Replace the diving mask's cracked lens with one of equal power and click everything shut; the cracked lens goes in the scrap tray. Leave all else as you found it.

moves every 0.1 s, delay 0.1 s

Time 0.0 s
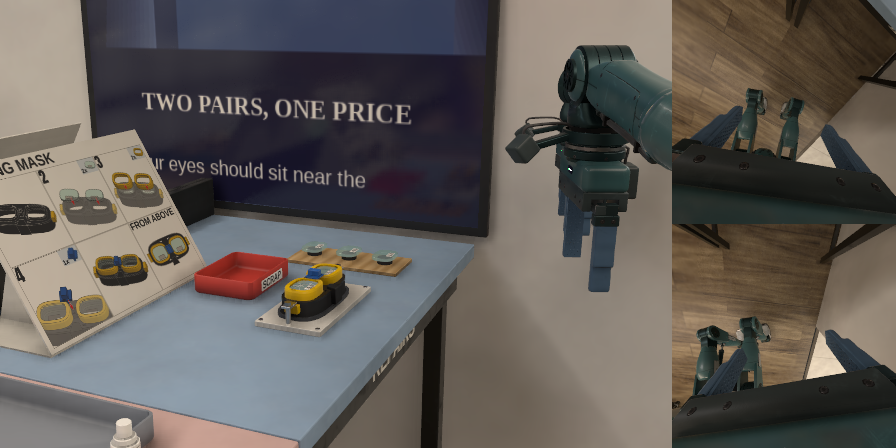C515 R593584556500600500505500600110e656555586 L567572461499600500505500600110e574529387

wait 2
R498501501499502500500
R495503502498506501500e497506501
R491505503496509501500e494511502
R488506503495512501500e491514503
R485508503494516500500e488516503
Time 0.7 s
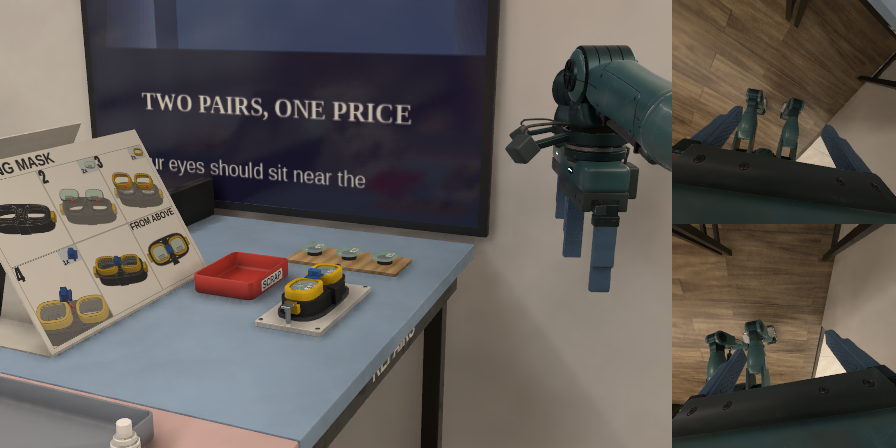C515 R590586557499600495518505598110e654559587 L567572461499600500505500600110e574530387

R481509502493518500500e485517504
R477512502493519499500e481518503
R474511500494520498500e477516502
R472512498495522497500e474514500 Le500499500
R469510497496522496500e471510499 Le500500500
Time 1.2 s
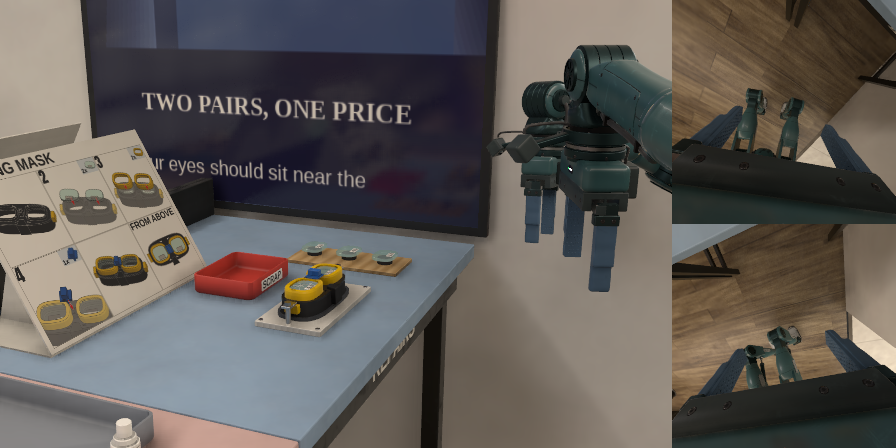C515 R578591557498599484551515585110e643568588 L567572461499600500505500600110e574529387

R468508496498521496500e469506497
R468507495500521496500e468501496 Le500499500
R469506495503521496500e469496495 Le501499500
R470501496505520496500e470492493 Le501500501
R473499497506518497500e473489492
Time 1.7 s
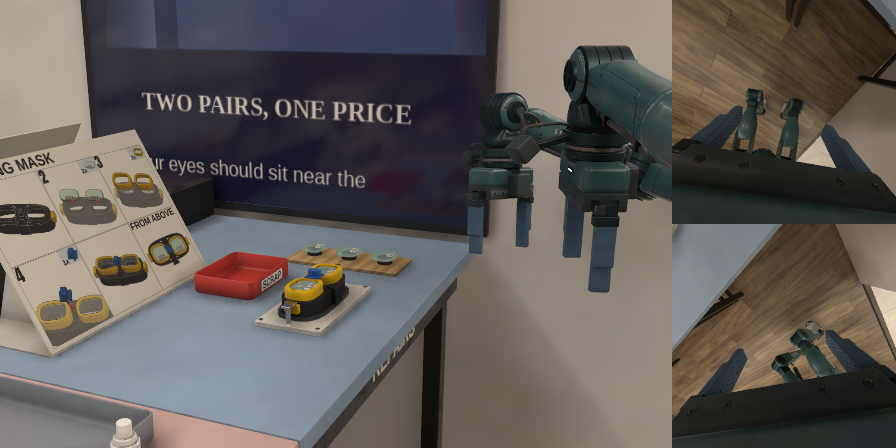C515 R563594555499599485578510562110e630569586 L567572461499600500505500600110e574529387

R476498499506517498500e477487492
R480496500507516499500e481487493
R483495501507514499500e484487493
R487495501506510500500e489488495
R491496502504507500500e493492496
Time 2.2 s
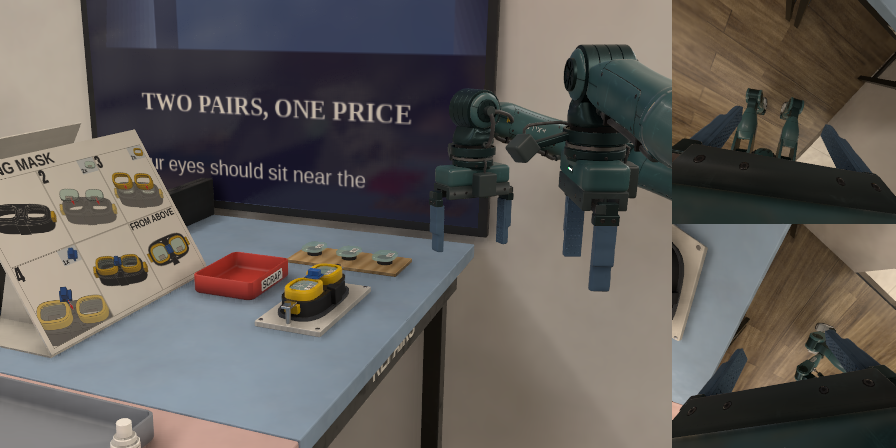C515 R551592554500600498593500536110e617561582 L567572461499600500505500600110e574529387

R495497501502505501500
hold
R499499500501500500500
R500500500
hold
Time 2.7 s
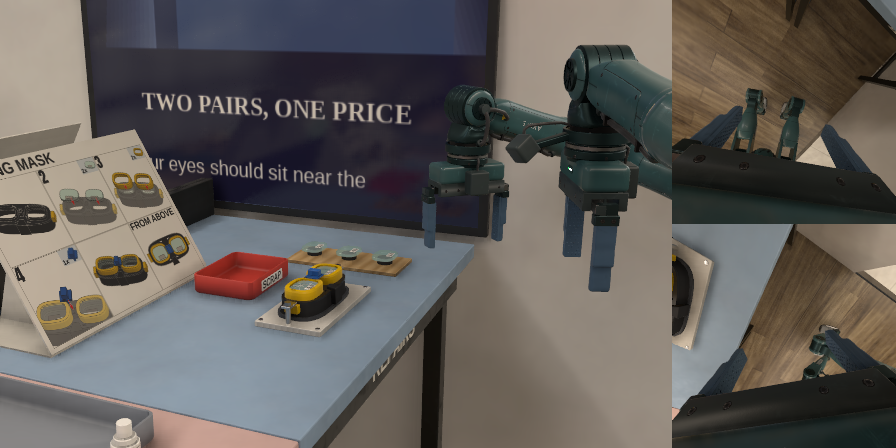C515 R550591555500600500595500532110e616560581 L567572461499600500505500600110e574529387

hold
B505498498
B514494494
B525489490
B536485486
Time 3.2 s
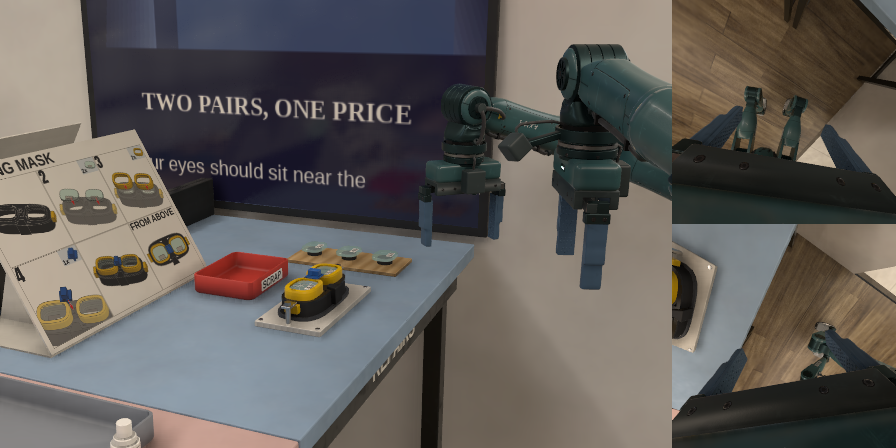C515 R548591557500600501595500531110e614560582 L564572464499600500506500600110e572529389

B545481483
B552477479
B557474477
B560473475
B562472475
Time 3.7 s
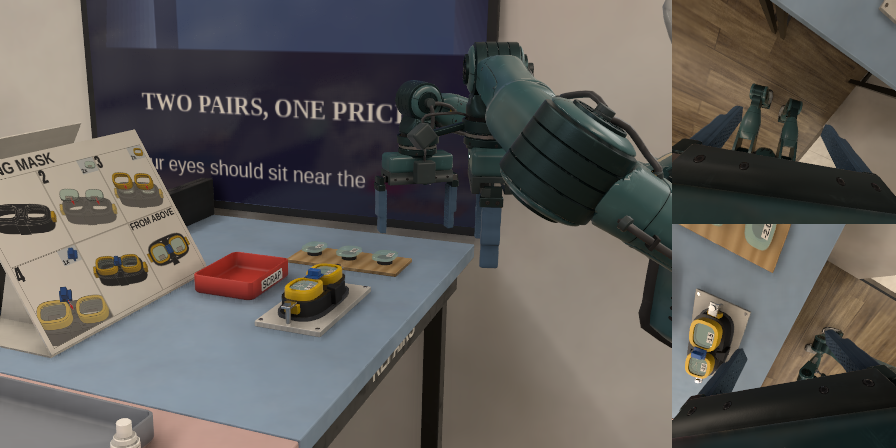C515 R528592581500600500597500524110e596560601 L537572486499600500514500599110e537529412

B562472475
B559474477
B554476478
B548479481
B540482484
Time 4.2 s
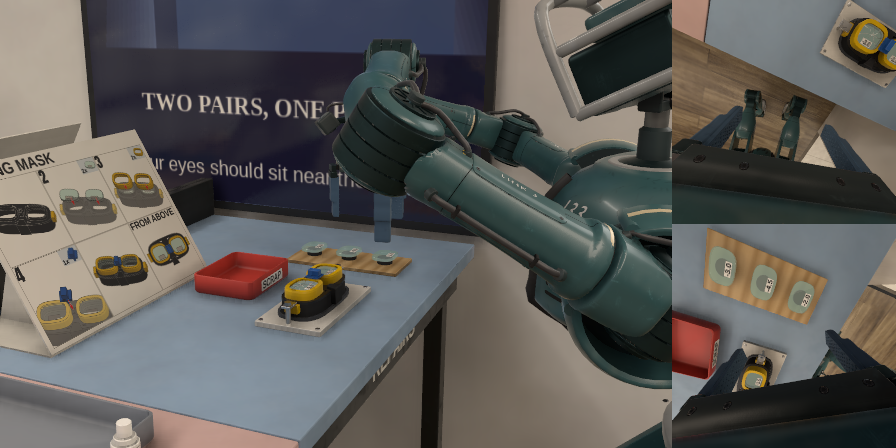C515 R512592605500600500599500516110e583560618 L513572510500600500522500598110e511529433

B531486487
B520491491
B509496496
hold
hold
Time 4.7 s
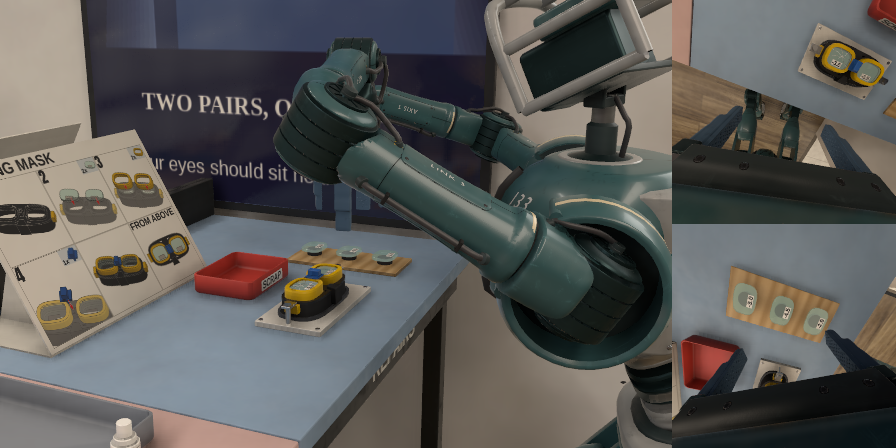C515 R505592615500600500599500513110e575560628 L504572521500600500525500597110e496529447

hold
hold
hold
hold
R490500502500502500460 L496504509500501500460
R481500504500503500460 L492510520500502500460
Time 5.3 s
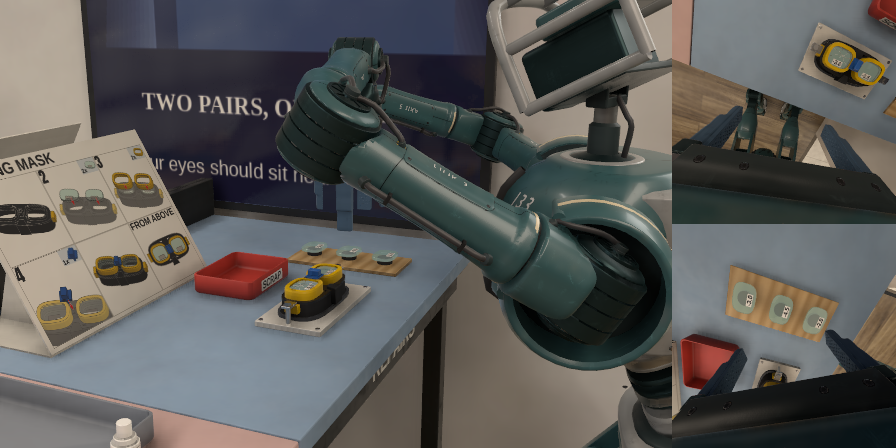C515 R504591615500600500599500512109e574560627 L504572521499600500526500597105e496530447

R478501506500503500460 L488516532500504500460
R482501505500503500466 L485519540500504500460
R489500503 L484521545500505500460
L482522546500505500460
L482524545500505501460
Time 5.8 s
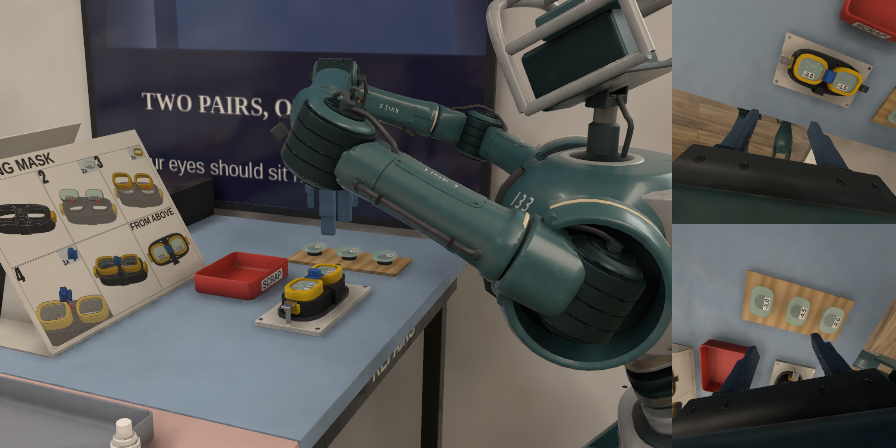C515 R497592617500600500600500508065e567559625 L496582542500600499533501594060e497537467

L482526544501505501465
L484531541501505501500
L487535536501504500500
L492535524
L495531512
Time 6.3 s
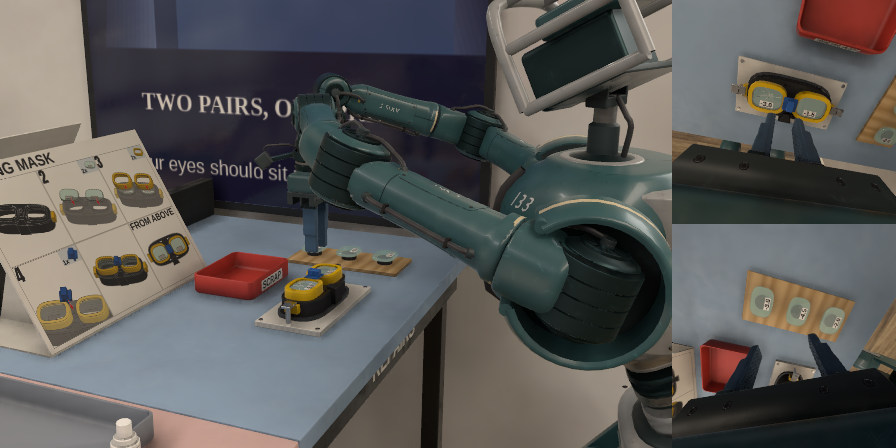C515 R497592617500600500600500508066e568559625 L489597560500600500540500592025e502547485

L498524504
L500517502
L500510500500500501500
hold
hold
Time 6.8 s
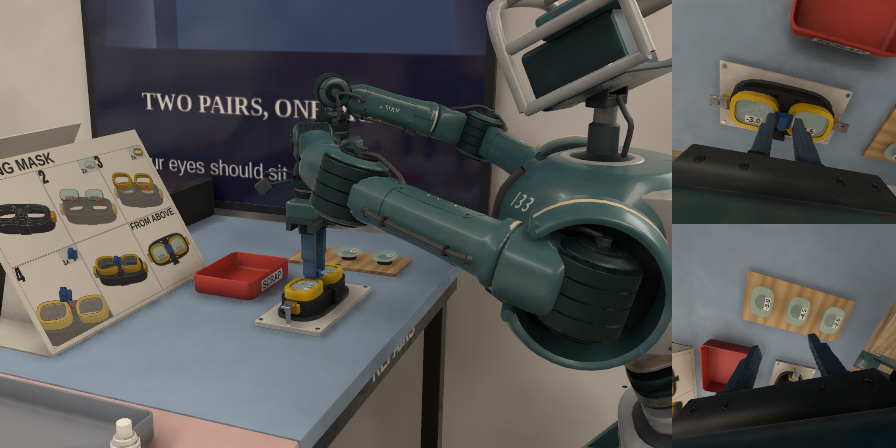C515 R497592617500600500600500508066e568559625 L488606562499600500540500592025e502553488

hold
hold
L501500499500500500482
L501500499500500500475
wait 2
L500500500
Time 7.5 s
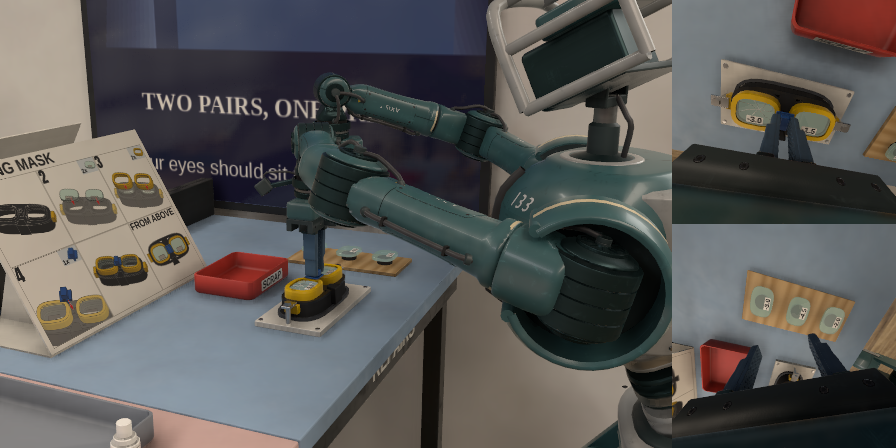C515 R497592617500600500600500508066e568559625 L488606561499600500540500592011e502553487

L500499500
L500497500
L500493500
L500487500
R500500498 L500484498
R498502489500502500500 L497484491
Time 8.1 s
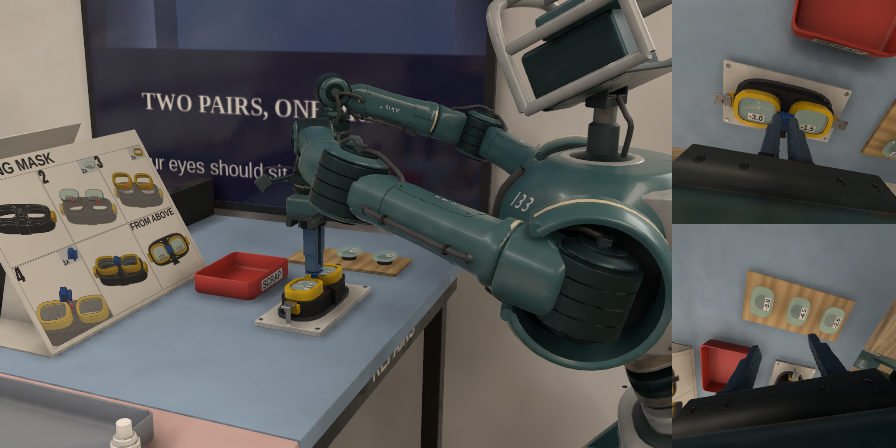C515 R497592617500600500600500508066e568559625 L488603561499600500540500592011e502551487

R496503476500505500500 L494483481
R493504462500508500500 L490486468500500499500e484486468
R491504453500510500500 L487492457
R491506448500511500500 L484495451
R491506446500512500500 L485497450
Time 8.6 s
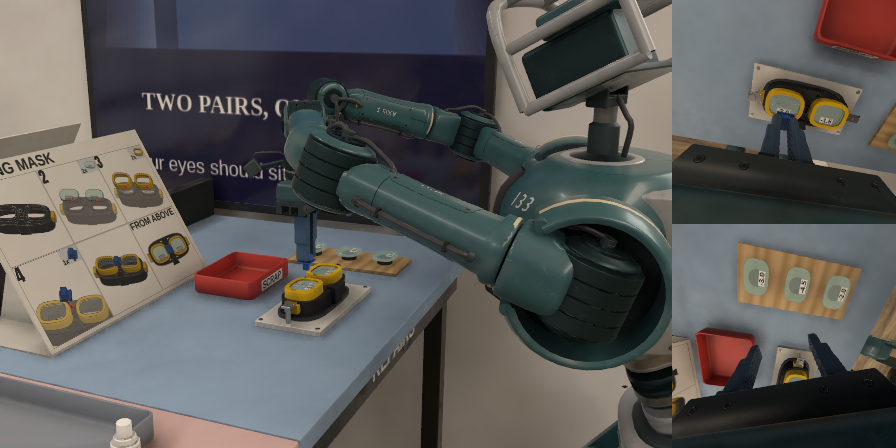C515 R494593603500600500600500497066e563559624 L485596549499600500540500592011e496545474

R490507445500512500500e475495487 L485497450
R489507445500512500500e473494484 L485498450
R490507445499512500500e472496482 L484499450
R491508446499512500500e471498480 L485499450
R490511448500513500500 L486498451
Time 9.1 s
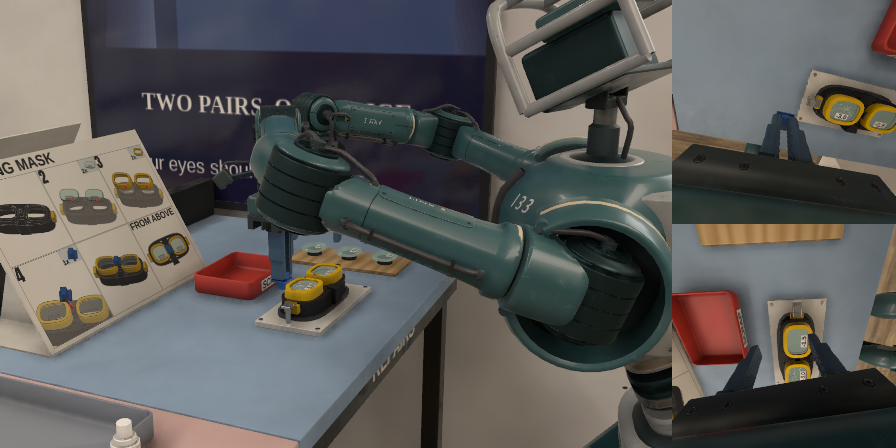C515 R489597571500600500597500474066e546556614 L476595520500600500540500592011e489545443

R491516452500513500500 L487498455
R492521464499508501500 L490498465e503499469
R495525477 L493498477
R498522490 L497499488
R500517497500500500500
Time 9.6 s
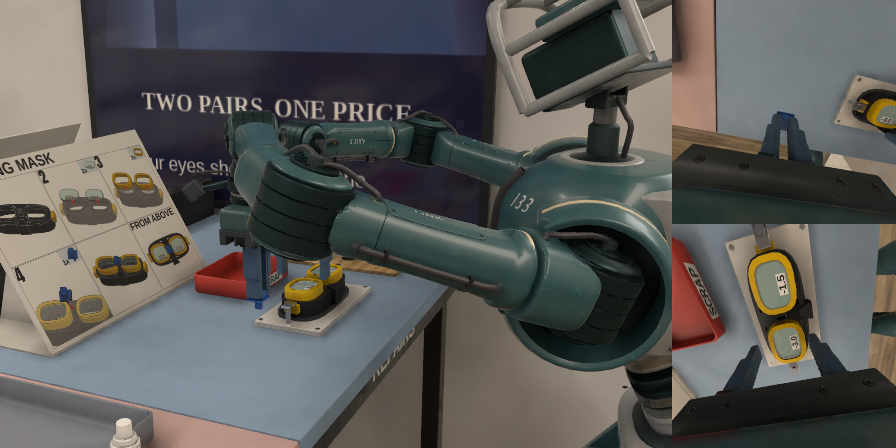C515 R485606553500600500592500460066e537559607 L471594502500600500540500592011e490545429

R500509500
hold
R500500500
hold
R500500501500500500482
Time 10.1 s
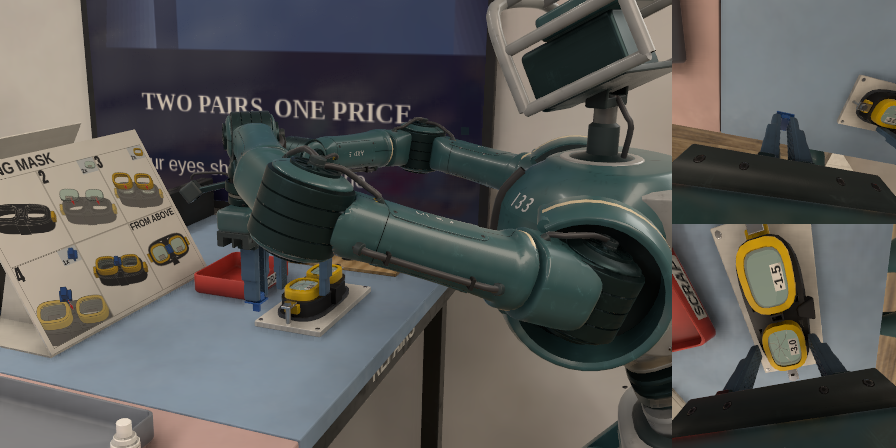C515 R485611552500600500592500460066e536561606 L470594501500600500540500592011e490545429

R501500500
R501500499500500500484
hold
R500499500
R500496500
R500492500
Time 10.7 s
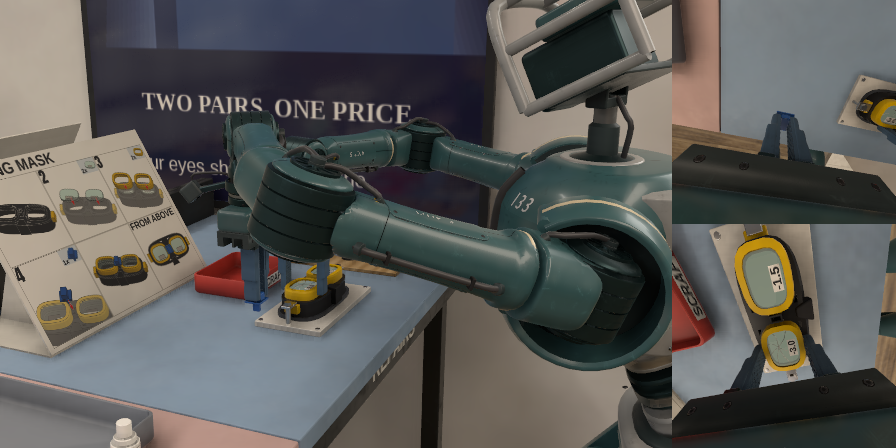C515 R485611552500600500592500460053e536561606 L470594501500600500540500592011e490545429

R500487499
R502485498
R511487495
R524489490
R538495484
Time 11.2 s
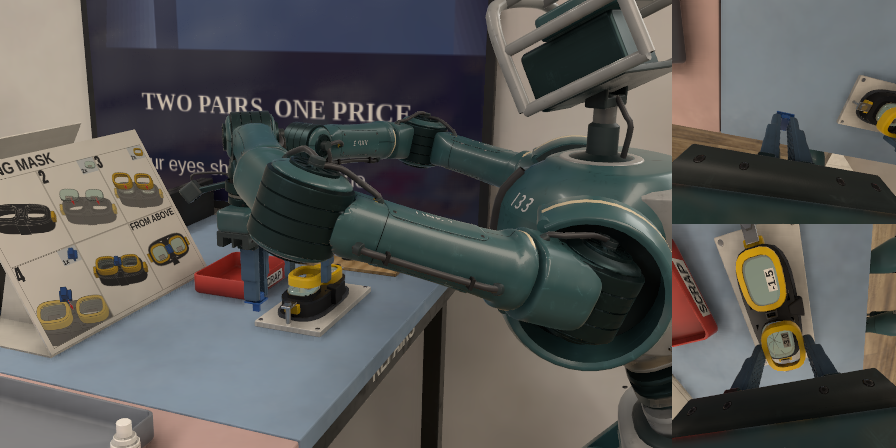C515 R488604550500600500592500460053e537558606 L470594501500600500540500592011e490545429

R547503479
R546518480e506503506
R538530483
R523533490
R509528496
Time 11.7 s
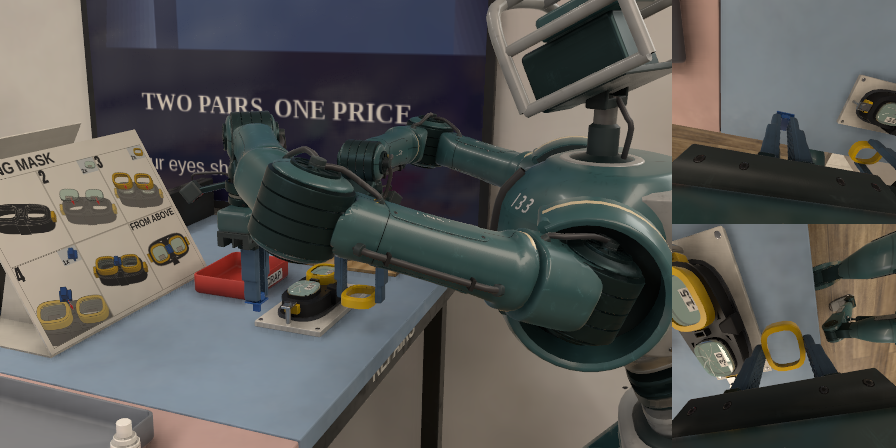C515 R510613541500600501592501460053e540561610 L471594501500600500540500592011e490545429

R502522500
R500517501
R500510501
hold
R500501500
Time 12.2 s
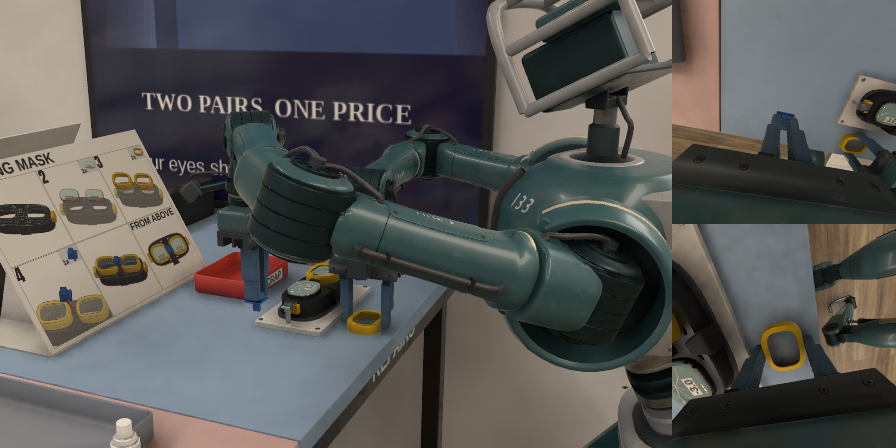C515 R510621541500600500592500460053e540564610 L470594501500600500540500592011e490545429

hold
R500501500500500500514
R500501500500500500512
R499500500
hold
R500498500
R500492500
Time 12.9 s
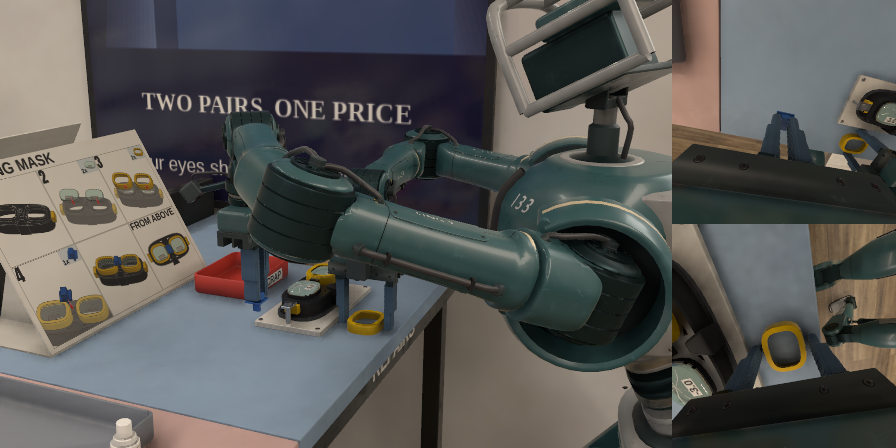C515 R510621541500600500592500460065e540565610 L470594501500600500540500592011e490545429

R499484501
R498475501
R495470502500500500489
R483468507
R470471512
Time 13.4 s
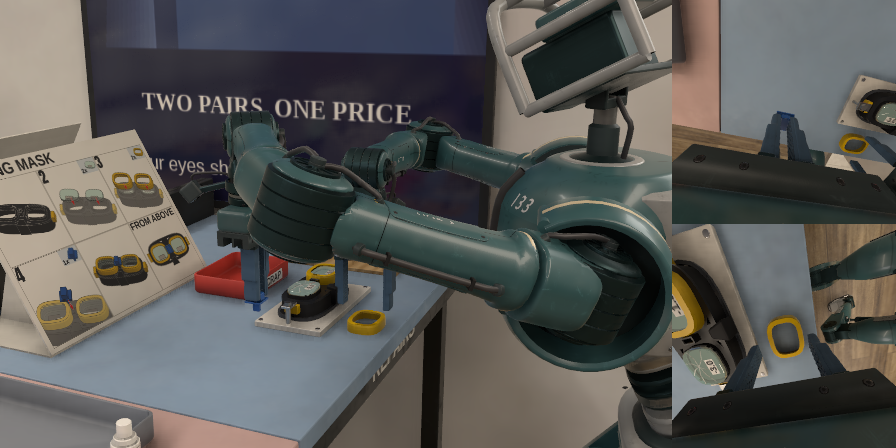C515 R508609542500600500592500460061e540559610 L471594501500600500540500592011e490545429

R459482517e496491495
R455495520
R460507519
R469514515
R482515508
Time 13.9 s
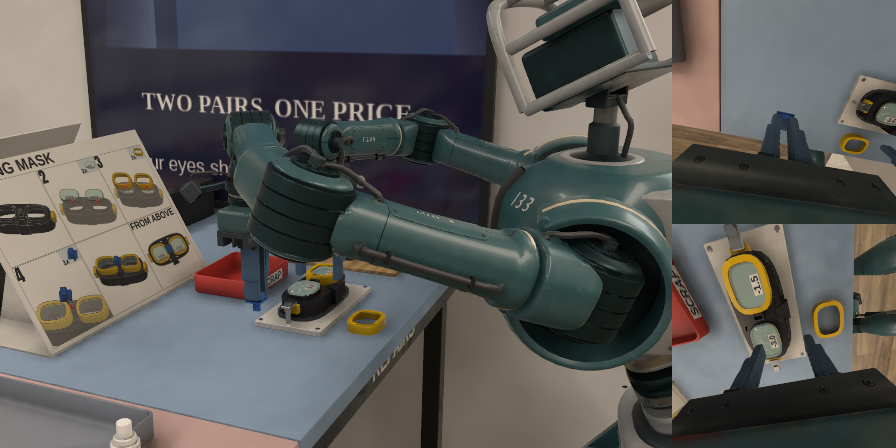C515 R488605550501600500592499460054e537558607 L470594501500600500540500592011e490545429

R493514502
hold
R500503499
hold
hold
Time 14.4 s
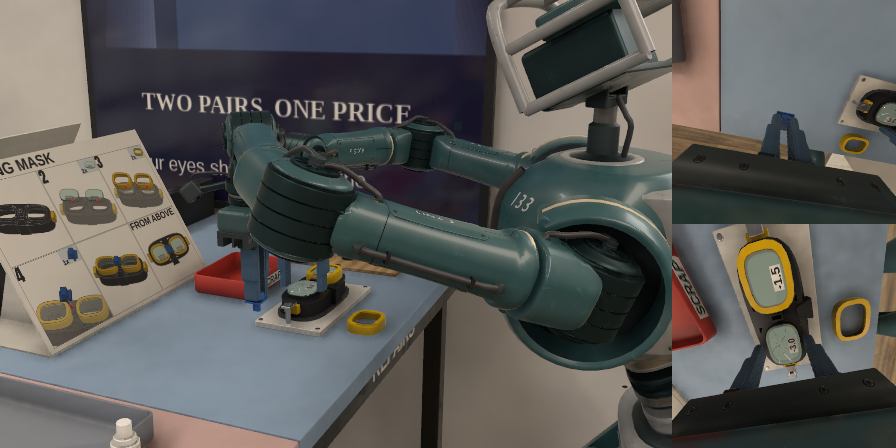C515 R485609551500600500592500460054e536560606 L470594501500600500540500592011e490545429

R500500500500500500482
hold
R500501500
hold
hold
hold
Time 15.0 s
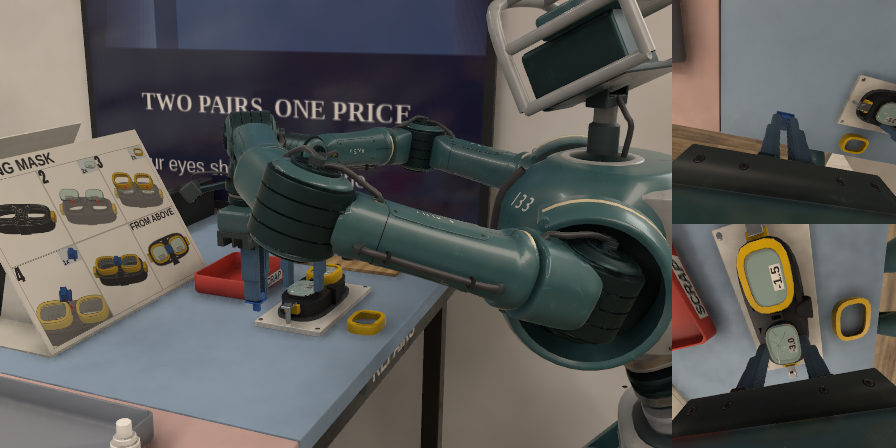C515 R485609551500600500592500460043e536560606 L470594501500600500540500592011e490545429

R501500500
R500496500
R499490502
R496484506
R492483513
R482488525
R474494535
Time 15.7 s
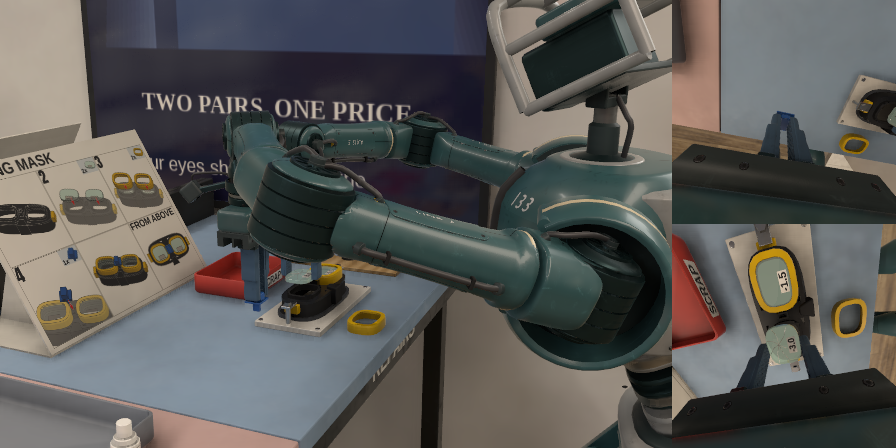C515 R484604554500600500592500460043e537558606 L470594501500600500540500592011e490545429

R470499541
R469500542
R469501542
R469502541501499501500
R470505540
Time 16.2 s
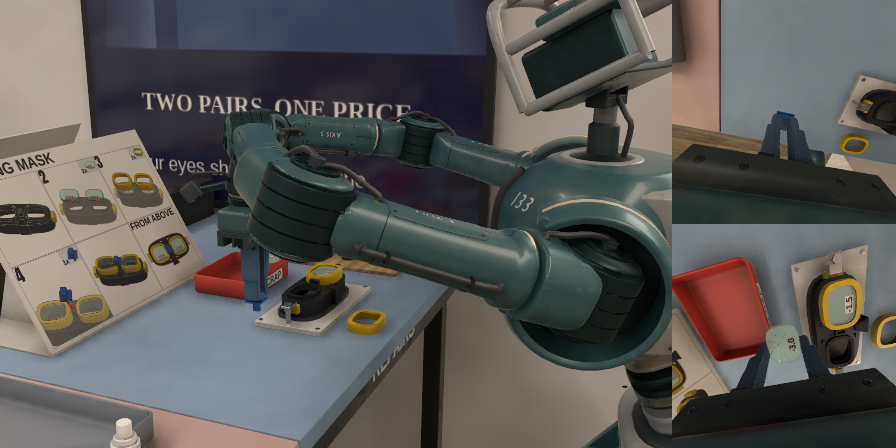C515 R469602574501600500592499460043e536559605 L470594501500600500540500592011e490545429

R473509536
R482514524
R491516512
R497511504
R499504501500500500500
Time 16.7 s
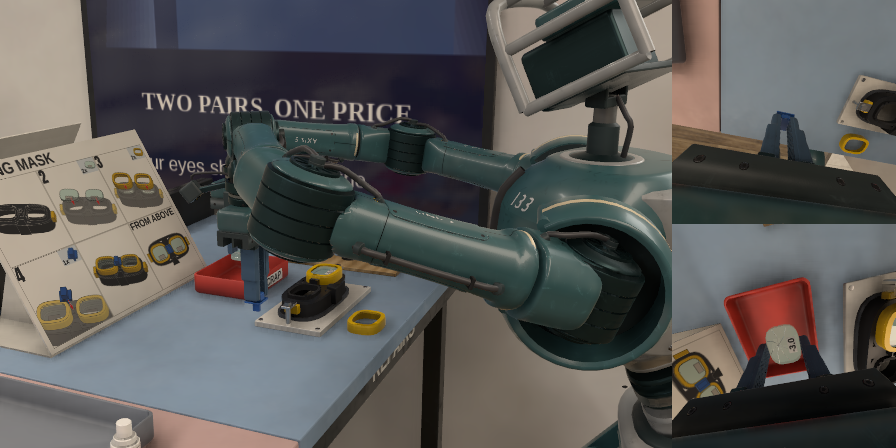C515 R457608590500600501592500461043e531561601 L470594501500600500540500592011e490545429

hold
hold
hold
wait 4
R500508500
R499516500
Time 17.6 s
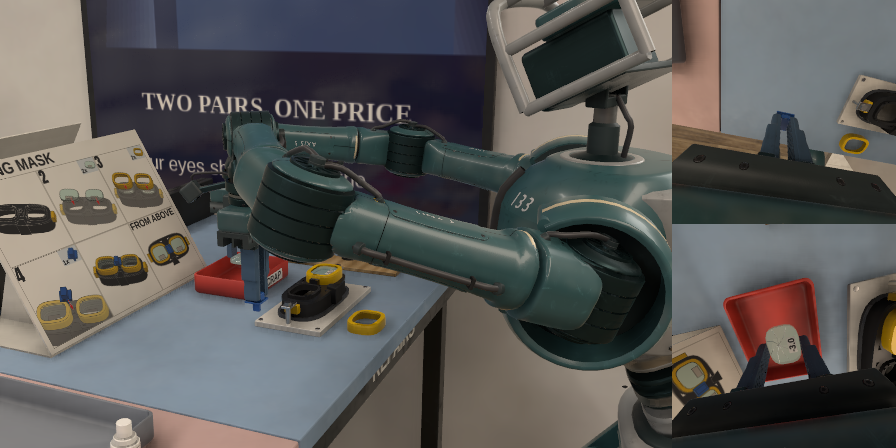C515 R457609590500600500592500461043e531562601 L470594501500600500540500592011e490545429

R499521501
R499520500
R499517500
R500513500500500500514
R500507500500500500511
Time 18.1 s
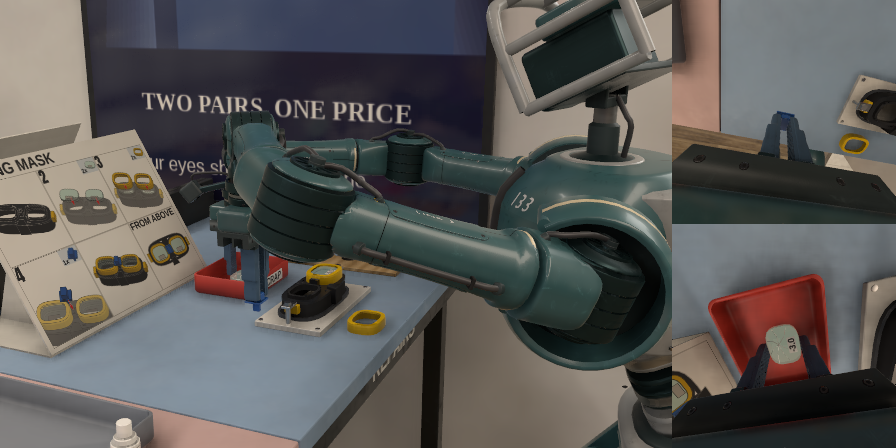C515 R457618590500600500592500461043e531566601 L470594501500600500540500592011e490545429

hold
hold
hold
hold
R500491500
R501481500500500500504
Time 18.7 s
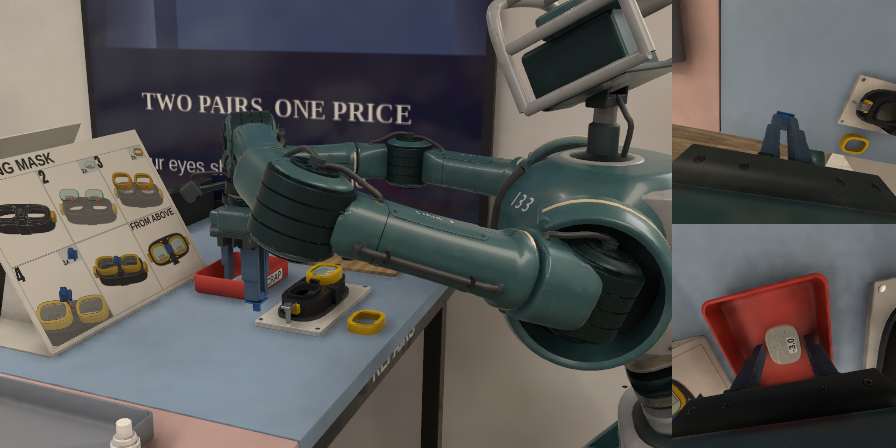C515 R457619590500600500592500461054e531566601 L470594501500600500540500592011e490545429

R503473504
R508472511
R518479524
R528489535
R532496542
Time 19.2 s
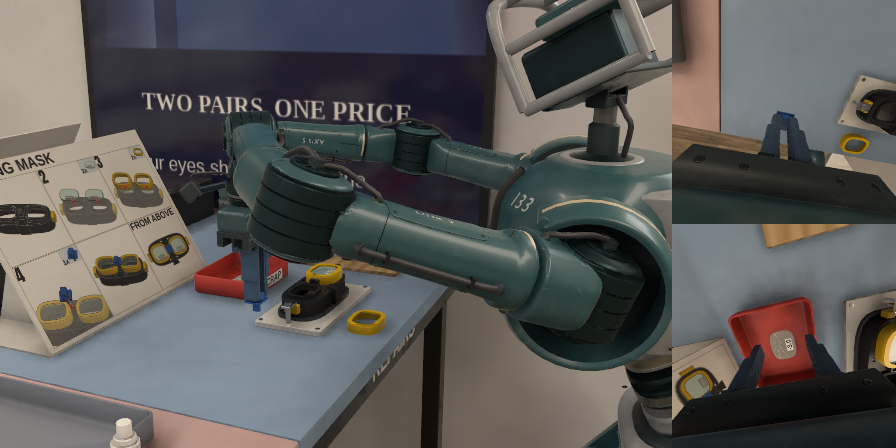C515 R462608597500600501592500461058e534562605 L470594501500600500540500592011e490545429

R532497543
R533499543500499500500e534498525
R533502543
R532504541
R530506538
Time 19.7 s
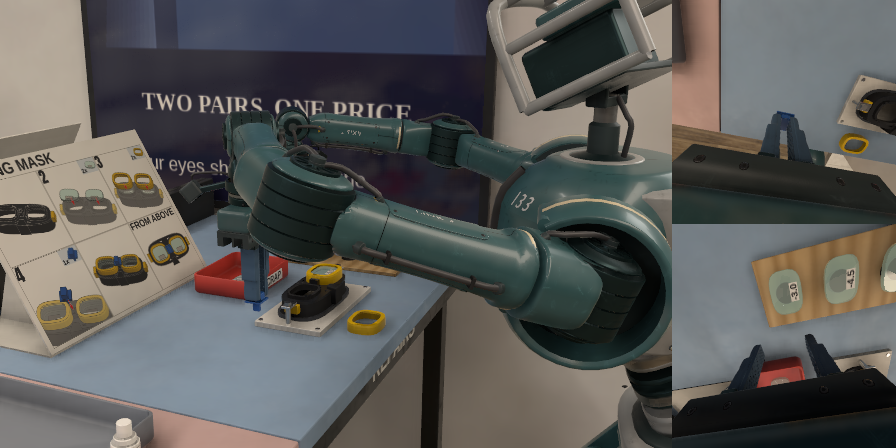C515 R481608621499600500592501462058e556562621 L470594501500600500540500592011e490545429

R522509527
R513511517
R505508507
hold
hold
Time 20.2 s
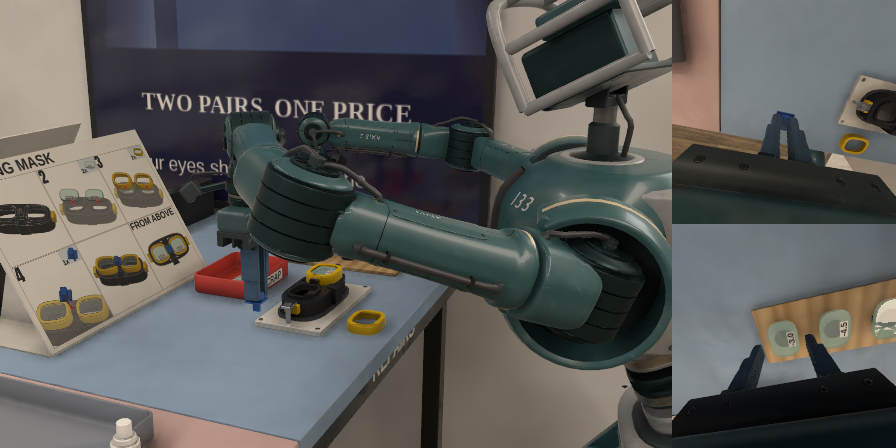C515 R488611630500600500592500462058e562564624 L470594501500600500540500592011e490545429

R501505499500501500500
R501510499500502500500
R501512500500502499500
R500510500
hold
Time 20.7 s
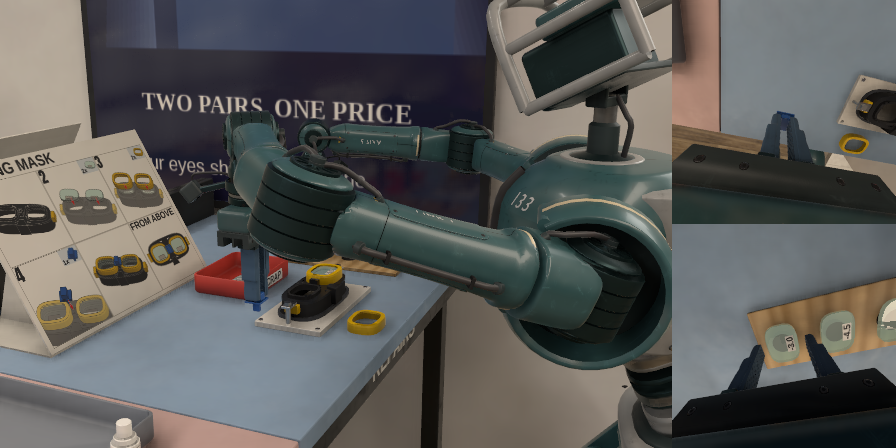C515 R488616629501600500592500460058e562565624 L470594501500600500540500592011e490545429

hold
hold
R500500500500500500478
hold
hold
hold
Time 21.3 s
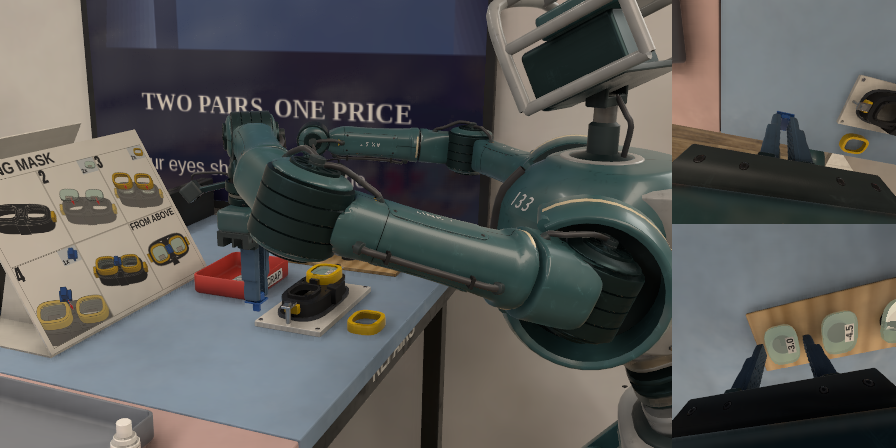C515 R488616629501600500592500460047e562565624 L470594501500600500540500592011e490545429

hold
hold
R500498500
R500493500500500500504
R500486499
R500479496
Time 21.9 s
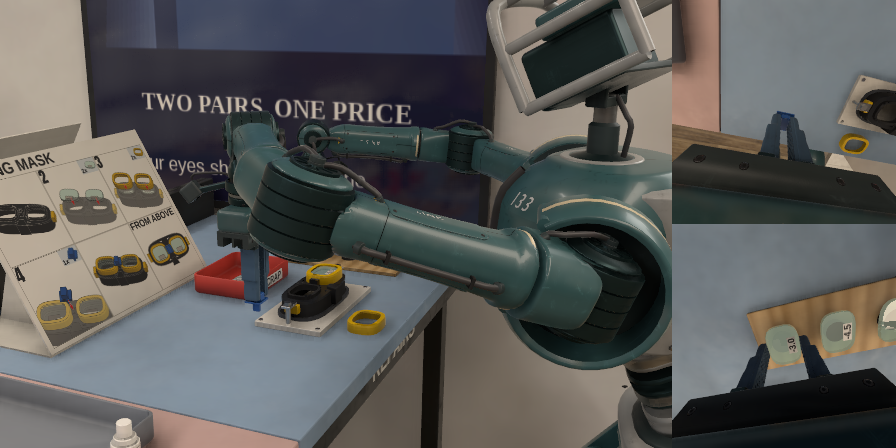C515 R488614629501600500592500460043e562565624 L470594501500600500540500592011e490545429

R500476486
R499476470
R498482457
R499489451
R499496448e493495496
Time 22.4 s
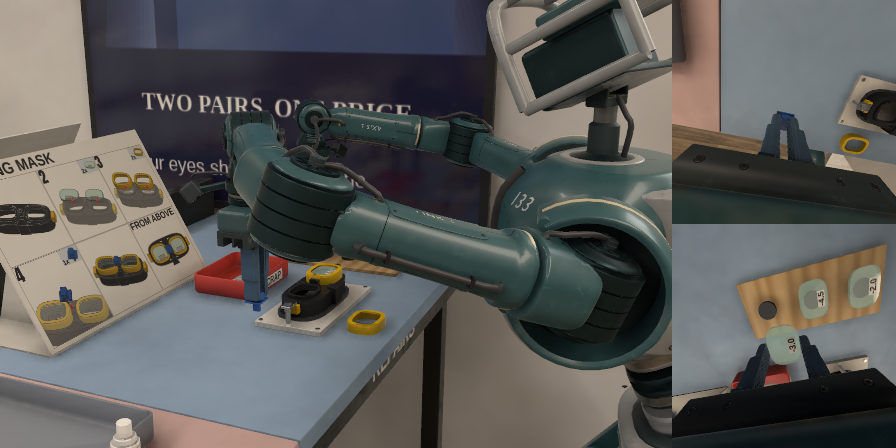C515 R487603613500600501592500460043e560561623 L470594501500600500540500592011e490545429

R499499447499500500500
R498500446
R497501446
R498502447
R499500447
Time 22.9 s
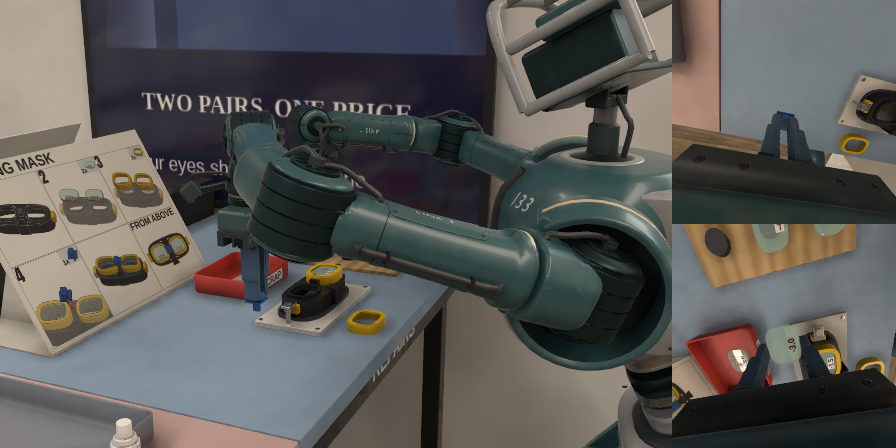C515 R487603588500600500592500460043e554560620 L470594501500600500540500592011e490545429

R499499446
R497500445e475493481
R497502447
R498503451
R500508462
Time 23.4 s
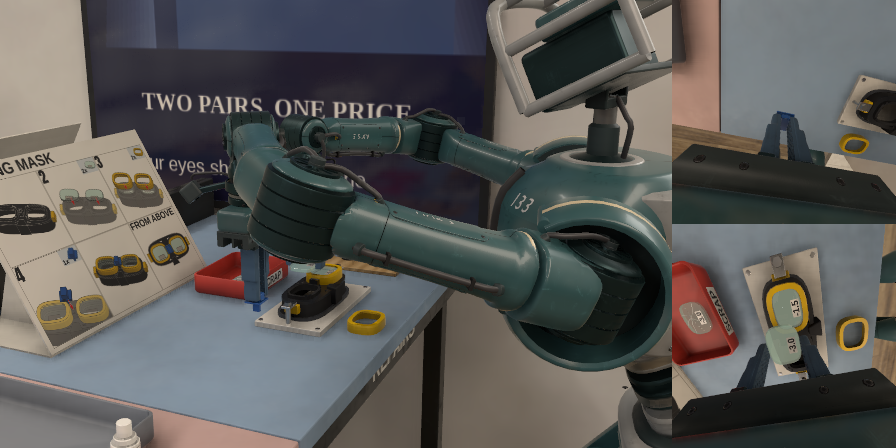C515 R486603559500600500592500460043e542558611 L470594501500600500540500592011e490545429

R500514478
R500513491
R500507497
hold
hold
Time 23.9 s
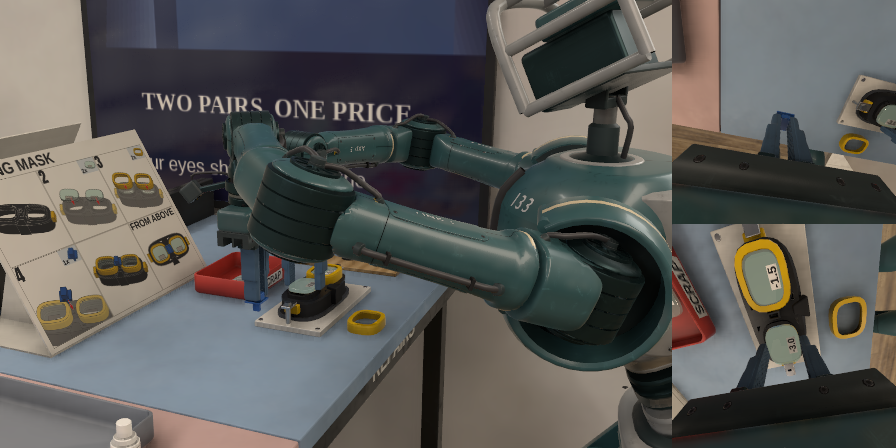C515 R486608551500600500592500460043e536559606 L470594501500600500540500592011e490545429

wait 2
R499500502
R499501502
R499503502
R500504500
R500503500
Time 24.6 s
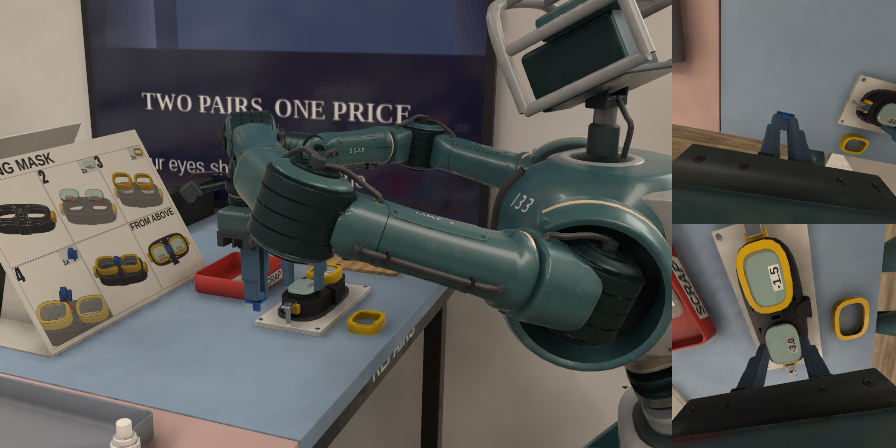C515 R485609551500600500592500460043e536560606 L470594501500600500540500592011e490545429

R500502500
hold
hold
R499502500
R498502500
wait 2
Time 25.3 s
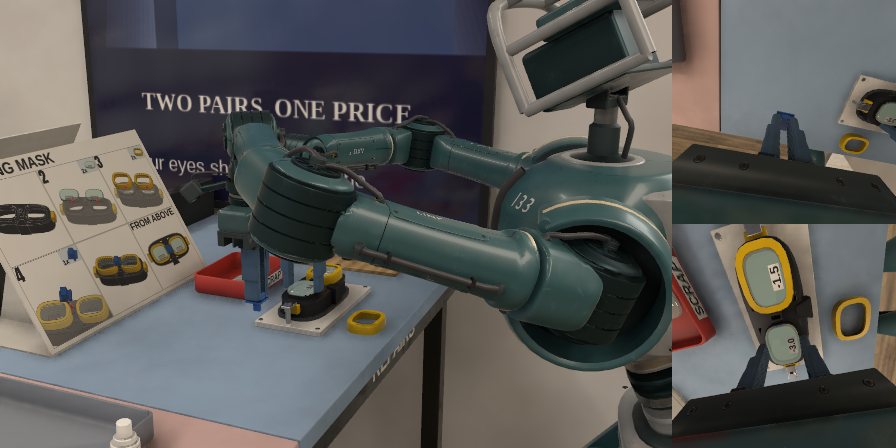C515 R485610551501600500592500460043e536560606 L471594501500600500540500592011e490545429

hold
R500500500500500500500
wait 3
R499500500500500500514
R499501500500500500511
R499501500500500501500
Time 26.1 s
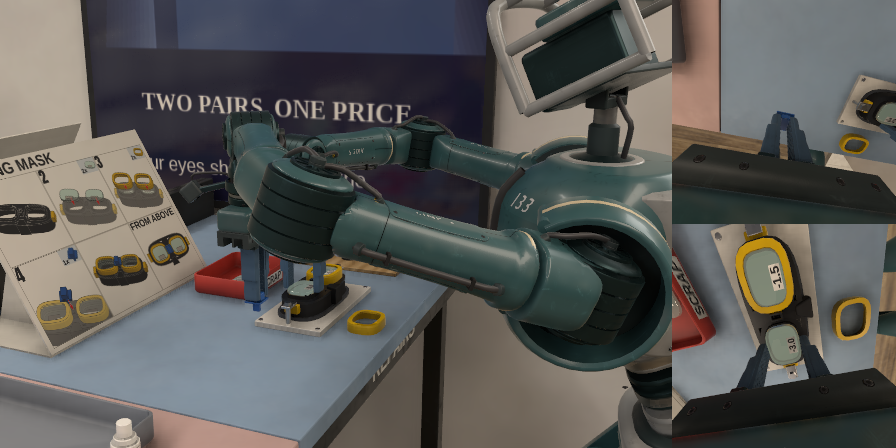C515 R485610551501600500592500460048e536560606 L470594501500600500540500592011e490545429

hold
R500498500
R500494500
R503490499500500500513
R510485495
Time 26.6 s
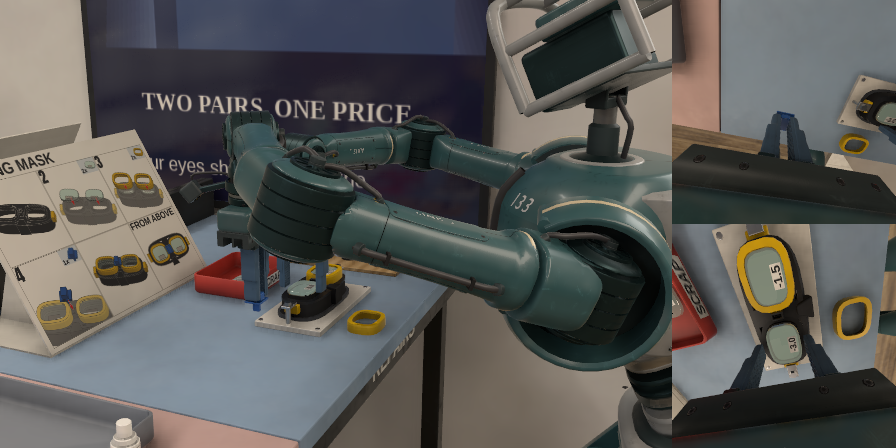C515 R485608551500600500592500460054e536559606 L470594501500600500540500592011e490545429

R522485491
R537491485
R547501480
R549512479
R541519482
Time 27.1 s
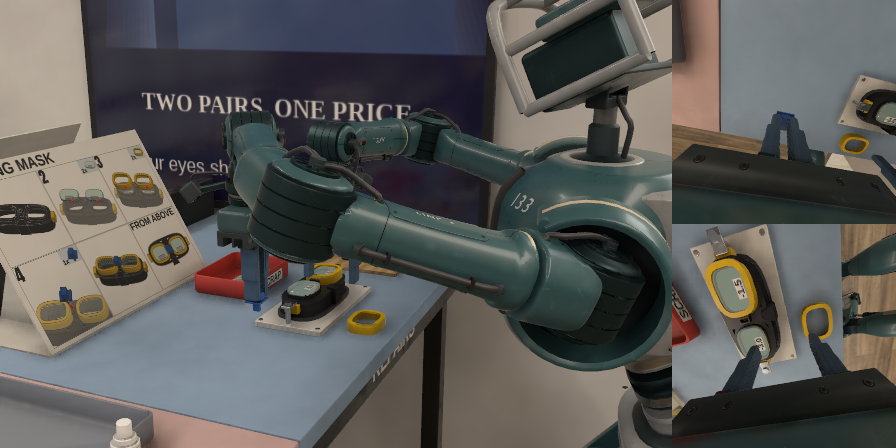C515 R502604544499600500592501460067e540558609 L471594501500600500540500592011e490545429

R524523490
R510521496
R502512499
hold
R500500500
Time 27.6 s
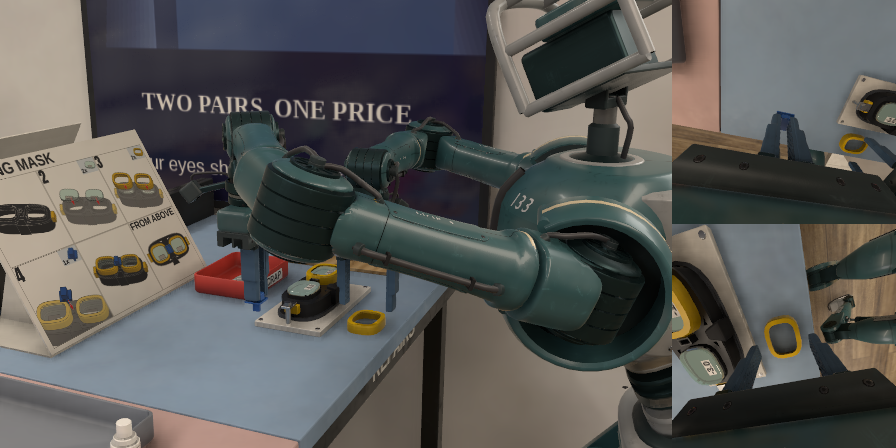C515 R511613541500600500592500460067e540561610 L470594501500600500540500592011e490545429

hold
R500504500
R500512500500499500500e500502500
R500517500
R499516500
R500512500
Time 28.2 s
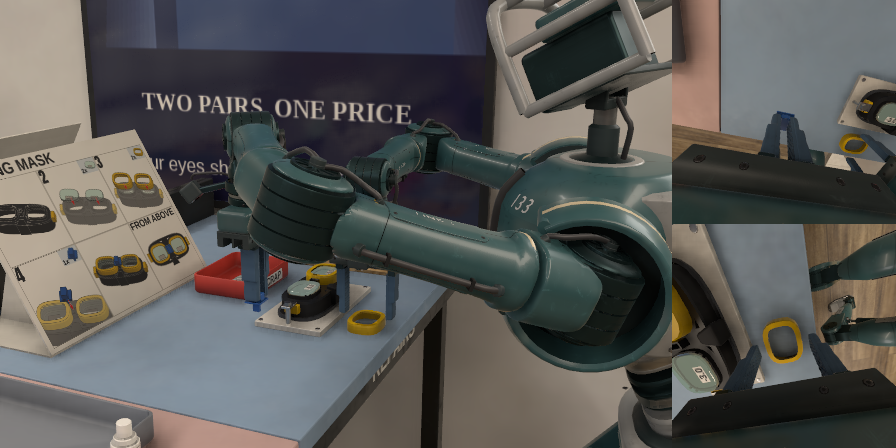C515 R510617540500600500592500461067e540562610 L470594501500600500540500592011e490545429

R500506500
hold
hold
R500500500500500500477
hold
hold
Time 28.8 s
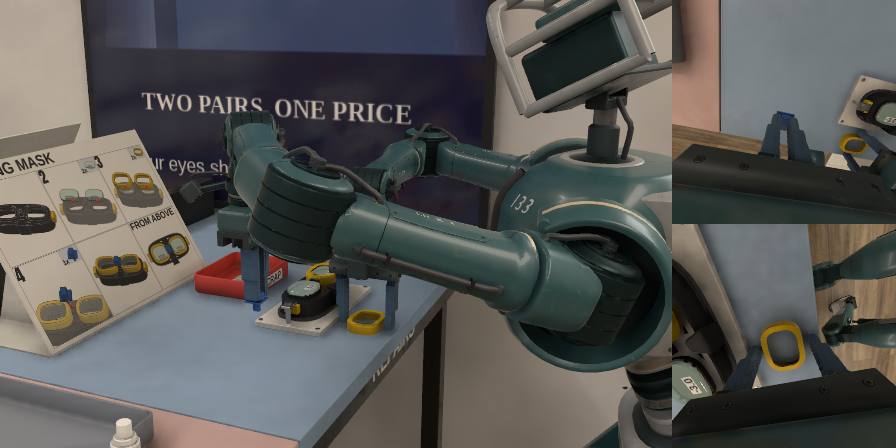C515 R510620541500600500592500461066e540564610 L470594501500600500540500592011e490545429

hold
hold
hold
R500497500
R500490500
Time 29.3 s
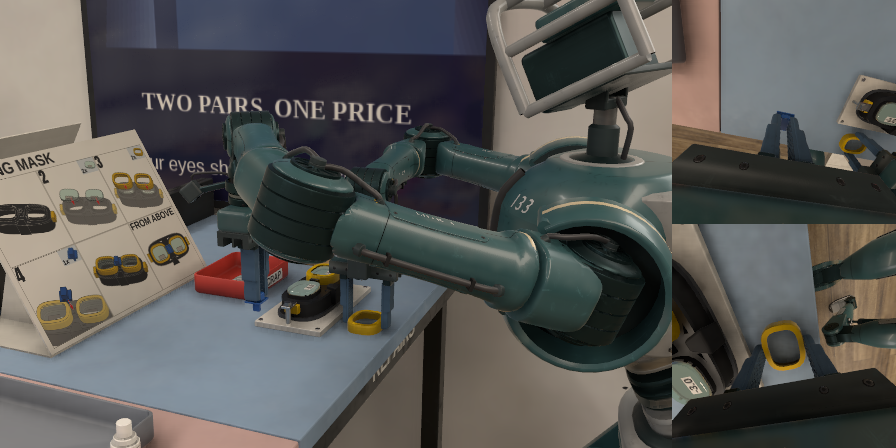C515 R510620541500600500592500461053e540564610 L470594501500600500540500592011e490545429

R499482500
R499474500
R495470502
R485467507
R473471512
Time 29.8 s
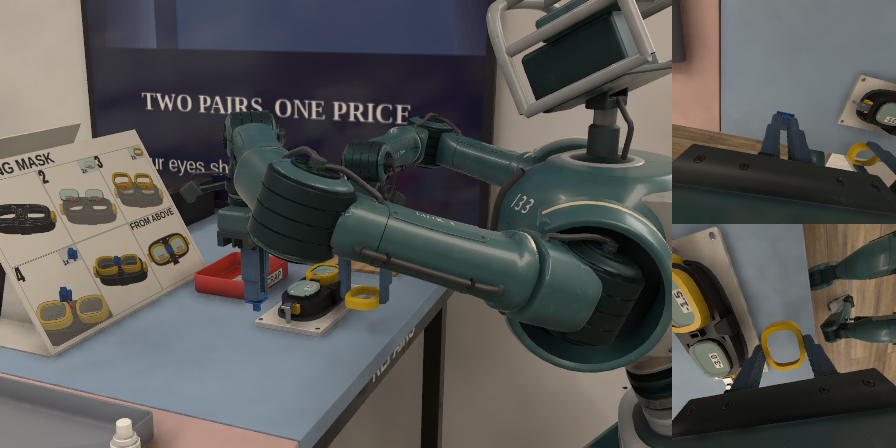C515 R508607542500600500592500461053e540558609 L471594501500600500540500592011e490545429

R463482517
R459494519
R458502519
R464507516e493502494
R477512510
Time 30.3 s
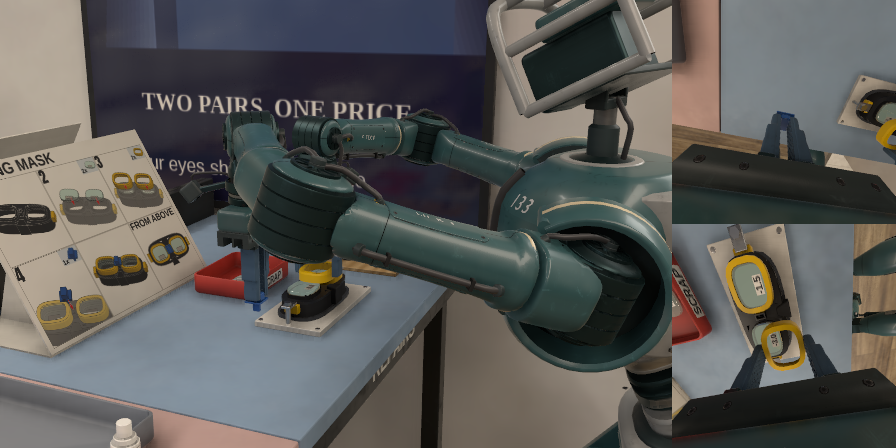C515 R489603550500600500592500461053e538557607 L470594501500600500540500592011e490545429

R489512504
R497508501
hold
hold
hold
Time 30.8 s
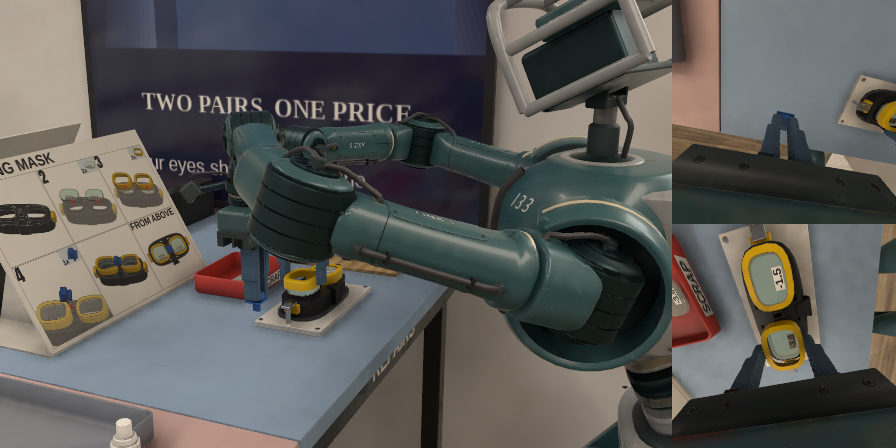C515 R485606552500600500592500461053e536559606 L470594501500600500540500592011e490545429

hold
hold
R500500501
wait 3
R500501500
R500504499
R500506499500499500500
R500506499
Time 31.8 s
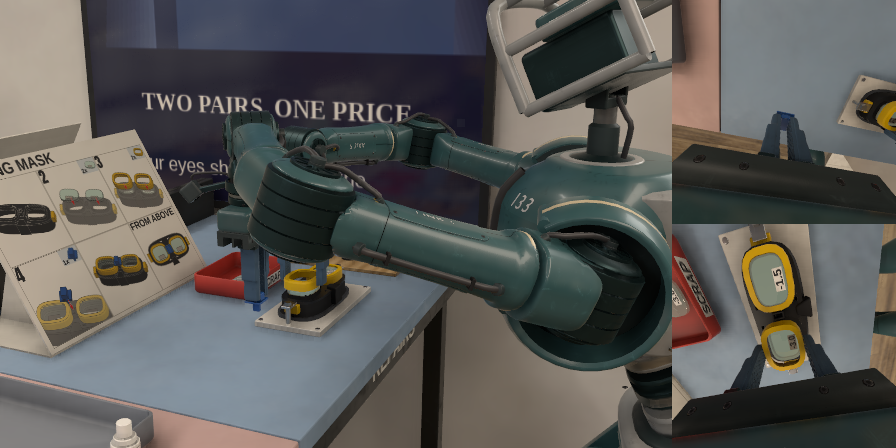C515 R485607552500600500592500461053e537559606 L470594501500600500540500592011e490545429

R500505499
R500505500
R500507500
R500507500
R500506500
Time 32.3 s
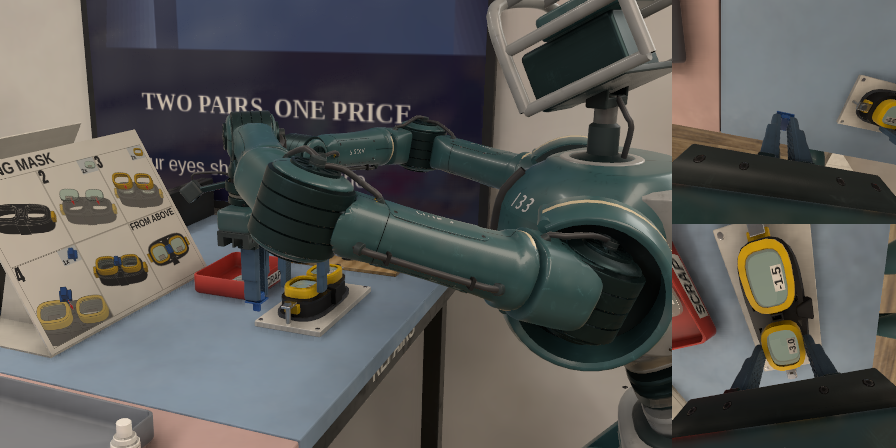C515 R485610552500600500592500461053e536560606 L471594501500600500540500592011e490545429

hold
hold
R500503500500500500514
R500502500500500500512
hold
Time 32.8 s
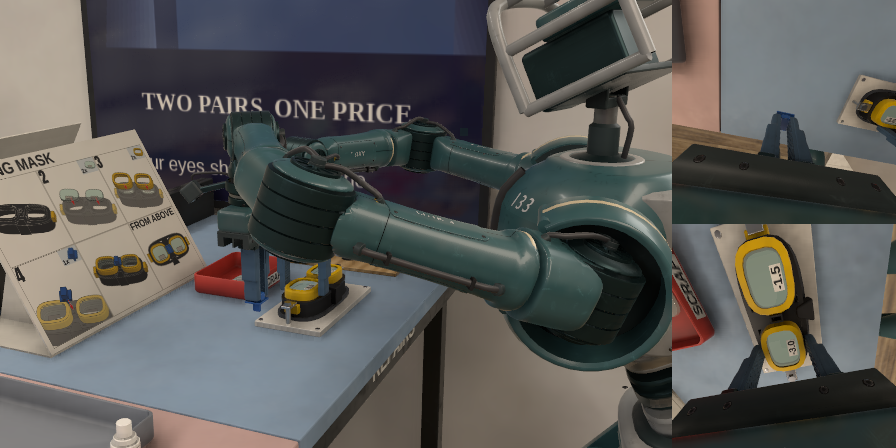C515 R485611552500600500592500461062e536561606 L470594501500600500540500592011e490545429

R500498499
R500493499
R500486500 L500500502
R500478506 L503500509
R502474514 L507501519
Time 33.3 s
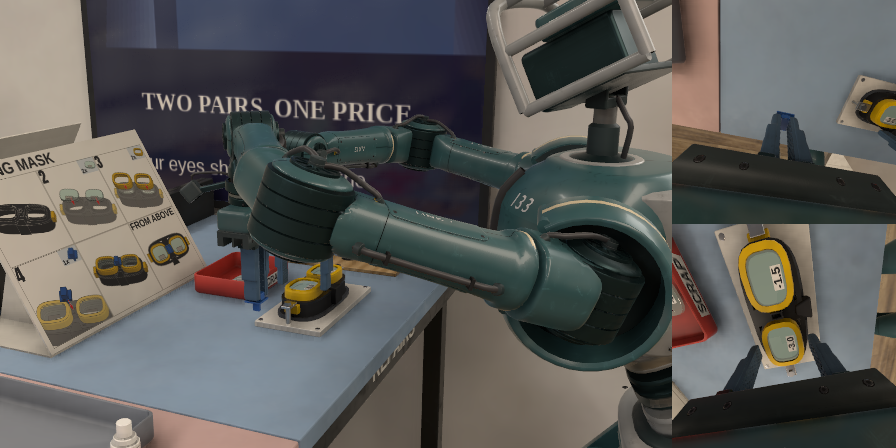C515 R485607551500600500592500462065e536560606 L471594502500600500540500592011e490545429

R505476531 L512501534
R507481545 L515501545
R509487554 L516501552500500501500
R510492555 L516502553
R511493555500501499500 L515502553
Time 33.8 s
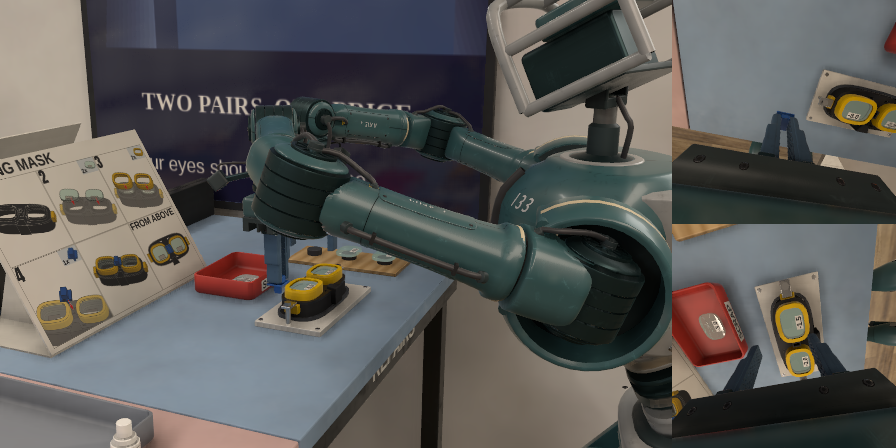C515 R489597572500600500592500461065e546557614 L477595523499600499540501592011e489544446

R511494555e530500517 L515503553e512500550
R510493555 L516503552e515500550
R510493554 L517503550e518503549
R509493553 L516505548e521507547
R509494551 L515509545
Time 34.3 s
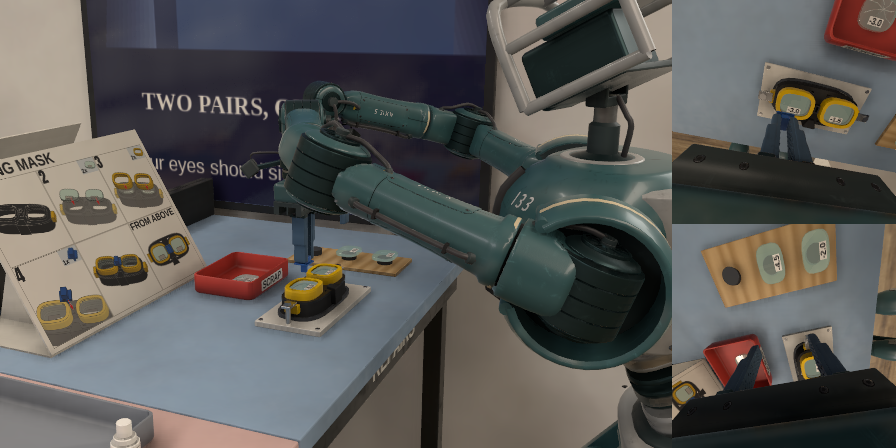C515 R494593600500600500592500461065e561557623 L486596550499600499540501592011e496545473

R507495542 L510513531
R505497529 L504515516
R502499514 L499510505
hold
hold
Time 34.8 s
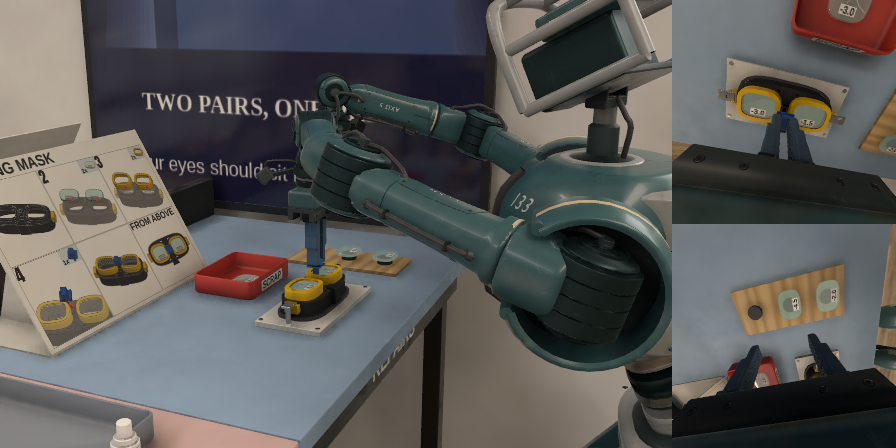C515 R497592617500600500592500461065e568558625 L489602561499600500540500592011e503550487

hold
L500500500
L499502500
L498505500
L498506500
L499506500
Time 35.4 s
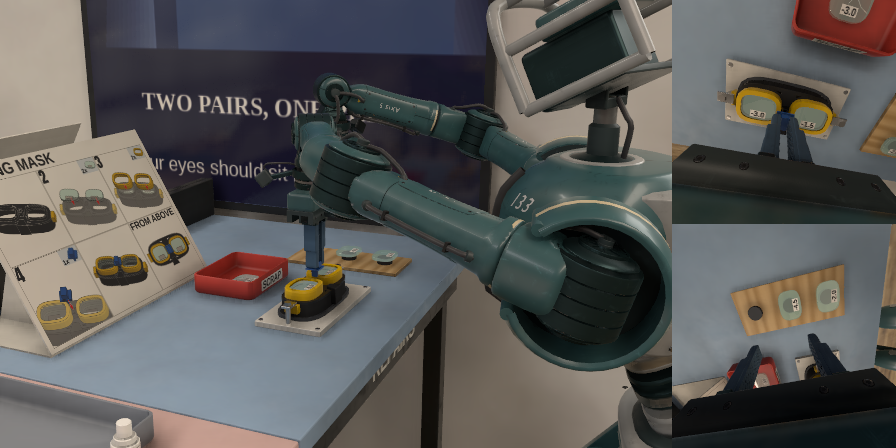C515 R497592616500600500592500461065e568558625 L489603561499600500540501592011e503550487

L500505500
L500505500
L500507500
L500508500
L499507500
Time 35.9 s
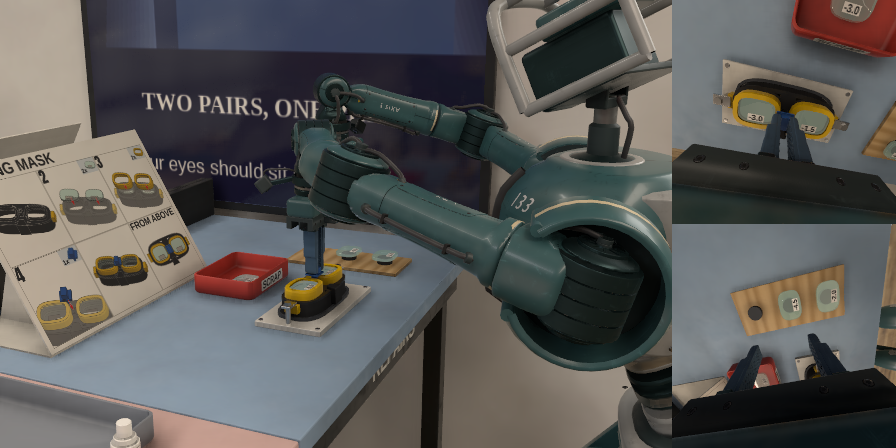C515 R497592616500600500592500461065e568558625 L488606561499600500540500592011e502552487

L499505499
L500505499
hold
hold
L500503499500500500514
L500502499
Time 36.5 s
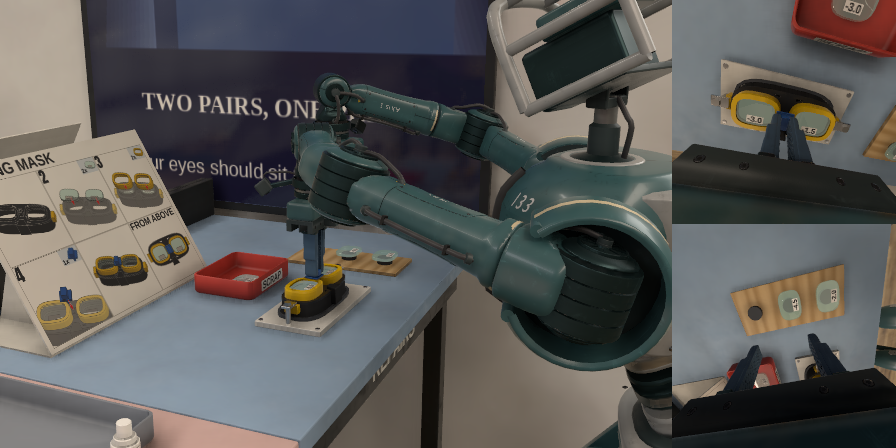C515 R497592616500600500592500461065e568558625 L488606561499600500540500592011e502552487

L499501499
hold
L500499500
L500498500
L500493500
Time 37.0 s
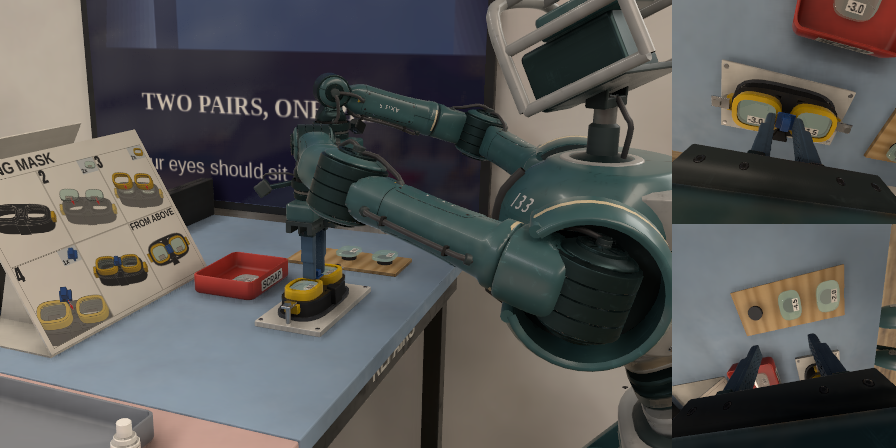C515 R497592616500600500592500461065e568558625 L488607561499600500540500592025e502552486

L500486500
L501479499
L503474496
L505469488
L508467479
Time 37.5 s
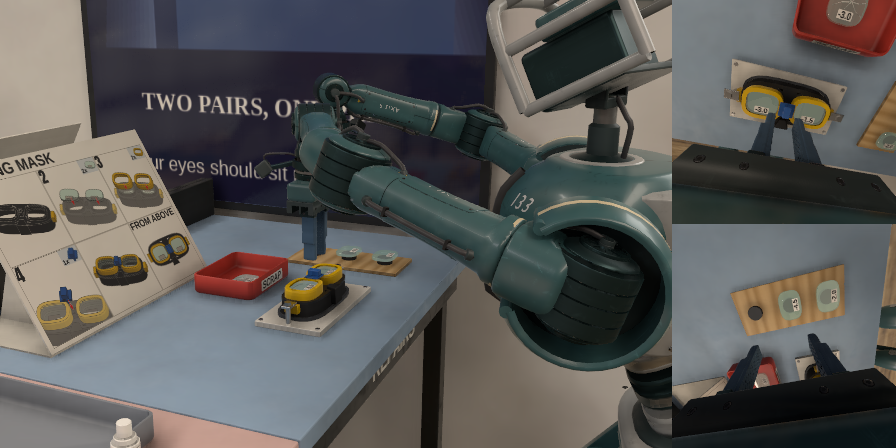C515 R497592616500600500592500461065e568558625 L490595559499600500540500592025e502546484

L511472471
L513480468
L511488473
L507494482
L504498491499500499500
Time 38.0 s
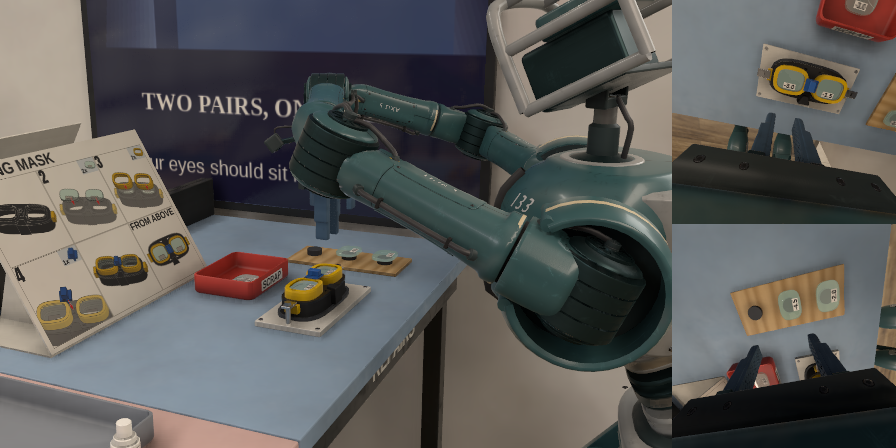C515 R497592616500600500592500461065e568558625 L495585545499600501540500592025e497539470

hold
hold
hold
hold
hold
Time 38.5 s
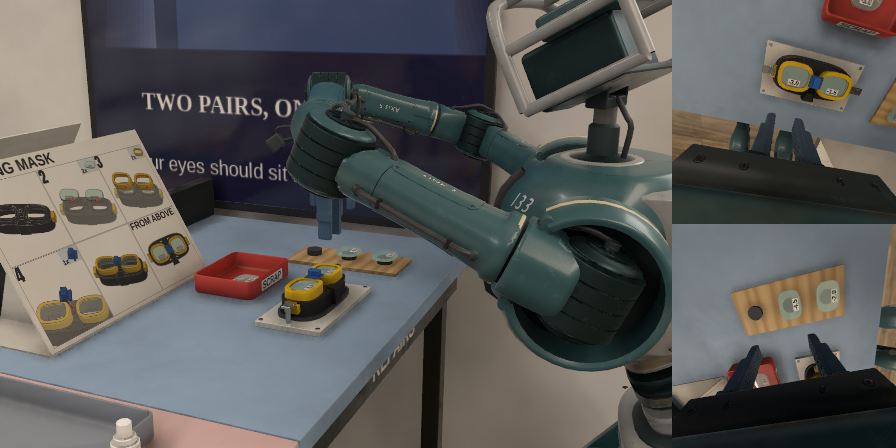C515 R497592616500600500592500461065e568558625 L495585545499600500540500592025e497539470

hold
hold
hold
hold
hold
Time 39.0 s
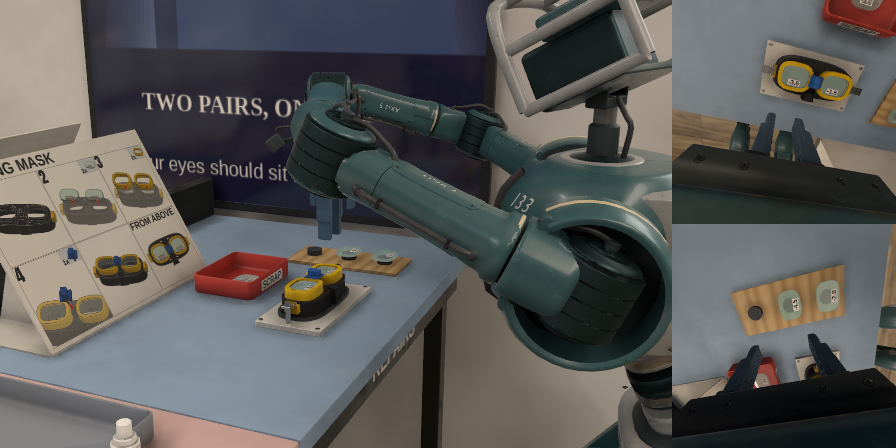C515 R497592616500600500592500461065e568558625 L495585545499600500540500592025e497539470

done
